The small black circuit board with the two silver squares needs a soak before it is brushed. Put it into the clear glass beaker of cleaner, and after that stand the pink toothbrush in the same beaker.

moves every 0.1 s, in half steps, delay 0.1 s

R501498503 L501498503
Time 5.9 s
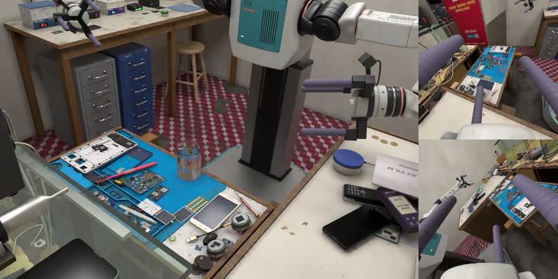C532 R401583534554508416417492446116e423549664 L549585424403515520520497598116e667565492

L493498502502498501500
L482496504504494501495
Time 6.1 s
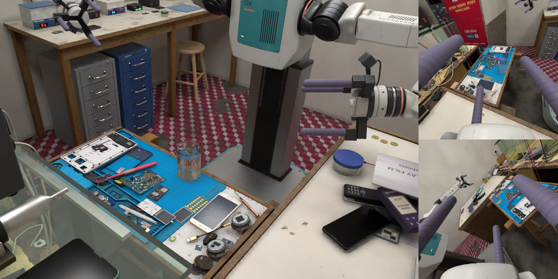C532 R401583535554508416417492446116e423549664 L549585424403515520520497598116e667564492

L459496502508488503500
L437498498514482503490
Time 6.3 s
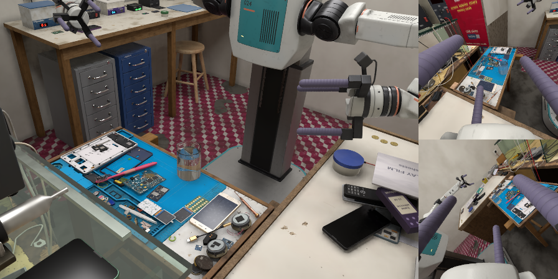C532 R401583534554508416417492446116e423549664 L546585424402513518517495598116e667564491

L417502495518476502500
L404508490521470501500
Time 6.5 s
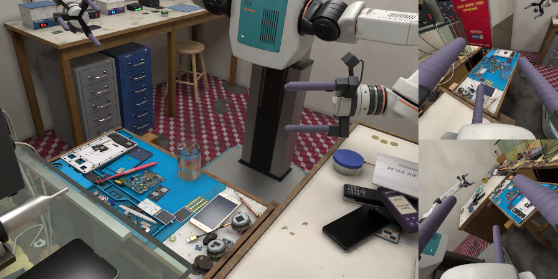C532 R401583535554508416416492446116e423549664 L535585423401511509508487599106e664560489

L402514487524466498495e457454473
L408522483523464496500e450448473
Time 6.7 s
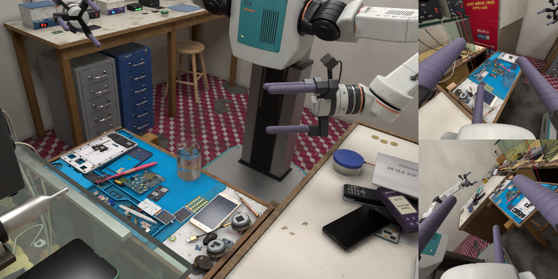C532 R401583534554508416416492446116e423549664 L527587422401511501499481598102e662557488

L416528480520462492494e446458472
L438528483516470491500e456480475
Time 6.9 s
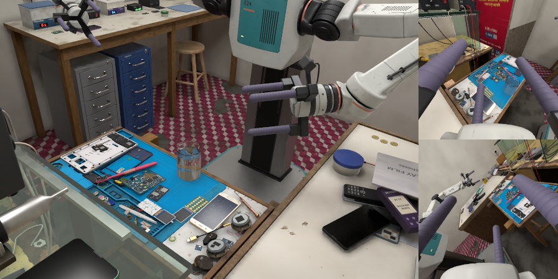C532 R401583535554508416417492446116e423549664 L514590419402515486482471594095e653550483

L463522491511480493500e470494483
L477516492507484494500e480504486
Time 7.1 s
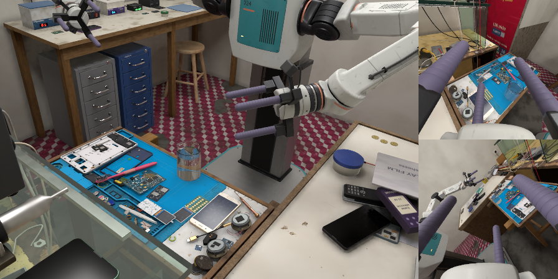C532 R401583535554508416416492446116e423549664 L510593418404518480475468591095e651549482

L477512492507484494500
L477514494507484494500
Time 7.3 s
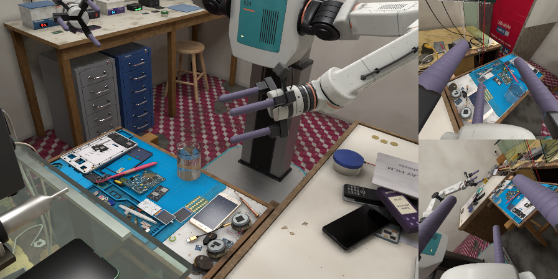C532 R401582535554508416417492446116e423549664 L508595417405521475469466589095e649549480

L477516494507486494500
L477514492508488495495
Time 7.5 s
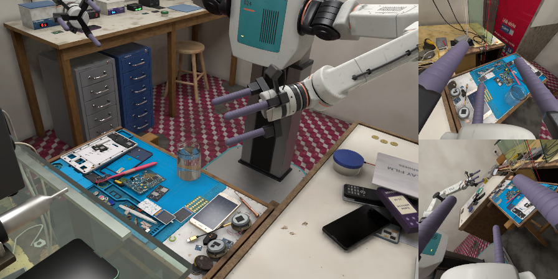C532 R401583535554508416416492446116e423549664 L504597417407524471464465586095e648552479

L479514494507488494500
L482514496506488496500
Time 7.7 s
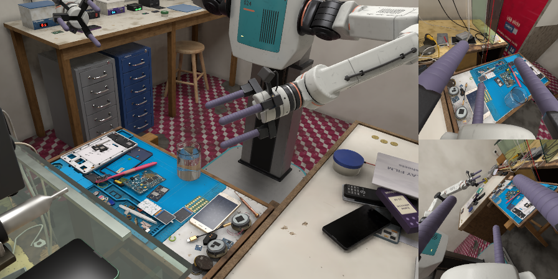C532 R401583535554508416416492446116e423549664 L501599416410528467458463583091e645556477

L487516495506488496500
L487512495505488493500
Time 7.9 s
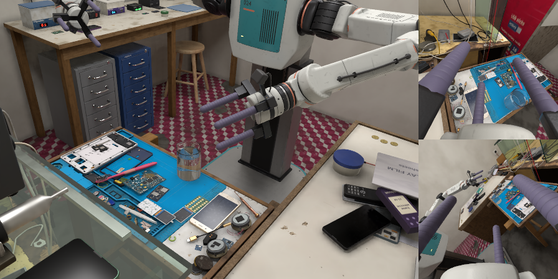C532 R401583535554508416416492446116e423549664 L499601415411530464455462580090e645560476

L484512496507488494500
L482514496506488496500e471508485
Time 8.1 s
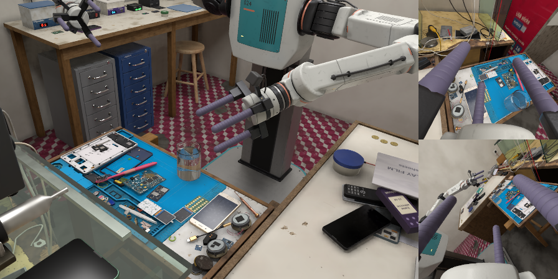C532 R401583535554508416417492446116e423549664 L498602414414533461450461577090e644563475

L485514494505488493500e469498486
L475522497508482490495e453484483
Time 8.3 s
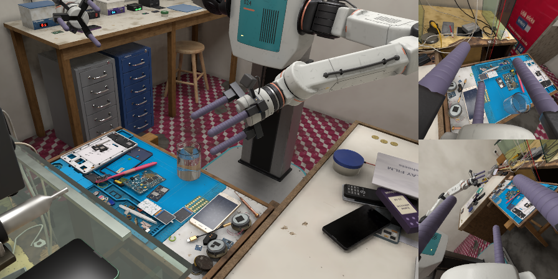C532 R401583535554508416417492446116e423549664 L495604414417536457445461573090e639563473

L462540499517472483500e424474474
L450548503523464479491e398466471
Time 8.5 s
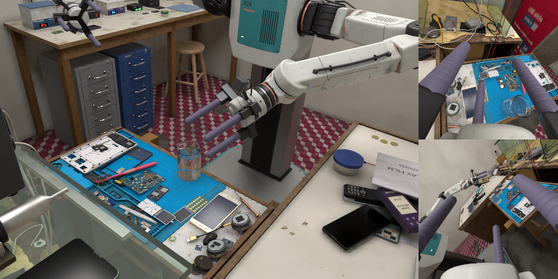C532 R401582535554508416416492446116e423549664 L491609413424544452435460565085e632561470

L448552513526460476500
L453550523527462474495e377474482
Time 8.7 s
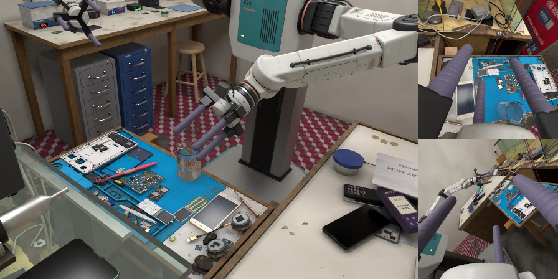C532 R401583535554508416416492446116e423549664 L486614414433552447426460554080e626559469

L458546540529464472500
L462546552533466474497
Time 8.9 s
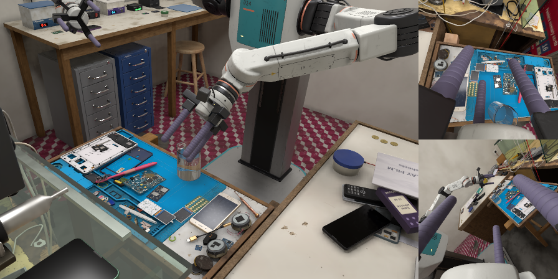C532 R401583535554508416417492446116e423549664 L481619416446564445416463539075e613556467

L463542559535468475500
L467544556534474476500
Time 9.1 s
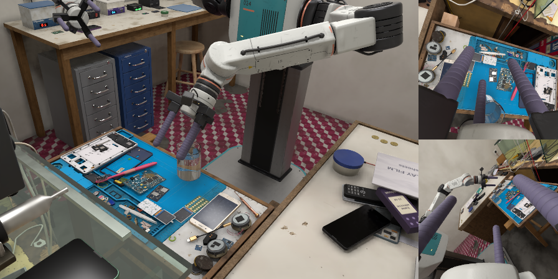C532 R401583535554508416416492446116e423549664 L476626424463578450407469519072e594551467

L470550542531482479500
L476558525528488483500
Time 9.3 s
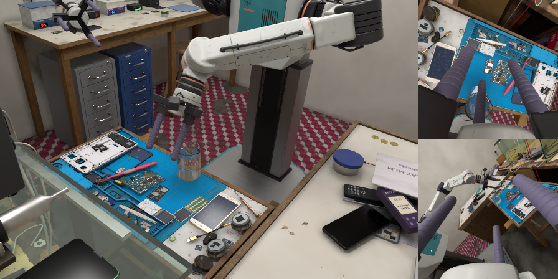C532 R401583535554507416416492446116e423549664 L472629428471585455404473511072e589551468

L480566508524494486500
L484568496521498489503
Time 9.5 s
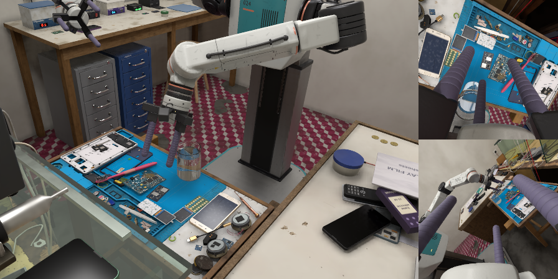C532 R401583535554508416416492446116e423549664 L470637430479590463402479505072e580554469

L488560491516500491500
L490548492514500492500
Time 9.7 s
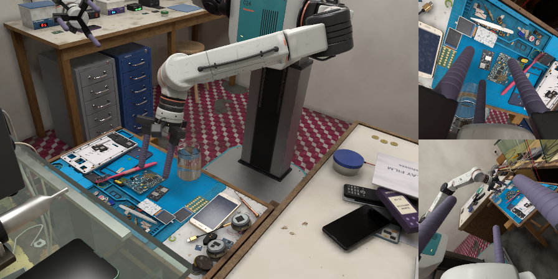C532 R401583535554508416416492446116e423549664 L467646429484594472401484503075e571561471

L496532494508500495495
L499518497505500498500
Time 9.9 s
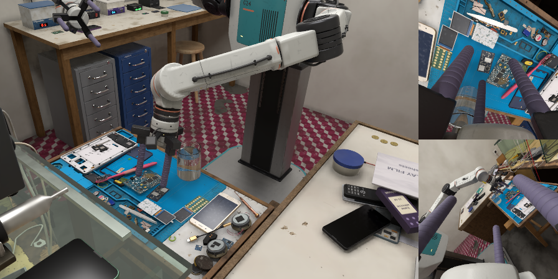C532 R401583535554508416416492446116e423549664 L466649429486596475401486502075e568563472

hold
L503498499
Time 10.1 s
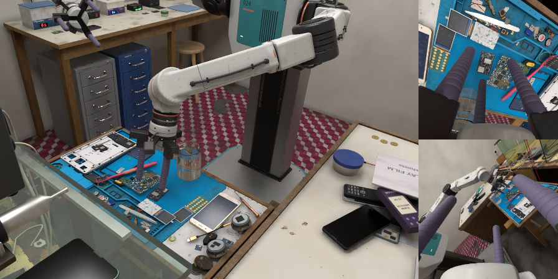C532 R401583535554508416416492446116e423549664 L466651428487596477401487502070e566565472

hold
hold
hold
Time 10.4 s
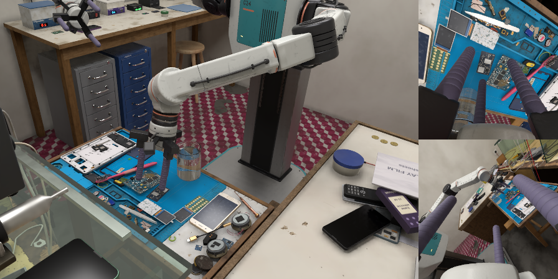C532 R401583535554508416417492446116e423549664 L466651428486596476401486502070e566565472

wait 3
L504496500
hold
hold
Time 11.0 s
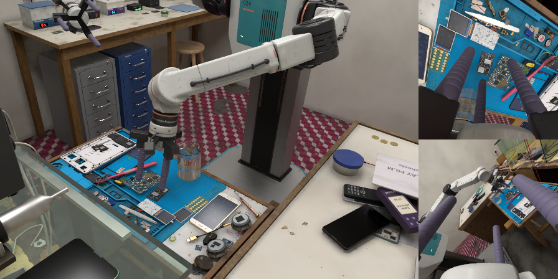C532 R401583535554508416417492446116e423549664 L466651428486596476401486502070e566565472

L504498501
hold
L504498501500500500493
L503502503503500499500
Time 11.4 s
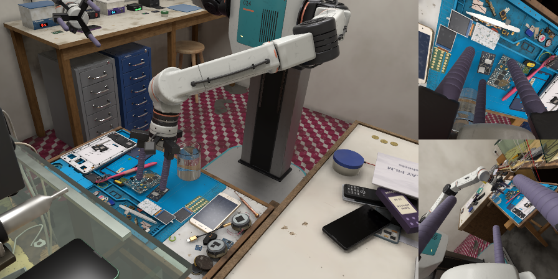C532 R401583535554508416417492446116e423549664 L467651428486596476401486502070e567565472

L504510506505500498479
L505520508508500496500
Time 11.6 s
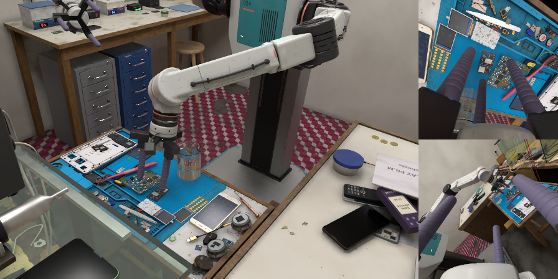C532 R401583535554508416417492446116e423549664 L467652429488597478401488501050e566565472

L507528511511500493497
L507526509510498495500
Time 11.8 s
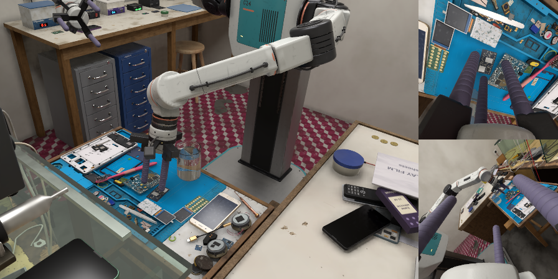C532 R401583535554508416416492446116e423549664 L467655430490598482401490501047e564567473

L504520506505498498500
L504512501503500499500
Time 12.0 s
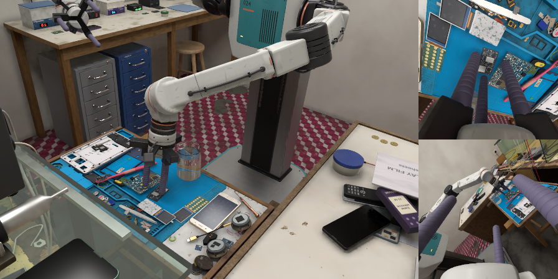C532 R401583535554508416416492446116e423549664 L467657430491598485400491500047e563568473

L504506501
hold
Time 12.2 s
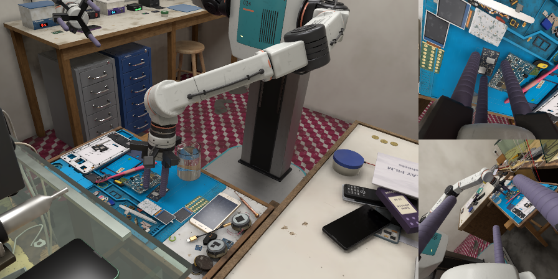C532 R401583535554508416417492446116e423549664 L467659430491599485400491500047e562570474

hold
L502502501
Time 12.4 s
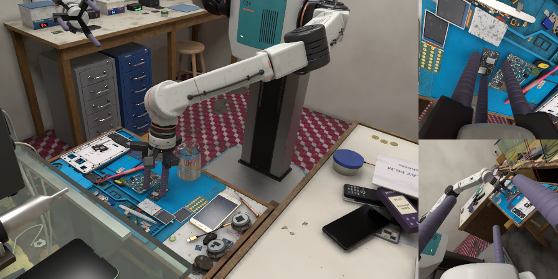C532 R401583535554508416417492446116e423549664 L468659430491599485400491500047e562570474

L501506498
L501510498
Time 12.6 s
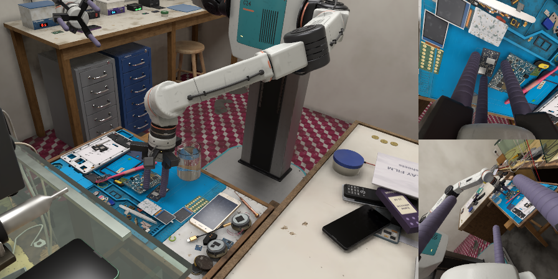C532 R401583535554508416416492446116e423549664 L467660430491599485400491500047e562571474

L502508501
hold
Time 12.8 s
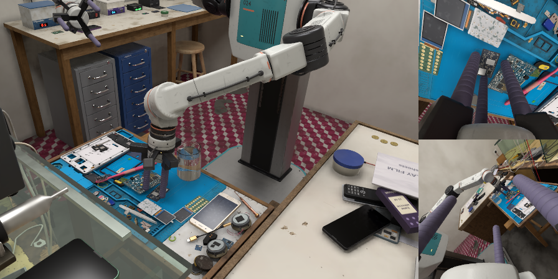C532 R401583535554507416417492446116e423549664 L467660430491599485400491500046e562571474

L503508503
hold
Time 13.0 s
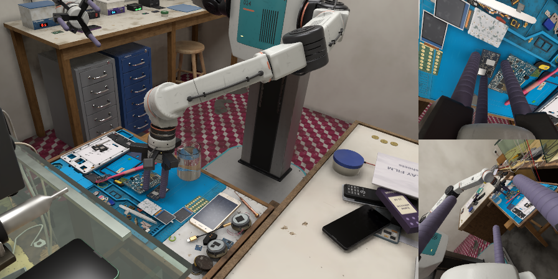C532 R401583535554507416417492446116e423549664 L467660430491599485400491500046e562571474

L505508504
hold
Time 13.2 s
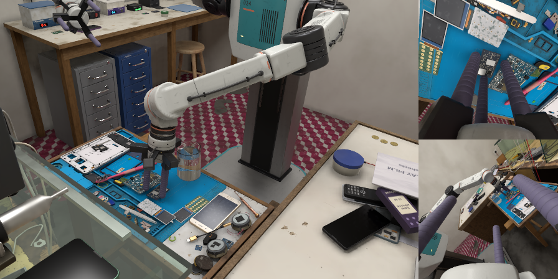C532 R401583535554507416417492446116e423549664 L467660430491599485400491500046e562571474

L505508504
hold
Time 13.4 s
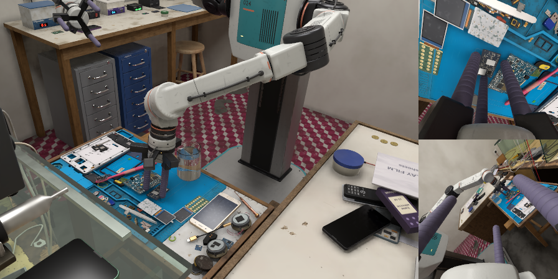C532 R401583535554508416417492446116e423549664 L467660430491599485400491500046e562571474

hold
hold
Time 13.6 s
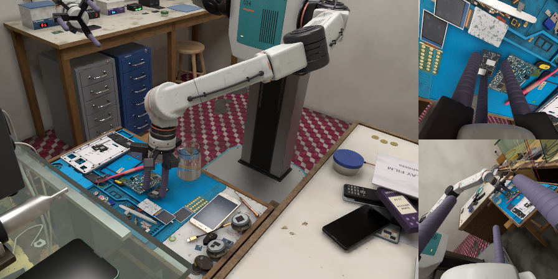C532 R401583535554508416417492446116e423549664 L467660430491599485400491500046e562571474

L504508506
hold
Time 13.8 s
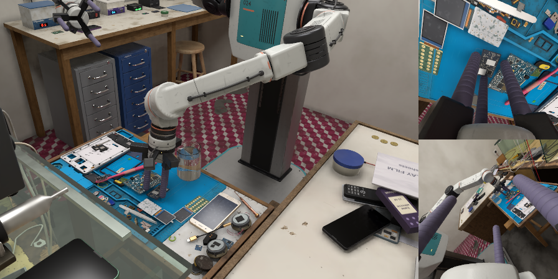C532 R401583535554508416417492446116e423549664 L467660430491599485400491500046e562571474

hold
L505508504
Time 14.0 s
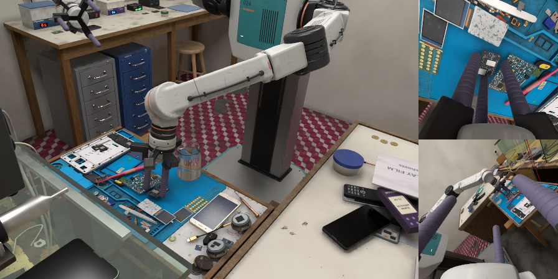C532 R401583535554508416417492446116e423549664 L468660430491599485400491500046e562571474

hold
hold
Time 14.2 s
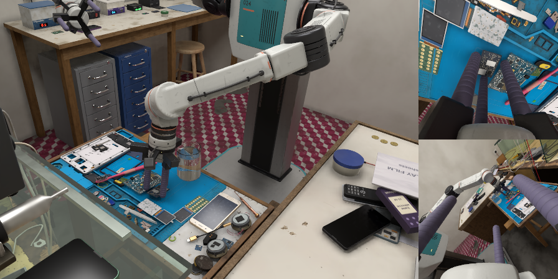C532 R401583535554508416417492446116e423549664 L468660430491599485400491500046e562571474

hold
hold
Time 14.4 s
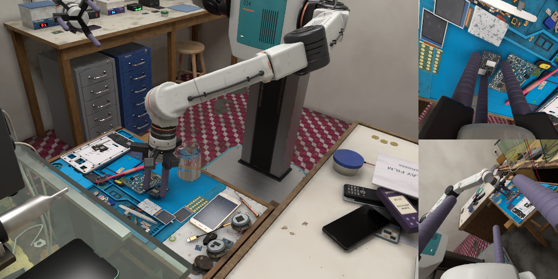C532 R401583535554508416416492446116e423549664 L468660430491599485400491500046e562571474

L505508504
hold
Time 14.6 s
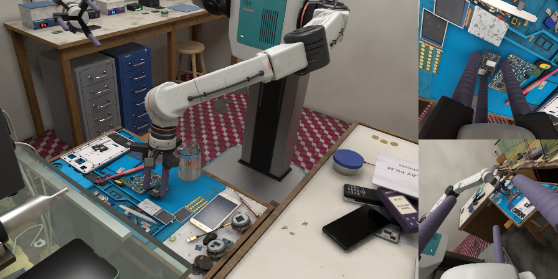C532 R401583535554508416416492446116e423549664 L468660431491599485400491500046e562571474

L505508504
hold
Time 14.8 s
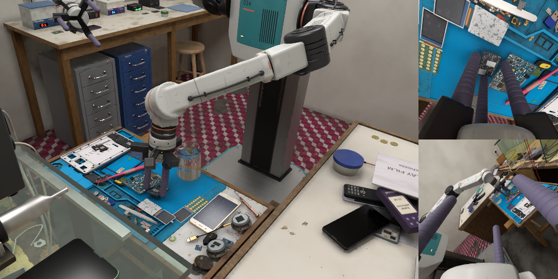C532 R401583535554507416417492446116e423549664 L468660431491599485400491500046e562571474

hold
hold
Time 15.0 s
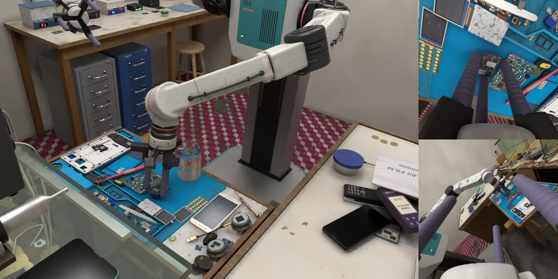C532 R401583535554507416417492446116e423549664 L468660431491599485400491500046e562571474

hold
L503508503500500500492
hold
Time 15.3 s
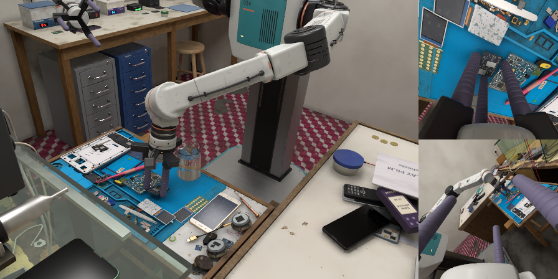C532 R401583535554508416417492446116e423549664 L468660431491599485400491500046e562571474

hold
hold
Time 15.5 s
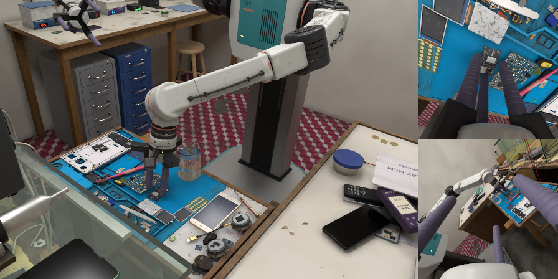C532 R401583535554507416417492446116e423549664 L468660431492599486400492500038e562571474

L503506499
hold
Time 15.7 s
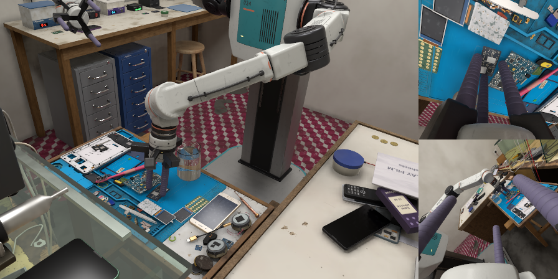C532 R401583535554507416417492446116e423549664 L468660431492599486400492500038e562571474

hold
L503502499
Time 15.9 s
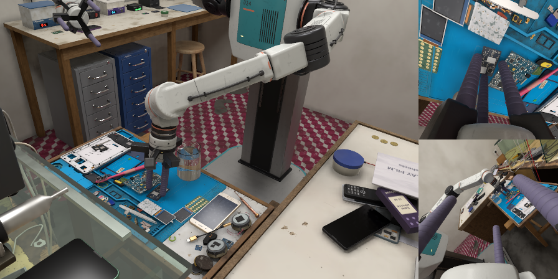C532 R401583535554507416416492446116e423549664 L468660431492599486400492500038e562571474

L503496499
L503486499
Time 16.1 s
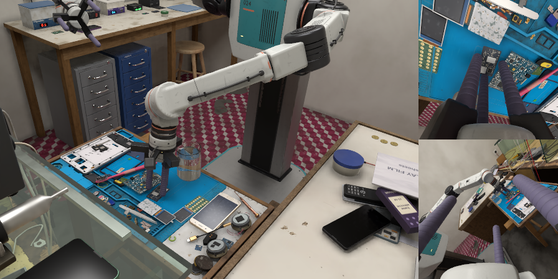C532 R401583535554508416416492446116e423549664 L468660431492599486400492500038e562571474

L501468498497500501500
L501450498495500502500
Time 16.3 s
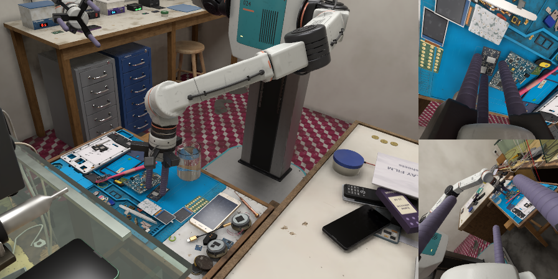C532 R401583534554508416417492446116e423549664 L468657431491599485400491500038e563569474

L501436498492500504500
L501428496492500505500
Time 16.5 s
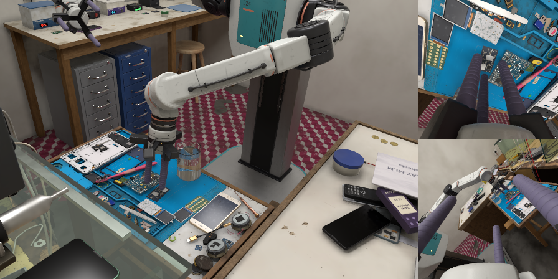C532 R401583535554508416417492446116e423549664 L467651430490598482400490500038e565564473

L502426501488500508500
L511430506481500510500
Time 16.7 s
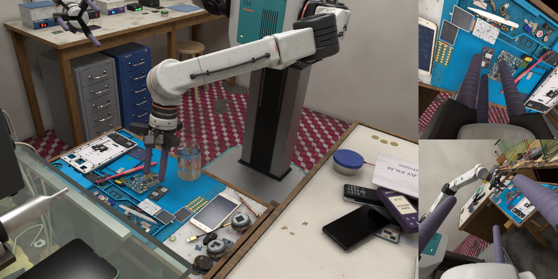C532 R401583535554507416417492446116e423549664 L467642430487597478401487501038e568560472

L522442516479500511500
L533458527479500511500
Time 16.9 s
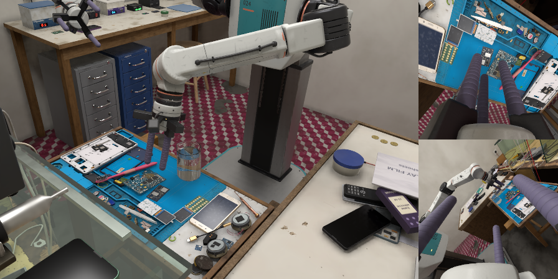C532 R401583535554507416417492445116e423549664 L468637431484594471401484502038e571557471

L538470535478500513500
L542480541478500513500
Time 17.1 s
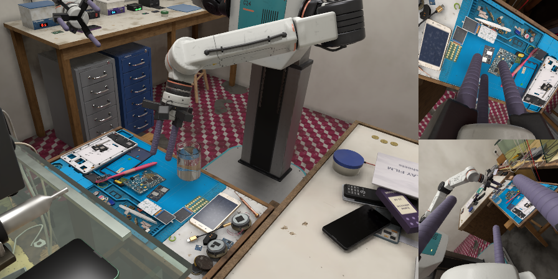C532 R401583535554507416417492445116e423549664 L473632436478590462403478504038e583550469

L546488543479500511500
L541492539481500510500
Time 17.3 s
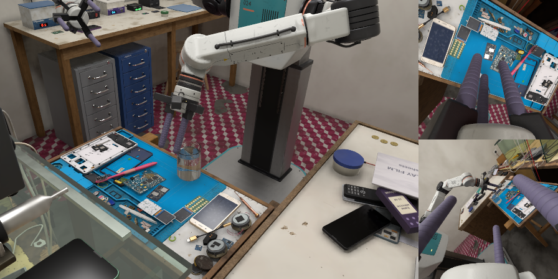C532 R401583535554507416417492446116e423549664 L477631439475586456403475506038e586549469

L535494532484500509500
L524496522489500507500
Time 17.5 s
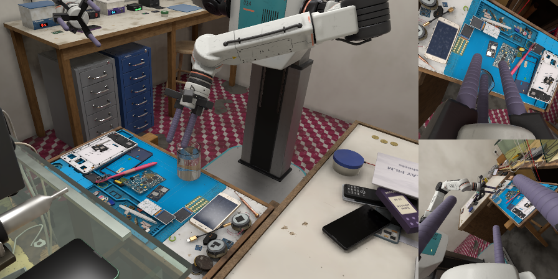C532 R401583535554507416417492446116e423549664 L482630444470581449405470508038e594547468

L515498512495500502500
L507498505
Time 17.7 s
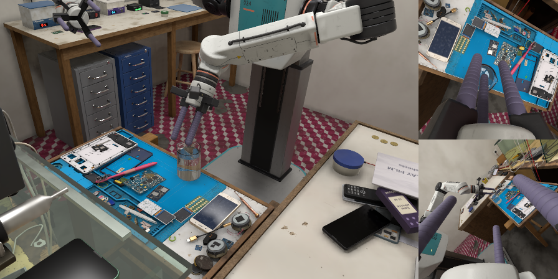C532 R401583535554507416417492446116e423549664 L483630445469579447405469509038e595546468

hold
hold
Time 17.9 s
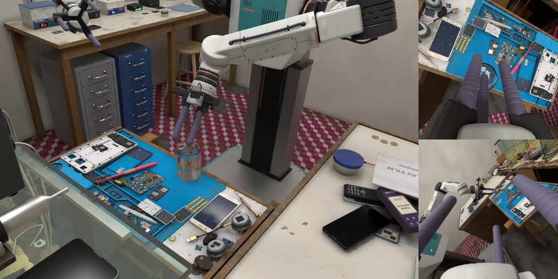C532 R401583535554508416417492446116e423549664 L483630446470579447405469509038e595546468

L496498494503500497504
L487498484508500495514
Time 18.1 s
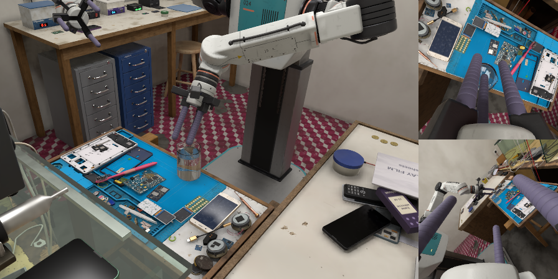C532 R401583535554508416417492446116e423549664 L483630446470579447405470509038e595546468

L474500471516500491500
L465502462524500487515
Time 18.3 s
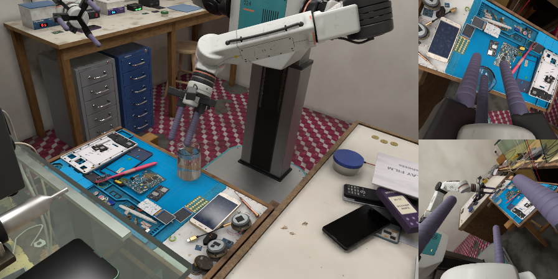C532 R401583535554508416416492446116e423549664 L481630443472582451404472507050e593546469

L461512460524500487500
L464524463524500487500
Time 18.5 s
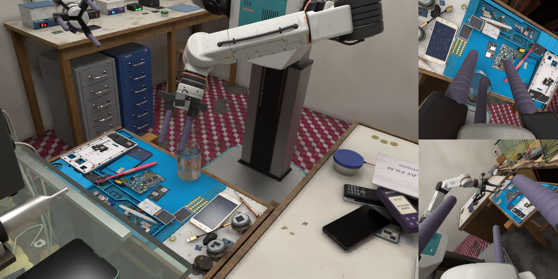C532 R401583535554508416416492446116e423549664 L475632437478589460403478504057e584549469

L469534467523500489500
L471538470521500491500
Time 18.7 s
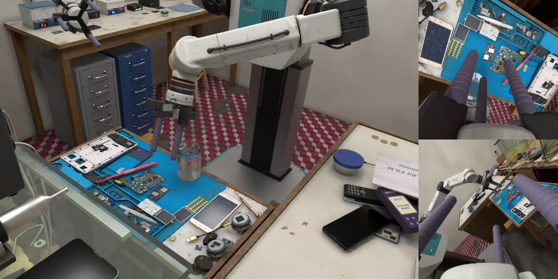C532 R401583535554508416416492446116e423549664 L472635434482593467402482503057e581551470

L477546476519500490497
L485550484515500493507
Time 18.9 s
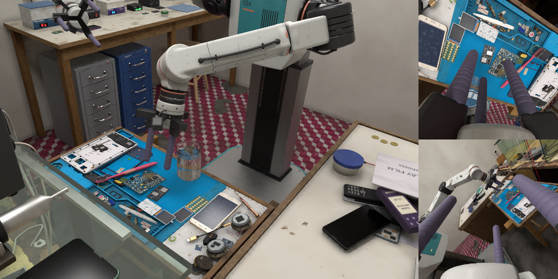C532 R401583535554508416416492446116e423549664 L469639431486596475401486501057e573555471

L493552491511500493504
L501552498508500496500
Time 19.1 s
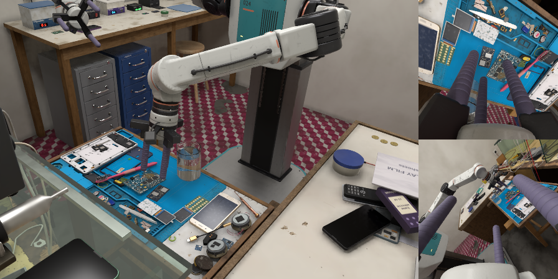C532 R401583535554508416416492446116e423549664 L467646430489597481401489500054e567560472

L504548501505500498490
L506540502503500497500
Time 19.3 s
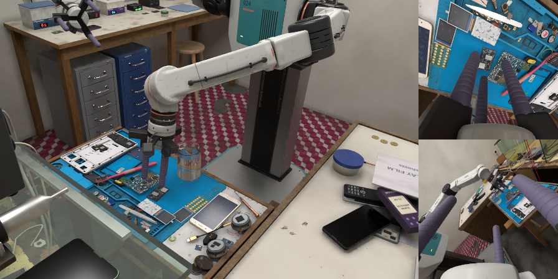C532 R401583535554508416416492446116e423549664 L467653430491598484400491500043e563566474

L505530504503500499503
L503520503
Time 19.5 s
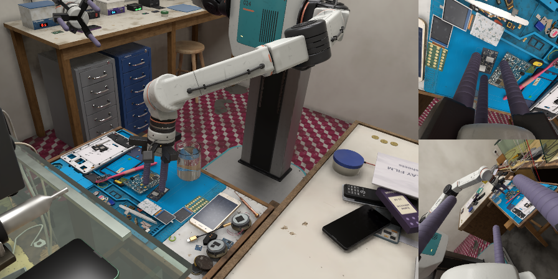C532 R401583535554508416416492446116e423549664 L467657430492599485400492500043e562568474

L503512503
L504508501
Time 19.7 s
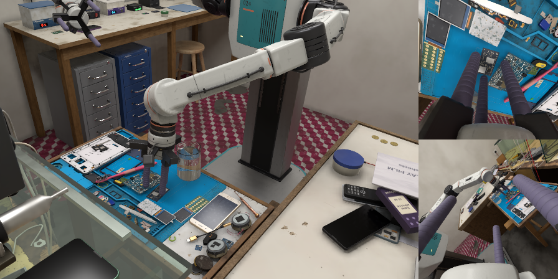C532 R401583535554508416416492446116e423549664 L467658430491599485400491500046e562569474

L504504501
hold
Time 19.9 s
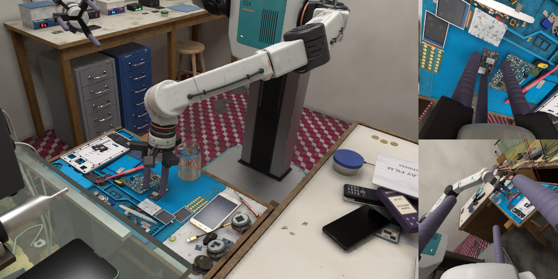C532 R401583535554508416417492446116e423549664 L467659430491598485400491500046e562569474

hold
hold
L503502499
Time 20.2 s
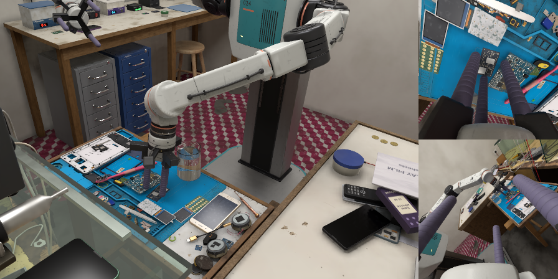C532 R401583535554508416417492446116e423549664 L467659430491598485400491500046e562569474

L503506499
L503508499
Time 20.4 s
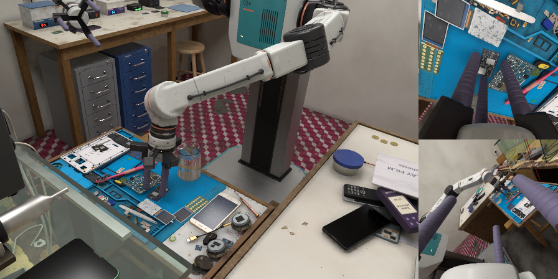C532 R401583535554508416417492446116e423549664 L467660430491598485400491500046e562570474

L502508501
L504508501
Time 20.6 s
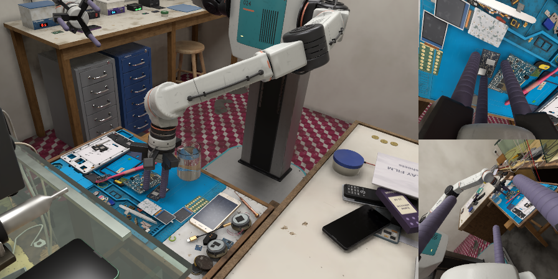C532 R401583535554507416417492446116e423549664 L467660430491598485400491500046e562570474

L504508501
hold
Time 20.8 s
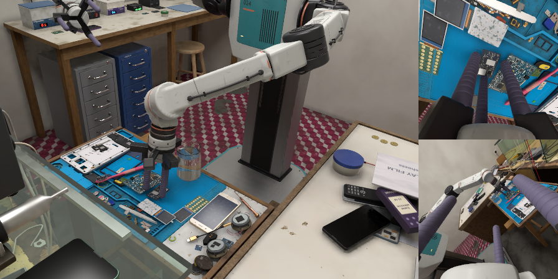C532 R401583535554507416417492446116e423549664 L467660430491599485400491500046e562570474

L505508504
hold
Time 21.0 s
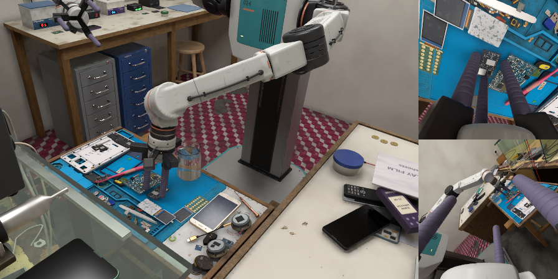C532 R401583535554507416417492446116e423549664 L467660430491599485400491500046e562570474

L505508504
hold
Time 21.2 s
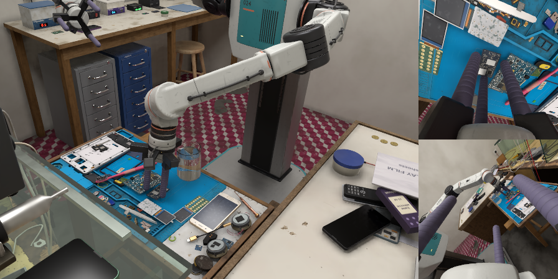C532 R401583535554508416417492446116e423549664 L468660430491598485400491500045e562570474

hold
hold
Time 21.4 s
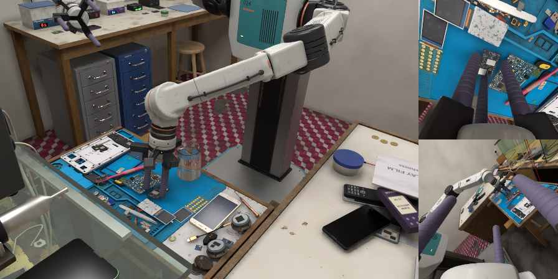C532 R401583535554508416417492446116e423549664 L468660430491598485400491500045e562570474

hold
L505508504
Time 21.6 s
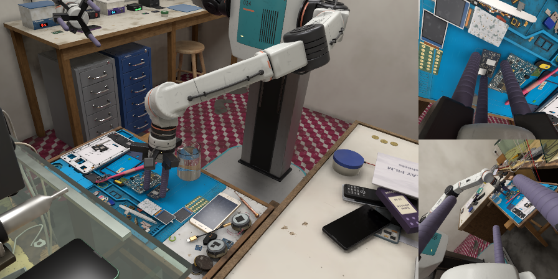C532 R401583535554508416417492446116e423549664 L468660430491598485400491500045e562570474

hold
L505508504
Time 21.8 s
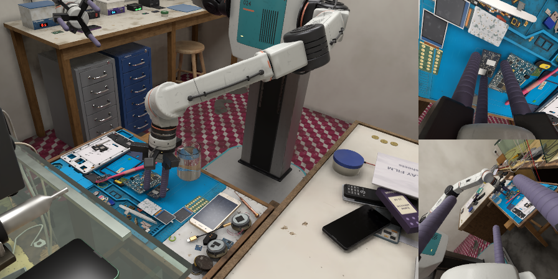C532 R401583535554508416417492446116e423549664 L468660430491598485400491500045e562570474

hold
hold
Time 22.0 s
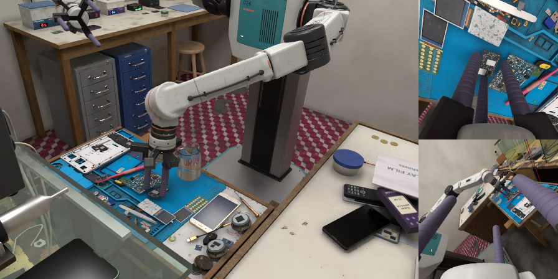C532 R401583535554508416417492446116e423549664 L468660430491598485400491500045e562570474

L507508505
L506508507
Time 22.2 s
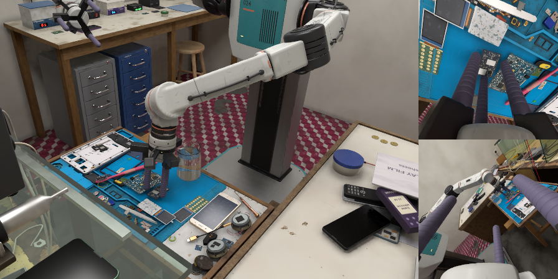C532 R401583535554508416417492446116e423549664 L468660430491598485400491500045e562570474

hold
hold
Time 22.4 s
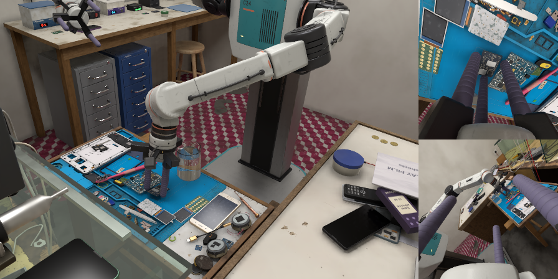C532 R401583535554507416417492446116e423549664 L468660431491598485400491500046e563570474

hold
hold
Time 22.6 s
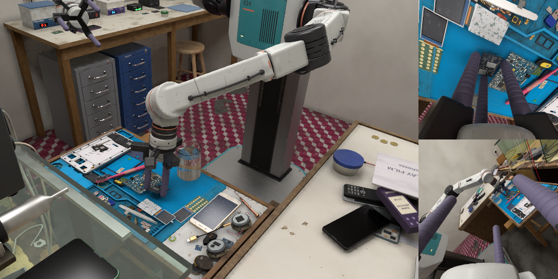C532 R401583535554507416417492446116e423549664 L468660431491598485400491500046e563570474

hold
hold
hold
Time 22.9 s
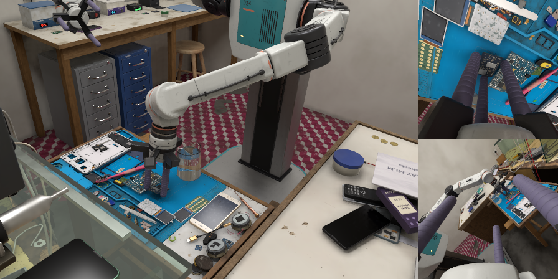C532 R401583535554507416417492446116e423549664 L468660431491598485400491500046e562570474

L504508501500500500490
hold
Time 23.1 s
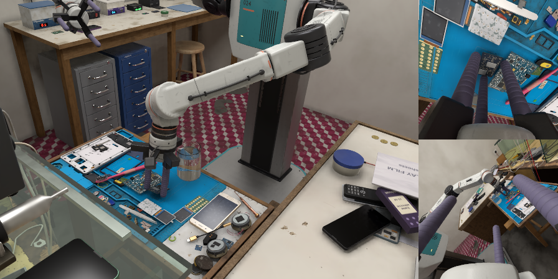C532 R401583535554508416417492446116e423549664 L468660431491598485400491500046e562570474

hold
hold
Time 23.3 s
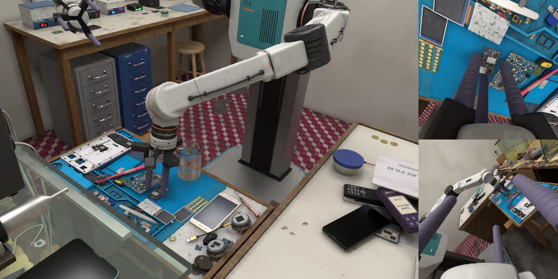C532 R401583535554507416417492446116e423549664 L468660431492599486400492500036e562570474

hold
hold
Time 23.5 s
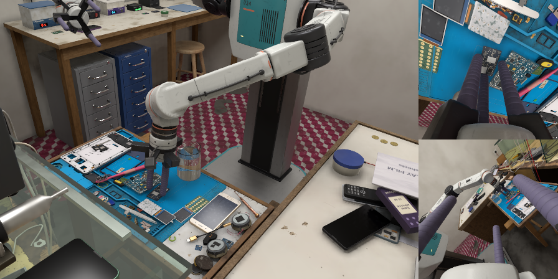C532 R401583535554507416416492446116e423549664 L468660431492599486400492500036e562570474

hold
hold
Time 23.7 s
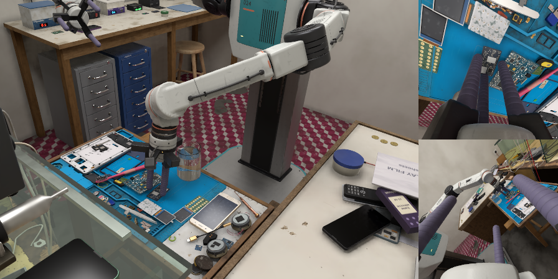C532 R401583535554507416417492446116e423549664 L468660431492599486400492500036e562570474

hold
hold
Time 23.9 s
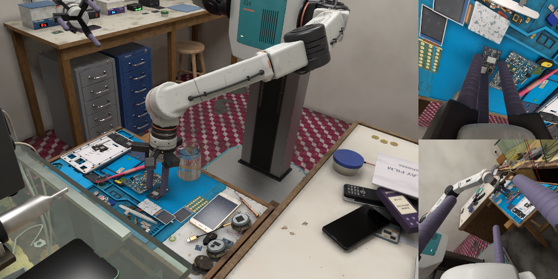C532 R401583535554508416417492446116e423549664 L468660431492599486400492500036e562570474

hold
hold
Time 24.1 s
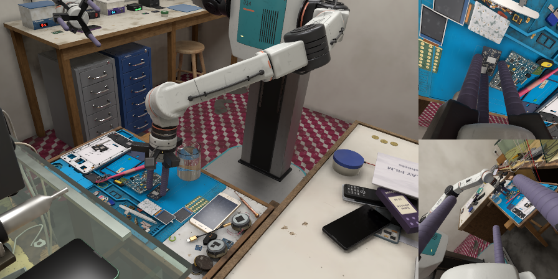C532 R401583535554508416417492446116e423549664 L468660431492599486400492500036e562570474

hold
hold
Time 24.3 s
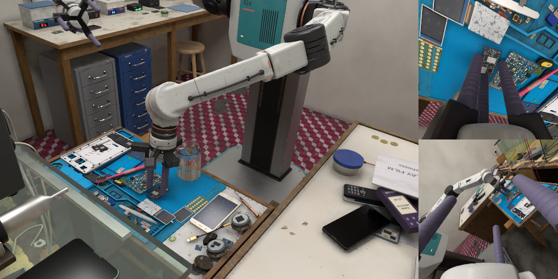C532 R401583535554508416417492446116e423549664 L468660431492599486400492500036e562570474

L503510497503500497503
L501512496508500495507
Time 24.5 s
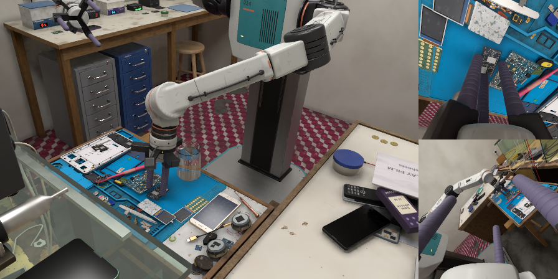C532 R401583535554508416417492446116e423549664 L468660431492599486400492500036e562570474

hold
hold
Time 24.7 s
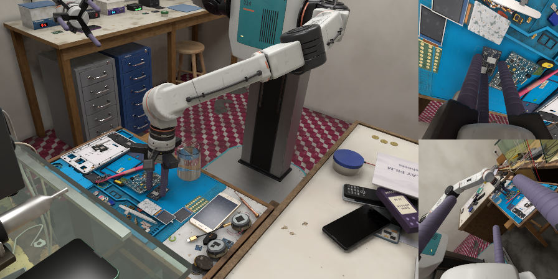C532 R401583535554507416416492446116e423549664 L468661431494599490400494500040e559571476

hold
L506510502497500501504
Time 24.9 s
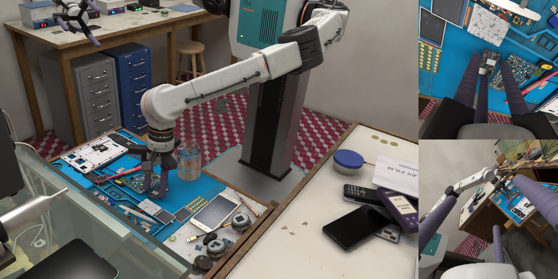C532 R401583535554508416417492446116e423549664 L468661431494599490400494500043e559571476

hold
L505512504500500500500
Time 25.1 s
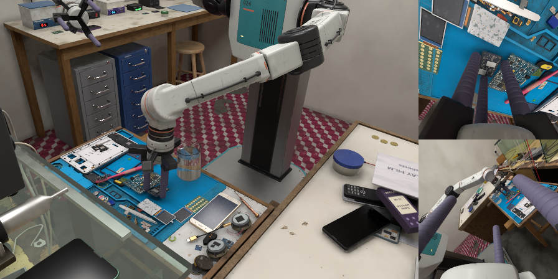C532 R401583535554508416416492446116e423549664 L468660431494599489400494500046e559571475

hold
hold
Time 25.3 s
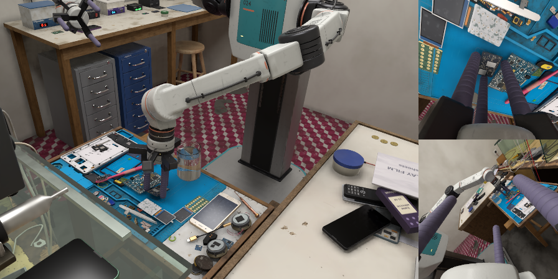C532 R401583535554508416416492446116e423549664 L468660431494599489400494500046e559571475

hold
hold
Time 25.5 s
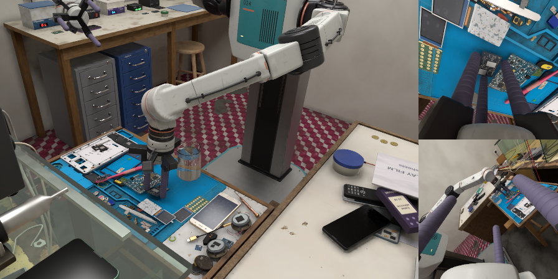C532 R401583535554507416417492446116e423549664 L468661431494599490400494500046e559571475

hold
L505510504500498500500
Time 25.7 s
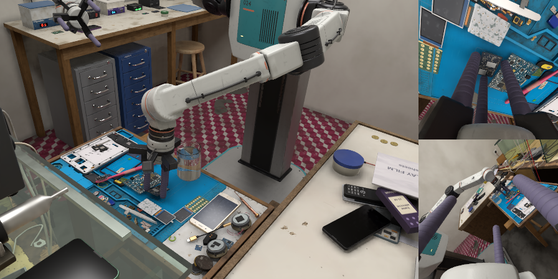C532 R401583535554507416417492446116e423549664 L468661431494599490400494500046e559571475

L506510502500494500500
L508510503500488500500
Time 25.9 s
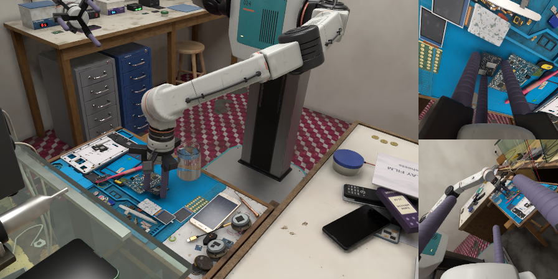C532 R401583535554508416417492446116e423549664 L468661431494599490400494498046e559571475

hold
hold
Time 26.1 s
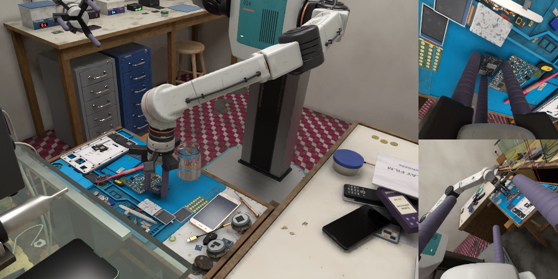C532 R401583535554507416417492446116e423549664 L468661431495599490400494495046e559571475

L504510501
hold
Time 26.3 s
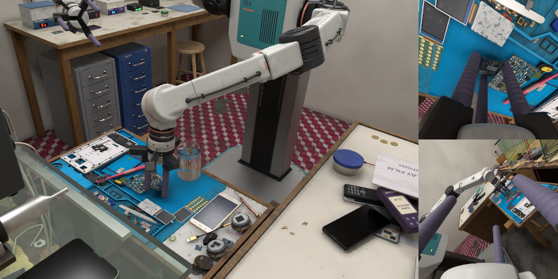C532 R401583535554508416417492446116e423549664 L468661431495599490400494494046e559571475

hold
hold
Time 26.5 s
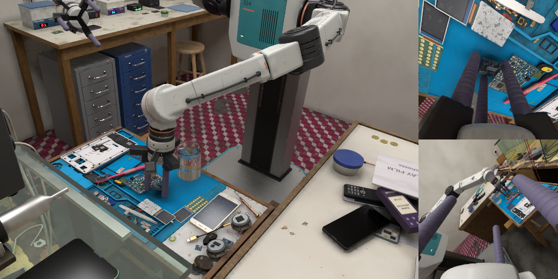C532 R401583535554507416417492446116e423549664 L468661431495599490400494494046e559571475

hold
hold
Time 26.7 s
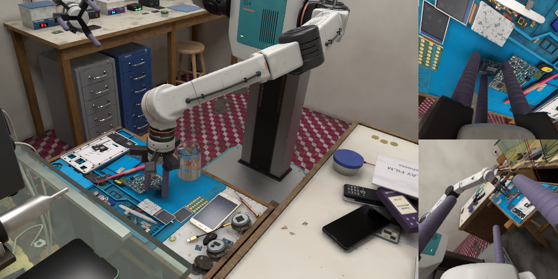C532 R401583535554507416416492446116e423549664 L468661431495599490400494494046e559571475

L504508501497500501489
hold
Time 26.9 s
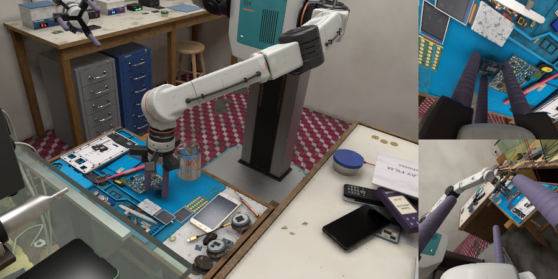C532 R401583535554507416417492446116e423549664 L468661431495599490400494494046e559571475

hold
hold
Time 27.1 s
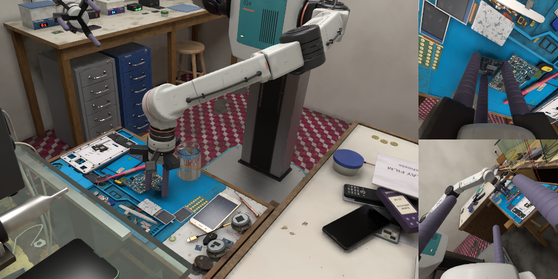C532 R401583535554507416417492446116e423549664 L468661431494599489400494494043e560571475

hold
L503510499500500500492
hold
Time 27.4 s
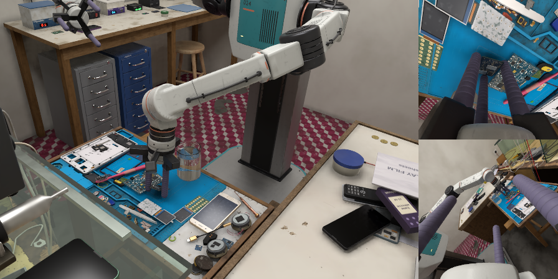C532 R401583535554507416417492446116e423549664 L468661431494599490400494494043e560571475

hold
L504506500
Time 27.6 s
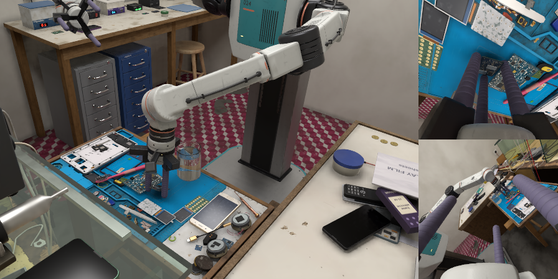C532 R401583535554507416417492446116e423549664 L468661431495599490400494494043e559571475

L504502500
L503494499
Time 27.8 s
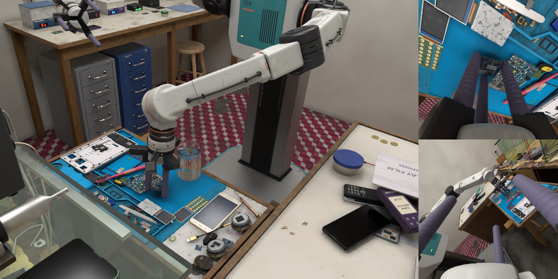C532 R401583535554508416416492446116e423549664 L468661431494599490400494494043e559571475

L503480499
L501460498496500500500
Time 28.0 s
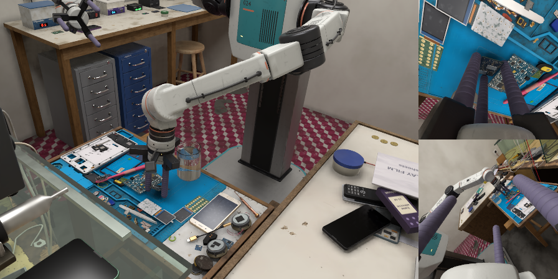C532 R401583534554508416417492446116e423549664 L468659431495599490400494494043e560570475

L501442498495500502500
L501430498492500505500
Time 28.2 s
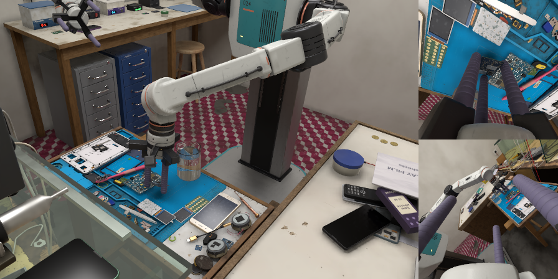C532 R401583534554508416417492446116e423549664 L468655430494599488400493494043e560568475

L501422496487502506500
L508426503482502508500
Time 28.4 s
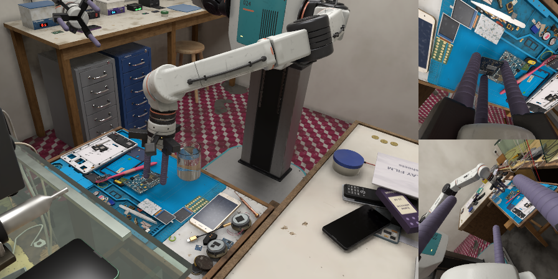C532 R401583535554508416417492446116e423549664 L468645430491598482401490495043e565561473

L515434512479502511500
L524450522478504513500
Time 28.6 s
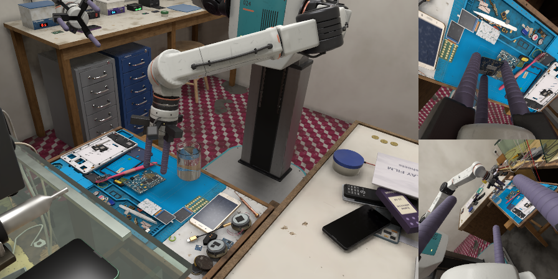C532 R401583535554507416417492446116e423549664 L469638431487596474401486497043e571555472

L530464528478504513500
L536476535476502513500
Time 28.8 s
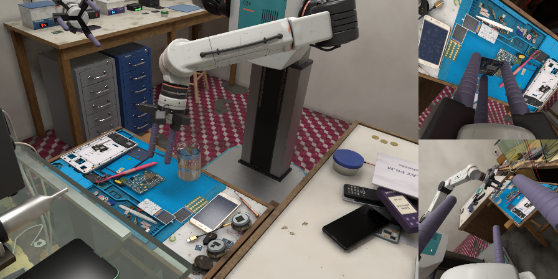C532 R401583535554507416417492445116e423549664 L472634434481592466402480500043e579551470

L541484539477502511500
L542488541479502511500
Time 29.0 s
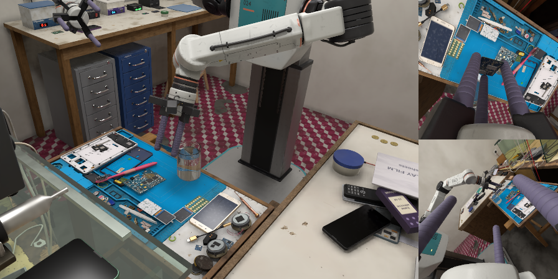C532 R401583535554507416417492445116e423549664 L476632438477588458403476503043e586547469

L539492538479502509500
L533494531482502508500
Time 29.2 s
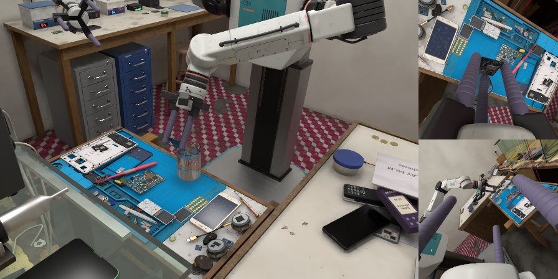C532 R401583535554507416417492445116e423549664 L481631443473583451404472506043e591545469

L522496521489502507500
L512498513495502502500
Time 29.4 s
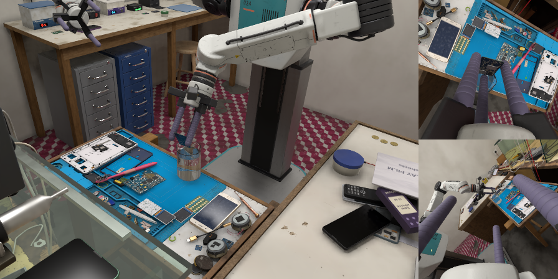C532 R401583535554507416417492446116e423549664 L483630445470580448405470508043e593545469

L505498504497500501500
hold
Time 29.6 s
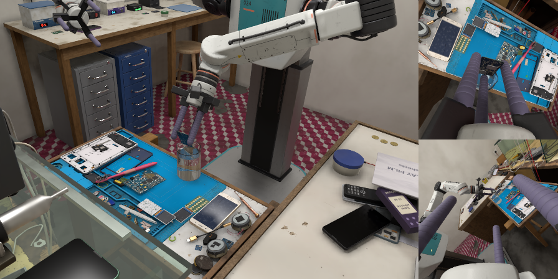C532 R401583535554508416417492446116e423549664 L483630446470579447405470509043e594545469

hold
L504504501
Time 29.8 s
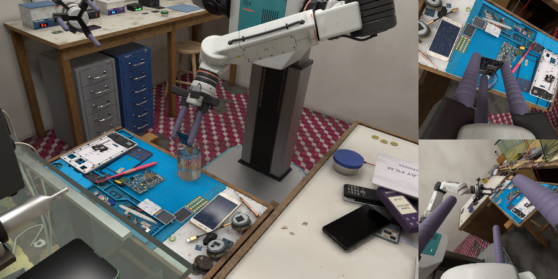C532 R401583535554508416417492446116e423549664 L483630446470579446405469509043e594545469

L504510501
L502518501
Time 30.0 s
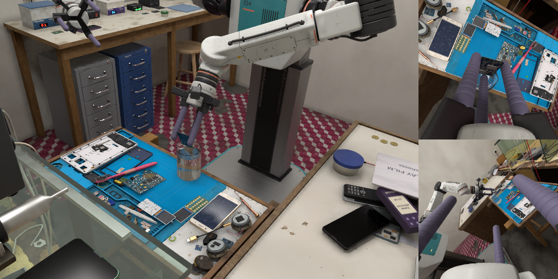C532 R401583535554508416417492446116e423549664 L484632446470579446405469508043e594545469

L500524500
L502524501
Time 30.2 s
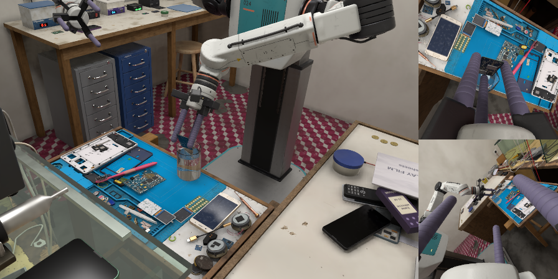C532 R401583535554508416416492446116e423549664 L483634446470579446405469508043e593547469

L502518501
L502512501
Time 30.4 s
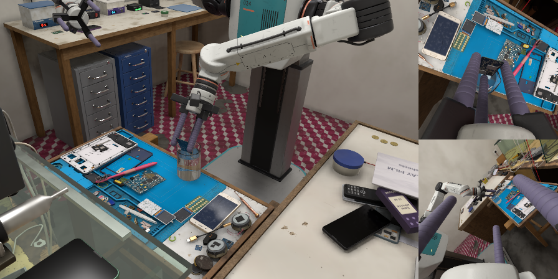C532 R401583535554508416416492446116e423549664 L483636446470579446405469508043e593547468

L504508501500500500515
L504502501500500500506
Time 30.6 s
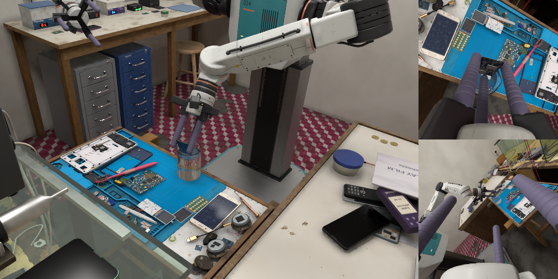C532 R401583535554508416416492446116e423549664 L483638446470579446405469508043e592548468

hold
hold
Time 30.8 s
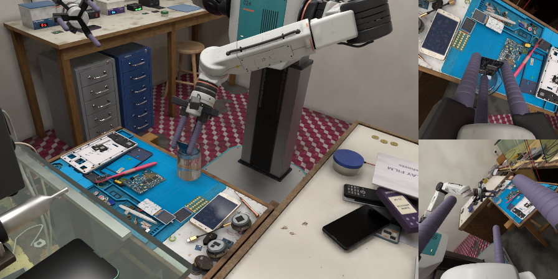C532 R401583535554508416416492446116e423549664 L483638446470579446405469508048e592548468

hold
hold
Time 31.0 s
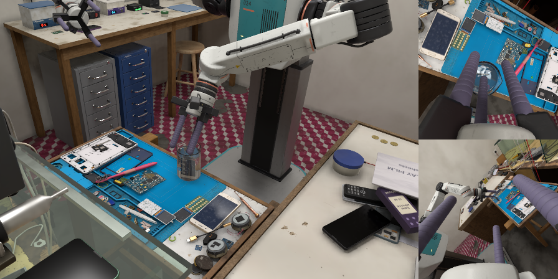C532 R401583535554508416416492446116e423549664 L483638446470579446405469508049e592548468

hold
hold
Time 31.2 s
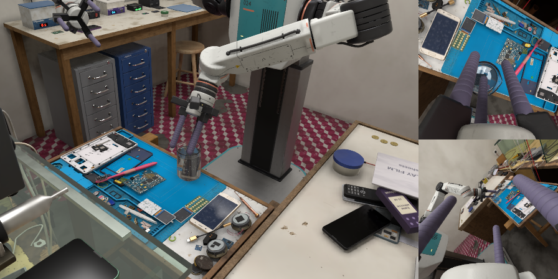C532 R401583535554508416416492446116e423549664 L483638446470579446405469508049e592548468

L502494501
L502490501
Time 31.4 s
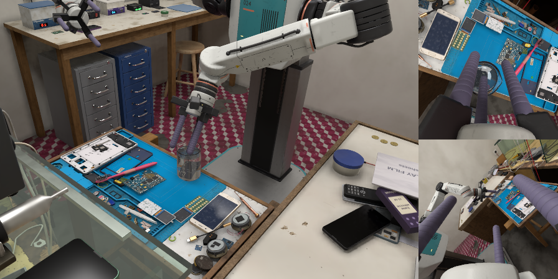C532 R401583535554508416416492446116e423549664 L483638446470579446405469508049e592548468

L502478501
L499468502503500499503
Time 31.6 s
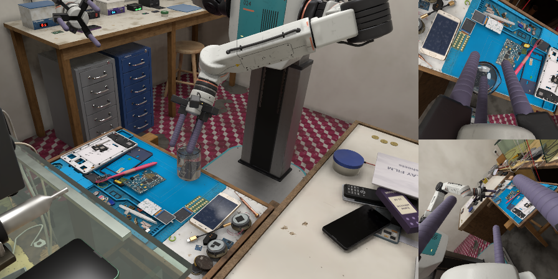C532 R401583535554508416417492446116e423549664 L483636446470579446405469508049e593547468

L488468508510498495500
L474474514518498492494
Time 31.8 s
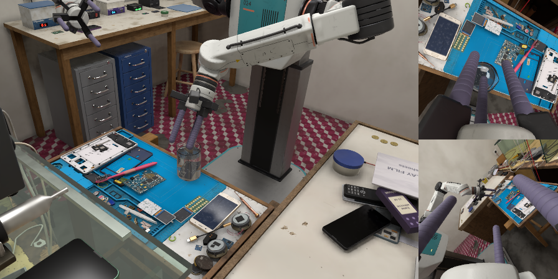C532 R401583535554508416417492446116e423549664 L483633446471580448405470508052e593546469

L458488523528496489500
L447506529536494483489
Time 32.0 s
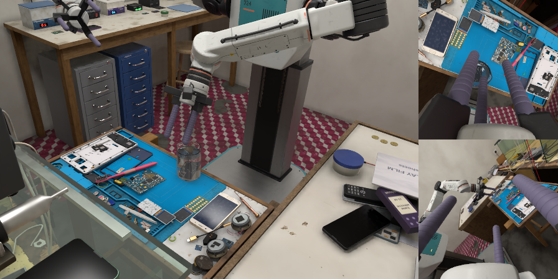C532 R401583535554508416416492446116e423549664 L479631448474585454404473504052e590545469

L441520532539496482500
L443528534537496486500
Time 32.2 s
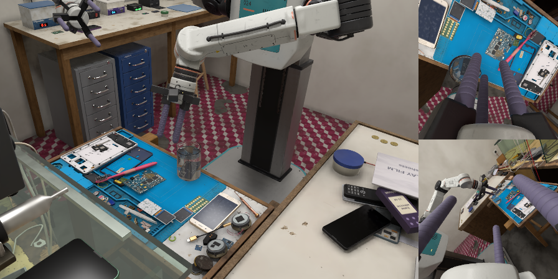C532 R401583535554508416416492446116e423549664 L472632452482592467402480499041e581546471

L448538532533496486500
L451548529529496490500
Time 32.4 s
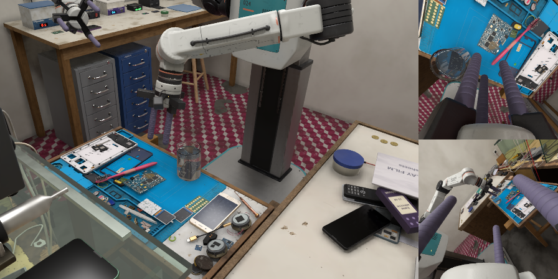C532 R401583535554508416416492446116e423549664 L465636455487597480401486495041e572550473

L457550525522496493500
L468548518515498495503
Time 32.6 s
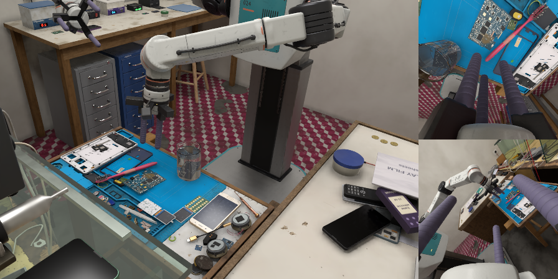C532 R401583535554508416416492446116e423549664 L460642458492599490401491492041e563555475

L481536512508500496500
L489524507503500499500
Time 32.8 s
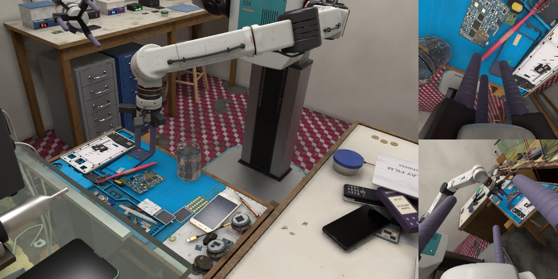C532 R401583535554508416416492446116e423549664 L456647460495600495401494491044e556560478

L497512503502500501495
hold
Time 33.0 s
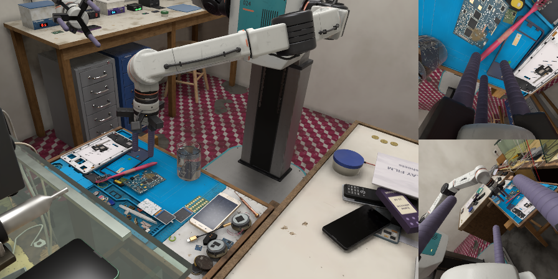C532 R401583535554508416416492446116e423549664 L455650461495600496401495491044e553563479

hold
hold
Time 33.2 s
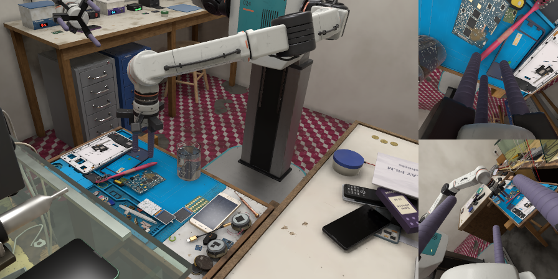C532 R401583535554508416416492446116e423549664 L455650461495600496401495491039e553563479

hold
hold
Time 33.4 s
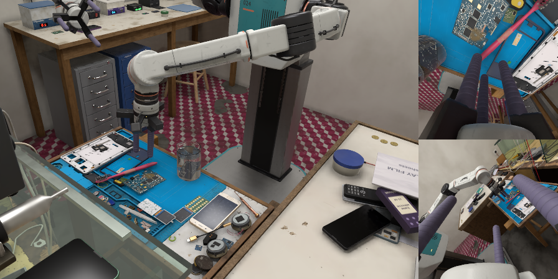C532 R401583535554508416416492446116e423549664 L455650461495600496401494491039e553563479

L502504501
L502512501
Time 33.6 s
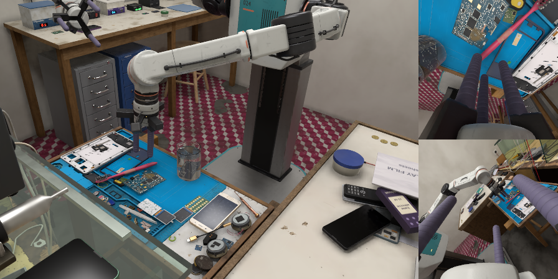C532 R401583535554508416416492446116e423549664 L455650461495600496401494491039e553563479

L503522499
L504528500
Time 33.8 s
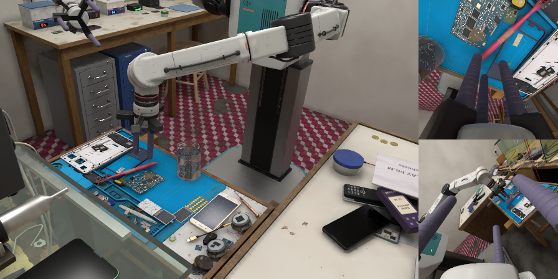C532 R401583535554508416417492446116e423549664 L455652461495600496401494491039e553564479

L504530500
L504526500
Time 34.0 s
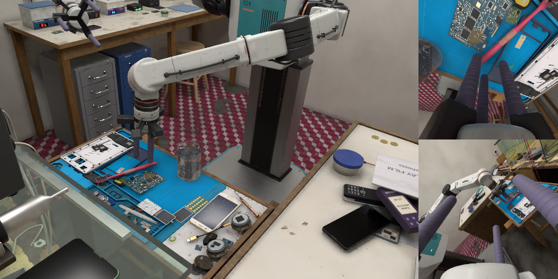C532 R401583535554508416416492446116e423549664 L455656460495600496401495491039e553567479

L502520501
L502516501
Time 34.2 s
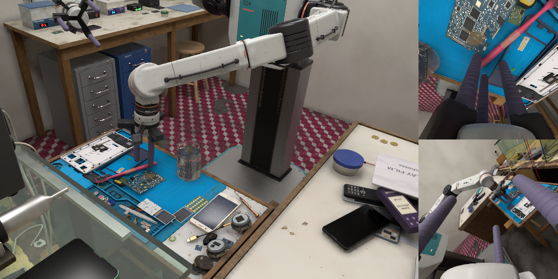C532 R401583535554508416417492446116e423549664 L455659460495600496401495491039e552568479

L504510501
L504506501
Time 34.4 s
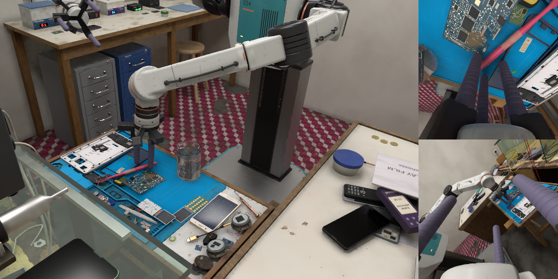C532 R401583535554508416417492446116e423549664 L455661460495600496401495491039e552569479

hold
hold
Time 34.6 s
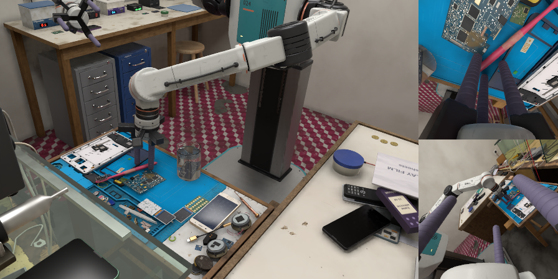C532 R401583535554508416417492446116e423549664 L455661460495600496401495491039e552569479

hold
L503498499499500502486
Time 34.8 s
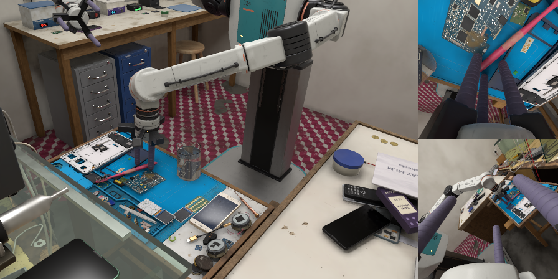C532 R401583535554508416417492446116e423549664 L455661460495600496401494491039e552569479

L503498497499500502473
hold
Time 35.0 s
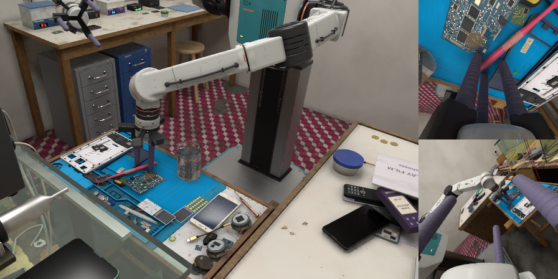C532 R401583535554508416417492446116e423549664 L455661460494600496401494491025e553569479

hold
hold
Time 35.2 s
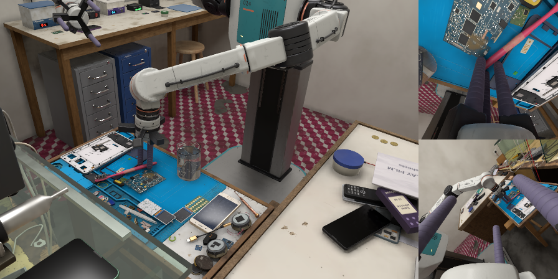C532 R401583535554508416417492446116e423549664 L455661460494600496401494491021e553569479

L504498501
hold
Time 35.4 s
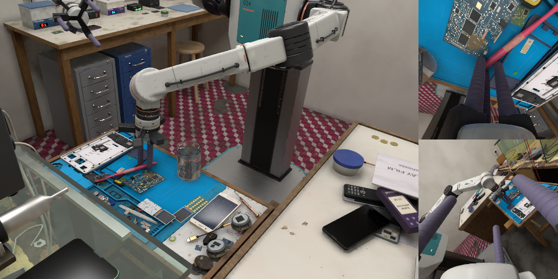C532 R401583535554508416417492446116e423549664 L455661460494600496401494491021e553569479

hold
hold
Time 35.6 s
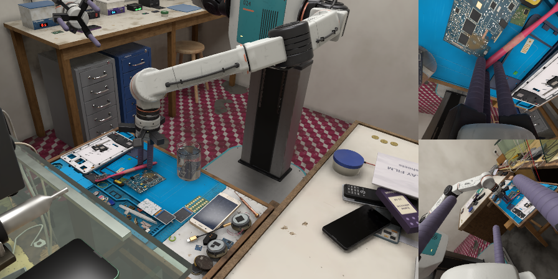C532 R401583535554508416417492446116e423549664 L455661460494600496401494491021e553569479

hold
L502494501
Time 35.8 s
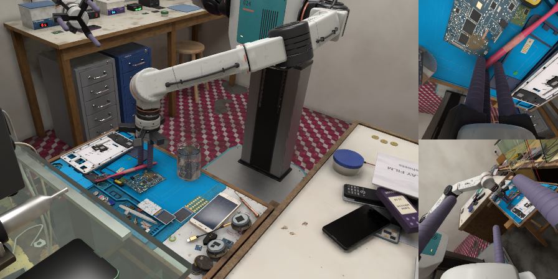C532 R401583535554508416417492446116e423549664 L455661460494600496401494491021e553569479

L502486501
L502472501
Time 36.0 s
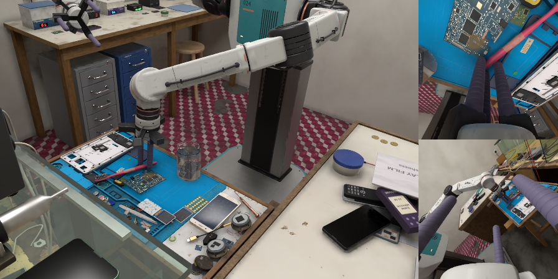C532 R401583535554508416417492446116e423549664 L455660460494600496401494491021e553569479

L504458501
L504444500498506499500
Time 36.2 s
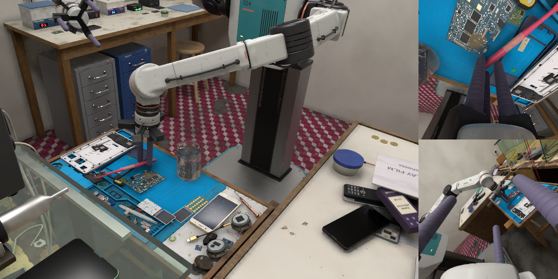C532 R401583535554508416417492446116e423549664 L455656460494600496401494491021e554566479

L506436500494514500500
L506436500489524500500
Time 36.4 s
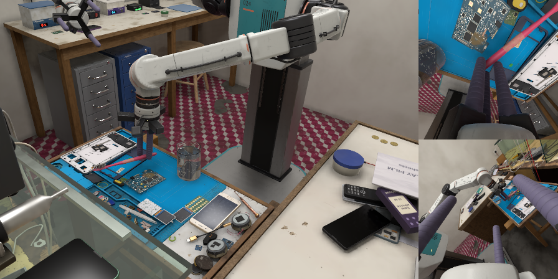C532 R401583535554507416417492446116e423549664 L456649460494600494400493496021e555562478

L509440499484534503500
L510448497478546502500
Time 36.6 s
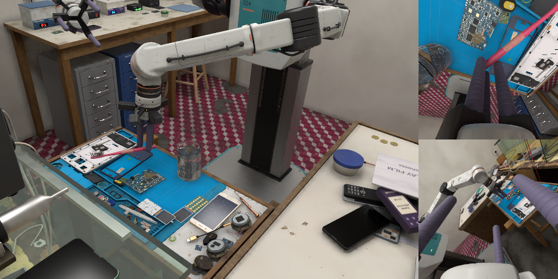C532 R401583535554507416417492446116e423549664 L456644460492599490400493506021e556559478

L510456497473556503500
L511458498471560502500
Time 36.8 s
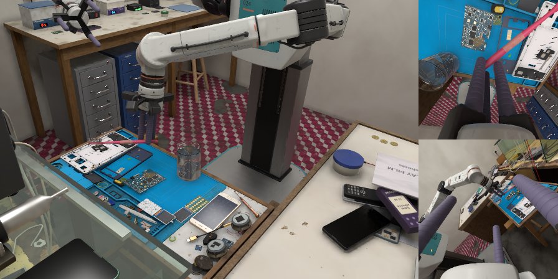C532 R401583535554507416417492446116e423549664 L457639459489598483404493526021e559554477

L511458498471560504500
L510458497473560505500
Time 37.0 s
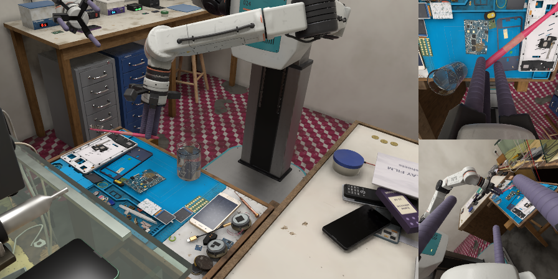C532 R401583535554507416417492446116e423549664 L458633459481594473415497553021e566548475

L509460499473560503500
L508460501473560503500
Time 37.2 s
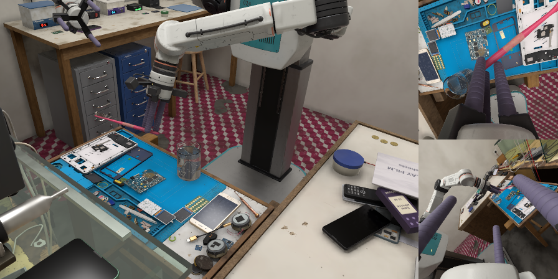C532 R401583535554507416417492446116e423549664 L459629459473591469430503572021e571544474

L508460501473560505500
L508458501471560504500
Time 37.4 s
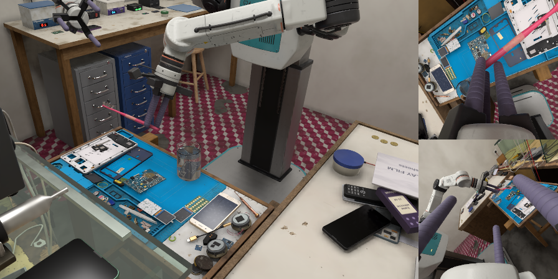C532 R401583535554507416417492446116e423549664 L459625459466588467444509582021e574543474

L509458503471560504500
L509458503473560505500
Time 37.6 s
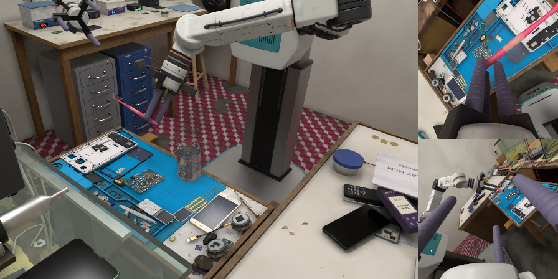C532 R401583535554507416417492446116e423549664 L460621459457584466464518592021e580541473

L509460503473560505500
L511462504469558503500
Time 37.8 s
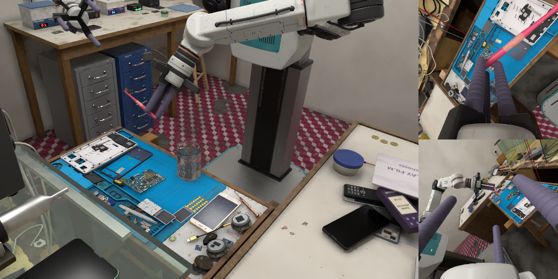C532 R401583535554507416417492446116e423549664 L461616459448580469486528595021e587540472

L513466505463554501500
L514470503459550502500
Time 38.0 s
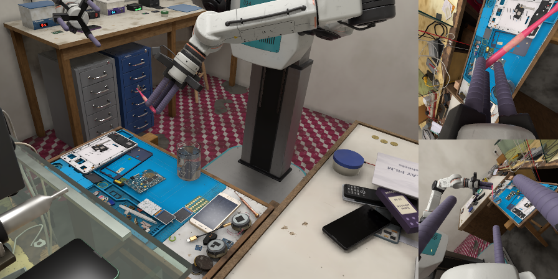C532 R401583535554508416417492446116e423549664 L462612460439574471511544589021e596538471

L516472502454546502500
L520476503450542503500
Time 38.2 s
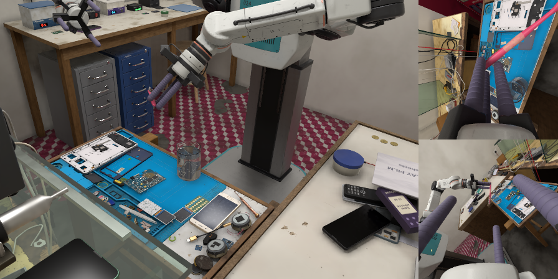C532 R401583535554507416417492446116e423549664 L463609460433568470526559577021e600537471

L521478501447540504500
L521478501445538505500
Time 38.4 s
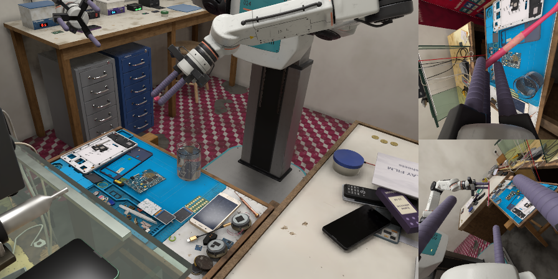C532 R401583535554507416417492446116e423549664 L465607460429563468533570563021e603537471

L520480503445538505500
L521480506445538503500
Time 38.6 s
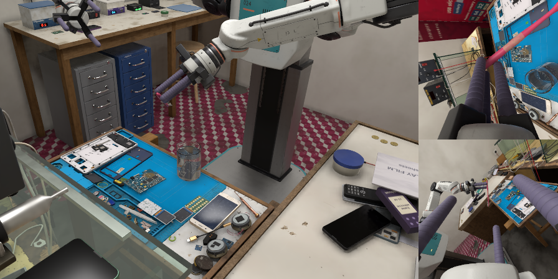C532 R401583535554507416417492446116e423549664 L467605461423554467540582541021e607537472

L521478506445538503500
L521478506445538505500
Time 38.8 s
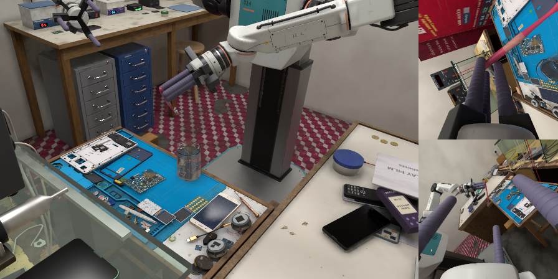C532 R401583535554508416417492446116e423549664 L469603461418547468544588517021e612538471

L521478506445538505500
L521480508445538505500
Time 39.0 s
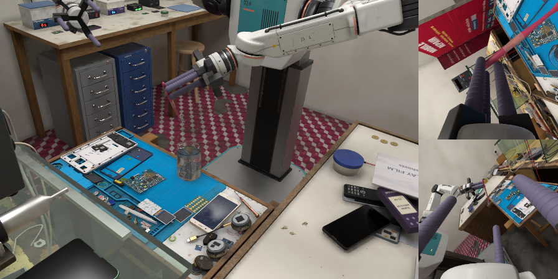C532 R401583535554508416417492446116e423549664 L472600462411537472542589485021e620542471

L523480508445540503500
L523482508447538504500
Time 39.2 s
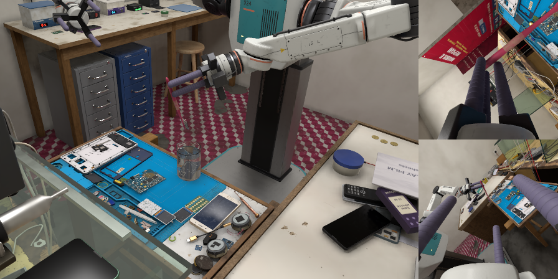C532 R401583535554508416417492446116e423549664 L473598463408532477538586466021e623544471

L521484508449536505500
L519488507458532504500
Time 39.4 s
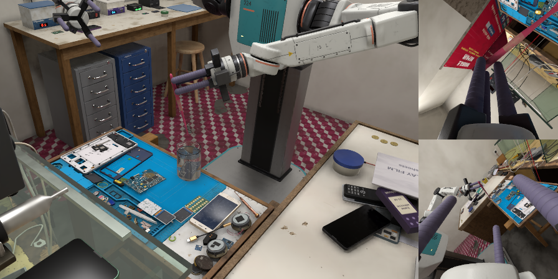C532 R401583535554508416417492446116e423549664 L476596464404526486529574439021e631550472

L517492506467524503500
L511496504478516502500
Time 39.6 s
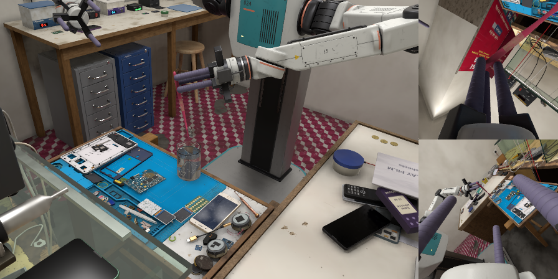C532 R401583535554508416417492446116e423549664 L477596464403524491523568430021e633552472

L508498503489510502500
hold
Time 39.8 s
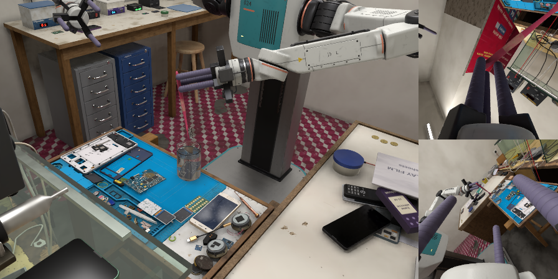C532 R401583535554508416417492446116e423549664 L478596465403523495518562424021e635556472

hold
L502498501500500500500
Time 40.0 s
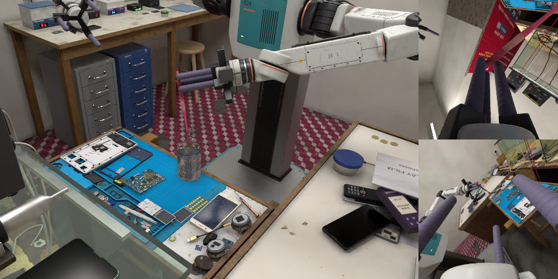C532 R401583535554508416417492446116e423549664 L478596465403522496518562423021e636557472

hold
hold
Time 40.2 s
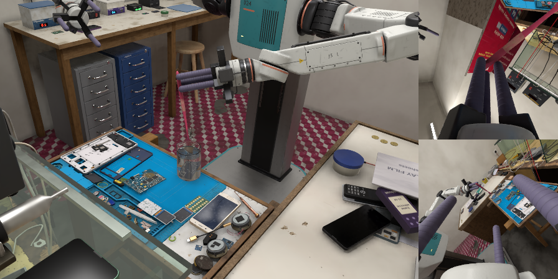C532 R401583535554508416417492446116e423549664 L478596465403523496518562423021e635557472

hold
L502506501
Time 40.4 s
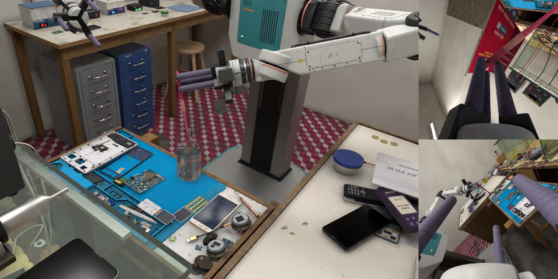C532 R401583535554508416417492446116e423549664 L478596465403523496518562423021e635556472

L502516501
L504528500
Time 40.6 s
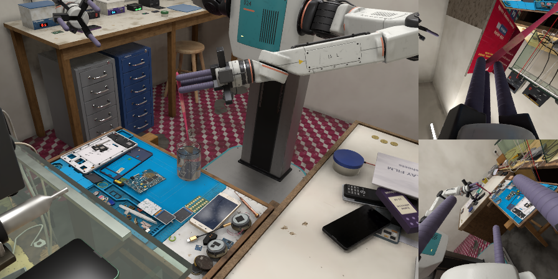C532 R401583535554508416416492446116e423549664 L478598465403523496518562423021e635558472

L505540498
L506550496
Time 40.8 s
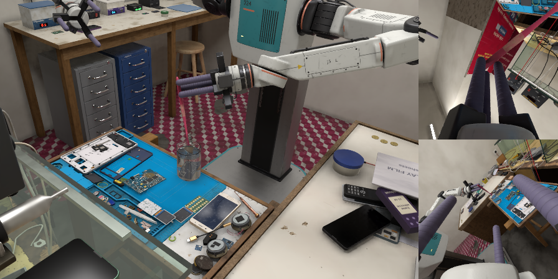C532 R401583535554508416416492446116e423549664 L478601464403523496518562423021e635560472

L507554494
L509552493
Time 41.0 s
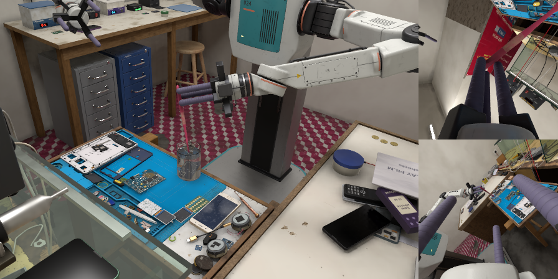C532 R401583535554508416416492446116e423549664 L478607464403523496518562423021e635565471

L509546493
L507538494
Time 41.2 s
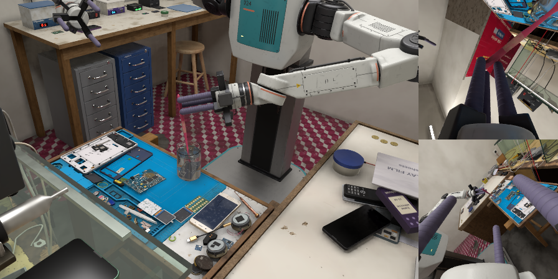C532 R401583535554508416416492446116e423549664 L479613463403523496518562423021e636571471

L504528495
L503518497
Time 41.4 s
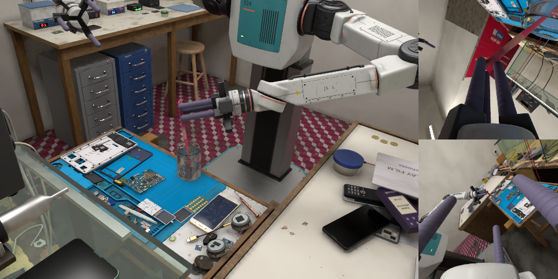C532 R401583535554508416417492446116e423549664 L480618462403523496518562423021e636578471

L504508500500500500515
L504502500498500499513
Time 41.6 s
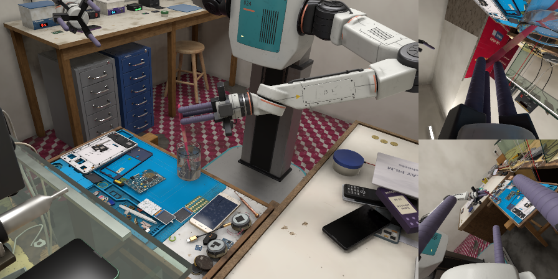C532 R401583535554508416417492446116e423549664 L480619462403522496518562423021e637579472

hold
hold
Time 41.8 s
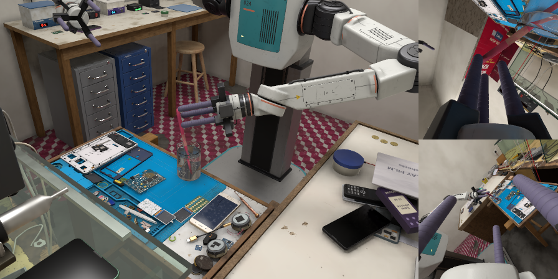C532 R401583535554508416417492446116e423549664 L480619462403523496518561423034e637579472

hold
hold
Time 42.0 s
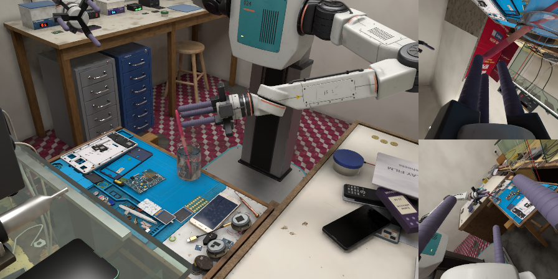C532 R401583535554508416417492446116e423549664 L480619462403523496518561423034e637579472

hold
L501498503500500500503
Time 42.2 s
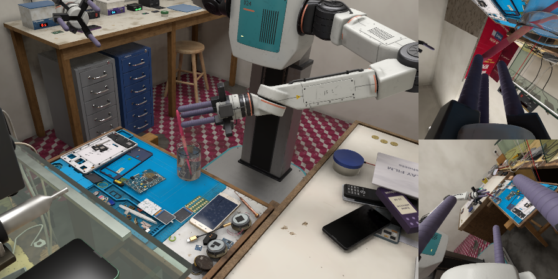C532 R401583535554508416416492446116e423549664 L480619462403523496518561423034e637578472

L506498502
L510496502499500502510
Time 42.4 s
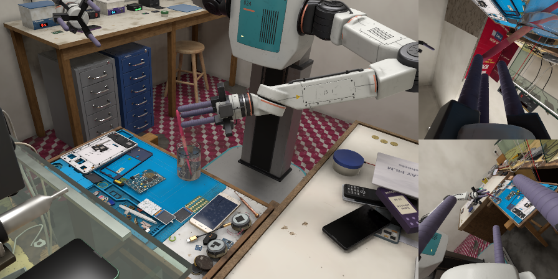C532 R401583535554508416416492446116e423549664 L480619462403523496518561423037e637578472

L519492501
L529488502500500500512
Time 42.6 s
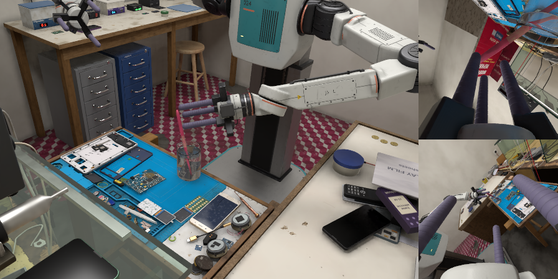C532 R401583535554508416417492446116e423549664 L481619462403522496518561423044e638579472

L544478503
L556474504502500501513
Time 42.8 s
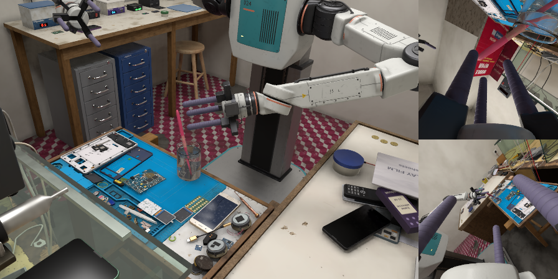C532 R401583535554508416417492446116e423549664 L485617462403523495518561423056e640578473

L569472504
L573468504500500500509
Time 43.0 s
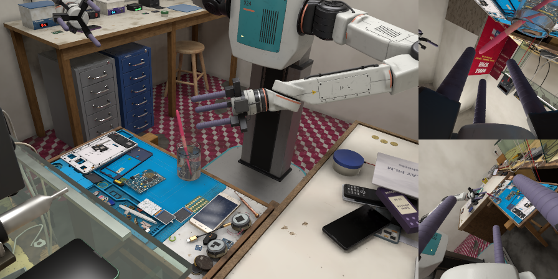C532 R401583535554507416417492446116e423549664 L494614462403522495518562423069e650576478

L564468505
L552474504500502500503
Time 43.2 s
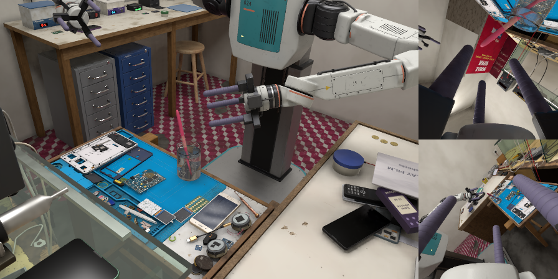C532 R401583535554508416417492446116e423549664 L499611463403523495518561423078e654575481

L537482503
L525488501
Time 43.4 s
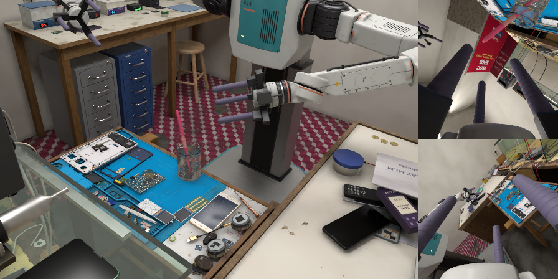C532 R401583535554508416416492446116e423549664 L505609463403523495518561423081e660574485

hold
L503496503
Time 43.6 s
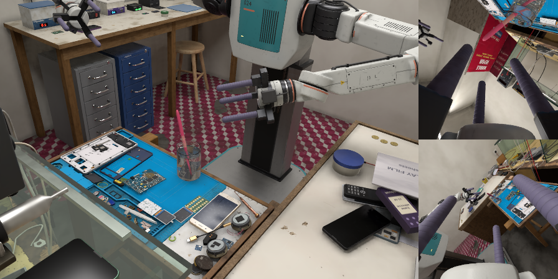C532 R401583535554508416417492446116e423549664 L507608463403523496518561423081e662574487

hold
hold
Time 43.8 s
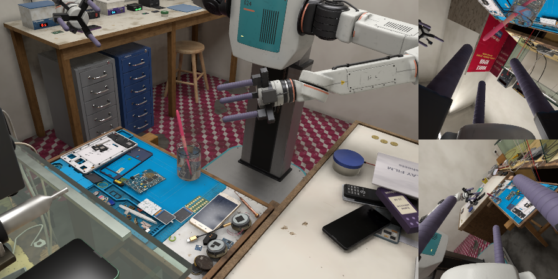C532 R401583535554508416417492446116e423549664 L507608463403523496518561423081e663573487

hold
L502498501
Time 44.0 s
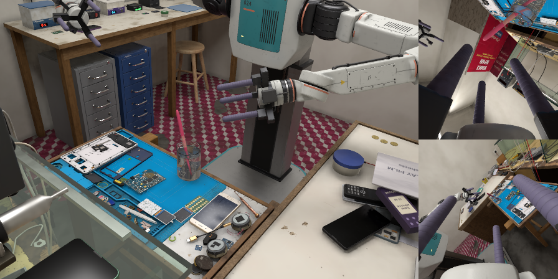C532 R401583535554508416417492446116e423549664 L507608463403523496518561423081e663574487

hold
hold
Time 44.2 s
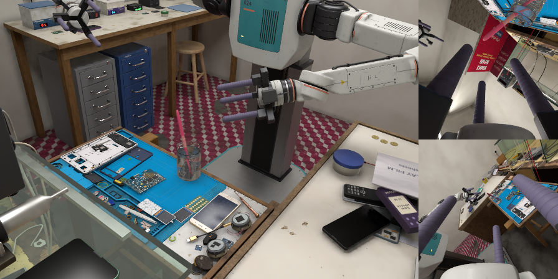C532 R401583535554508416417492446116e423549664 L507608463403523496518561423081e663574487

hold
hold
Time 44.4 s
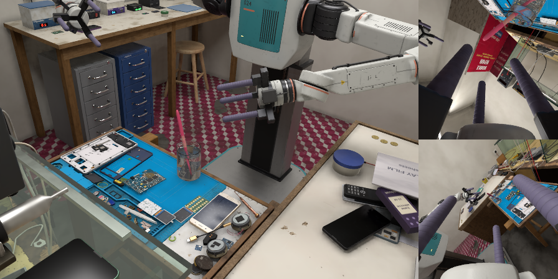C532 R401583535554508416417492446116e423549664 L507608463403523496518561423081e663574487

hold
hold
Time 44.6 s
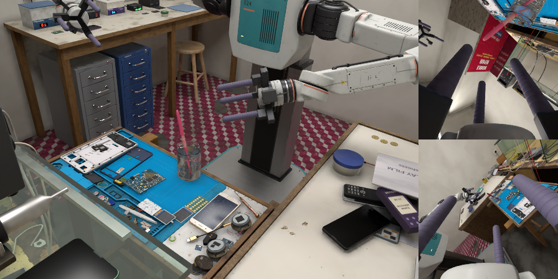C532 R401583535554508416417492446116e423549664 L507608463403523496518561423081e663574487

hold
hold
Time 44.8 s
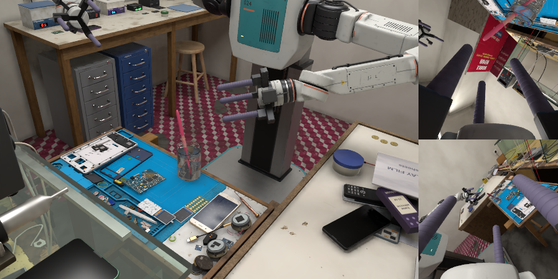C532 R401583535554508416417492446116e423549664 L507608463403523496518561423081e663574487

hold
hold
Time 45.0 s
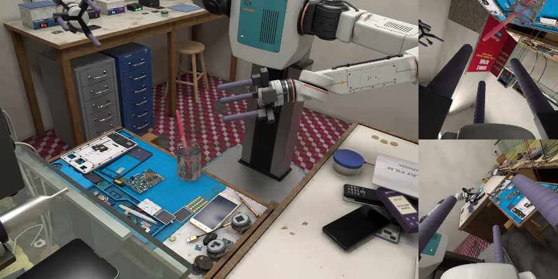C532 R401583535554508416416492446116e423549664 L507608463403523496518561423081e663574487

hold
hold
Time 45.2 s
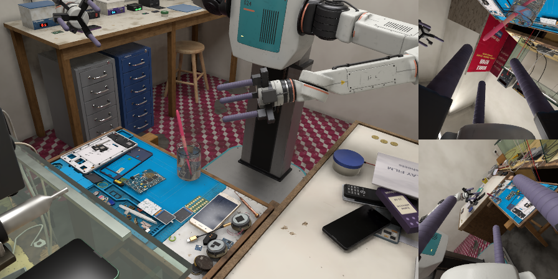C532 R401583535554508416416492446116e423549664 L507608463403523496518561423081e663574487

done
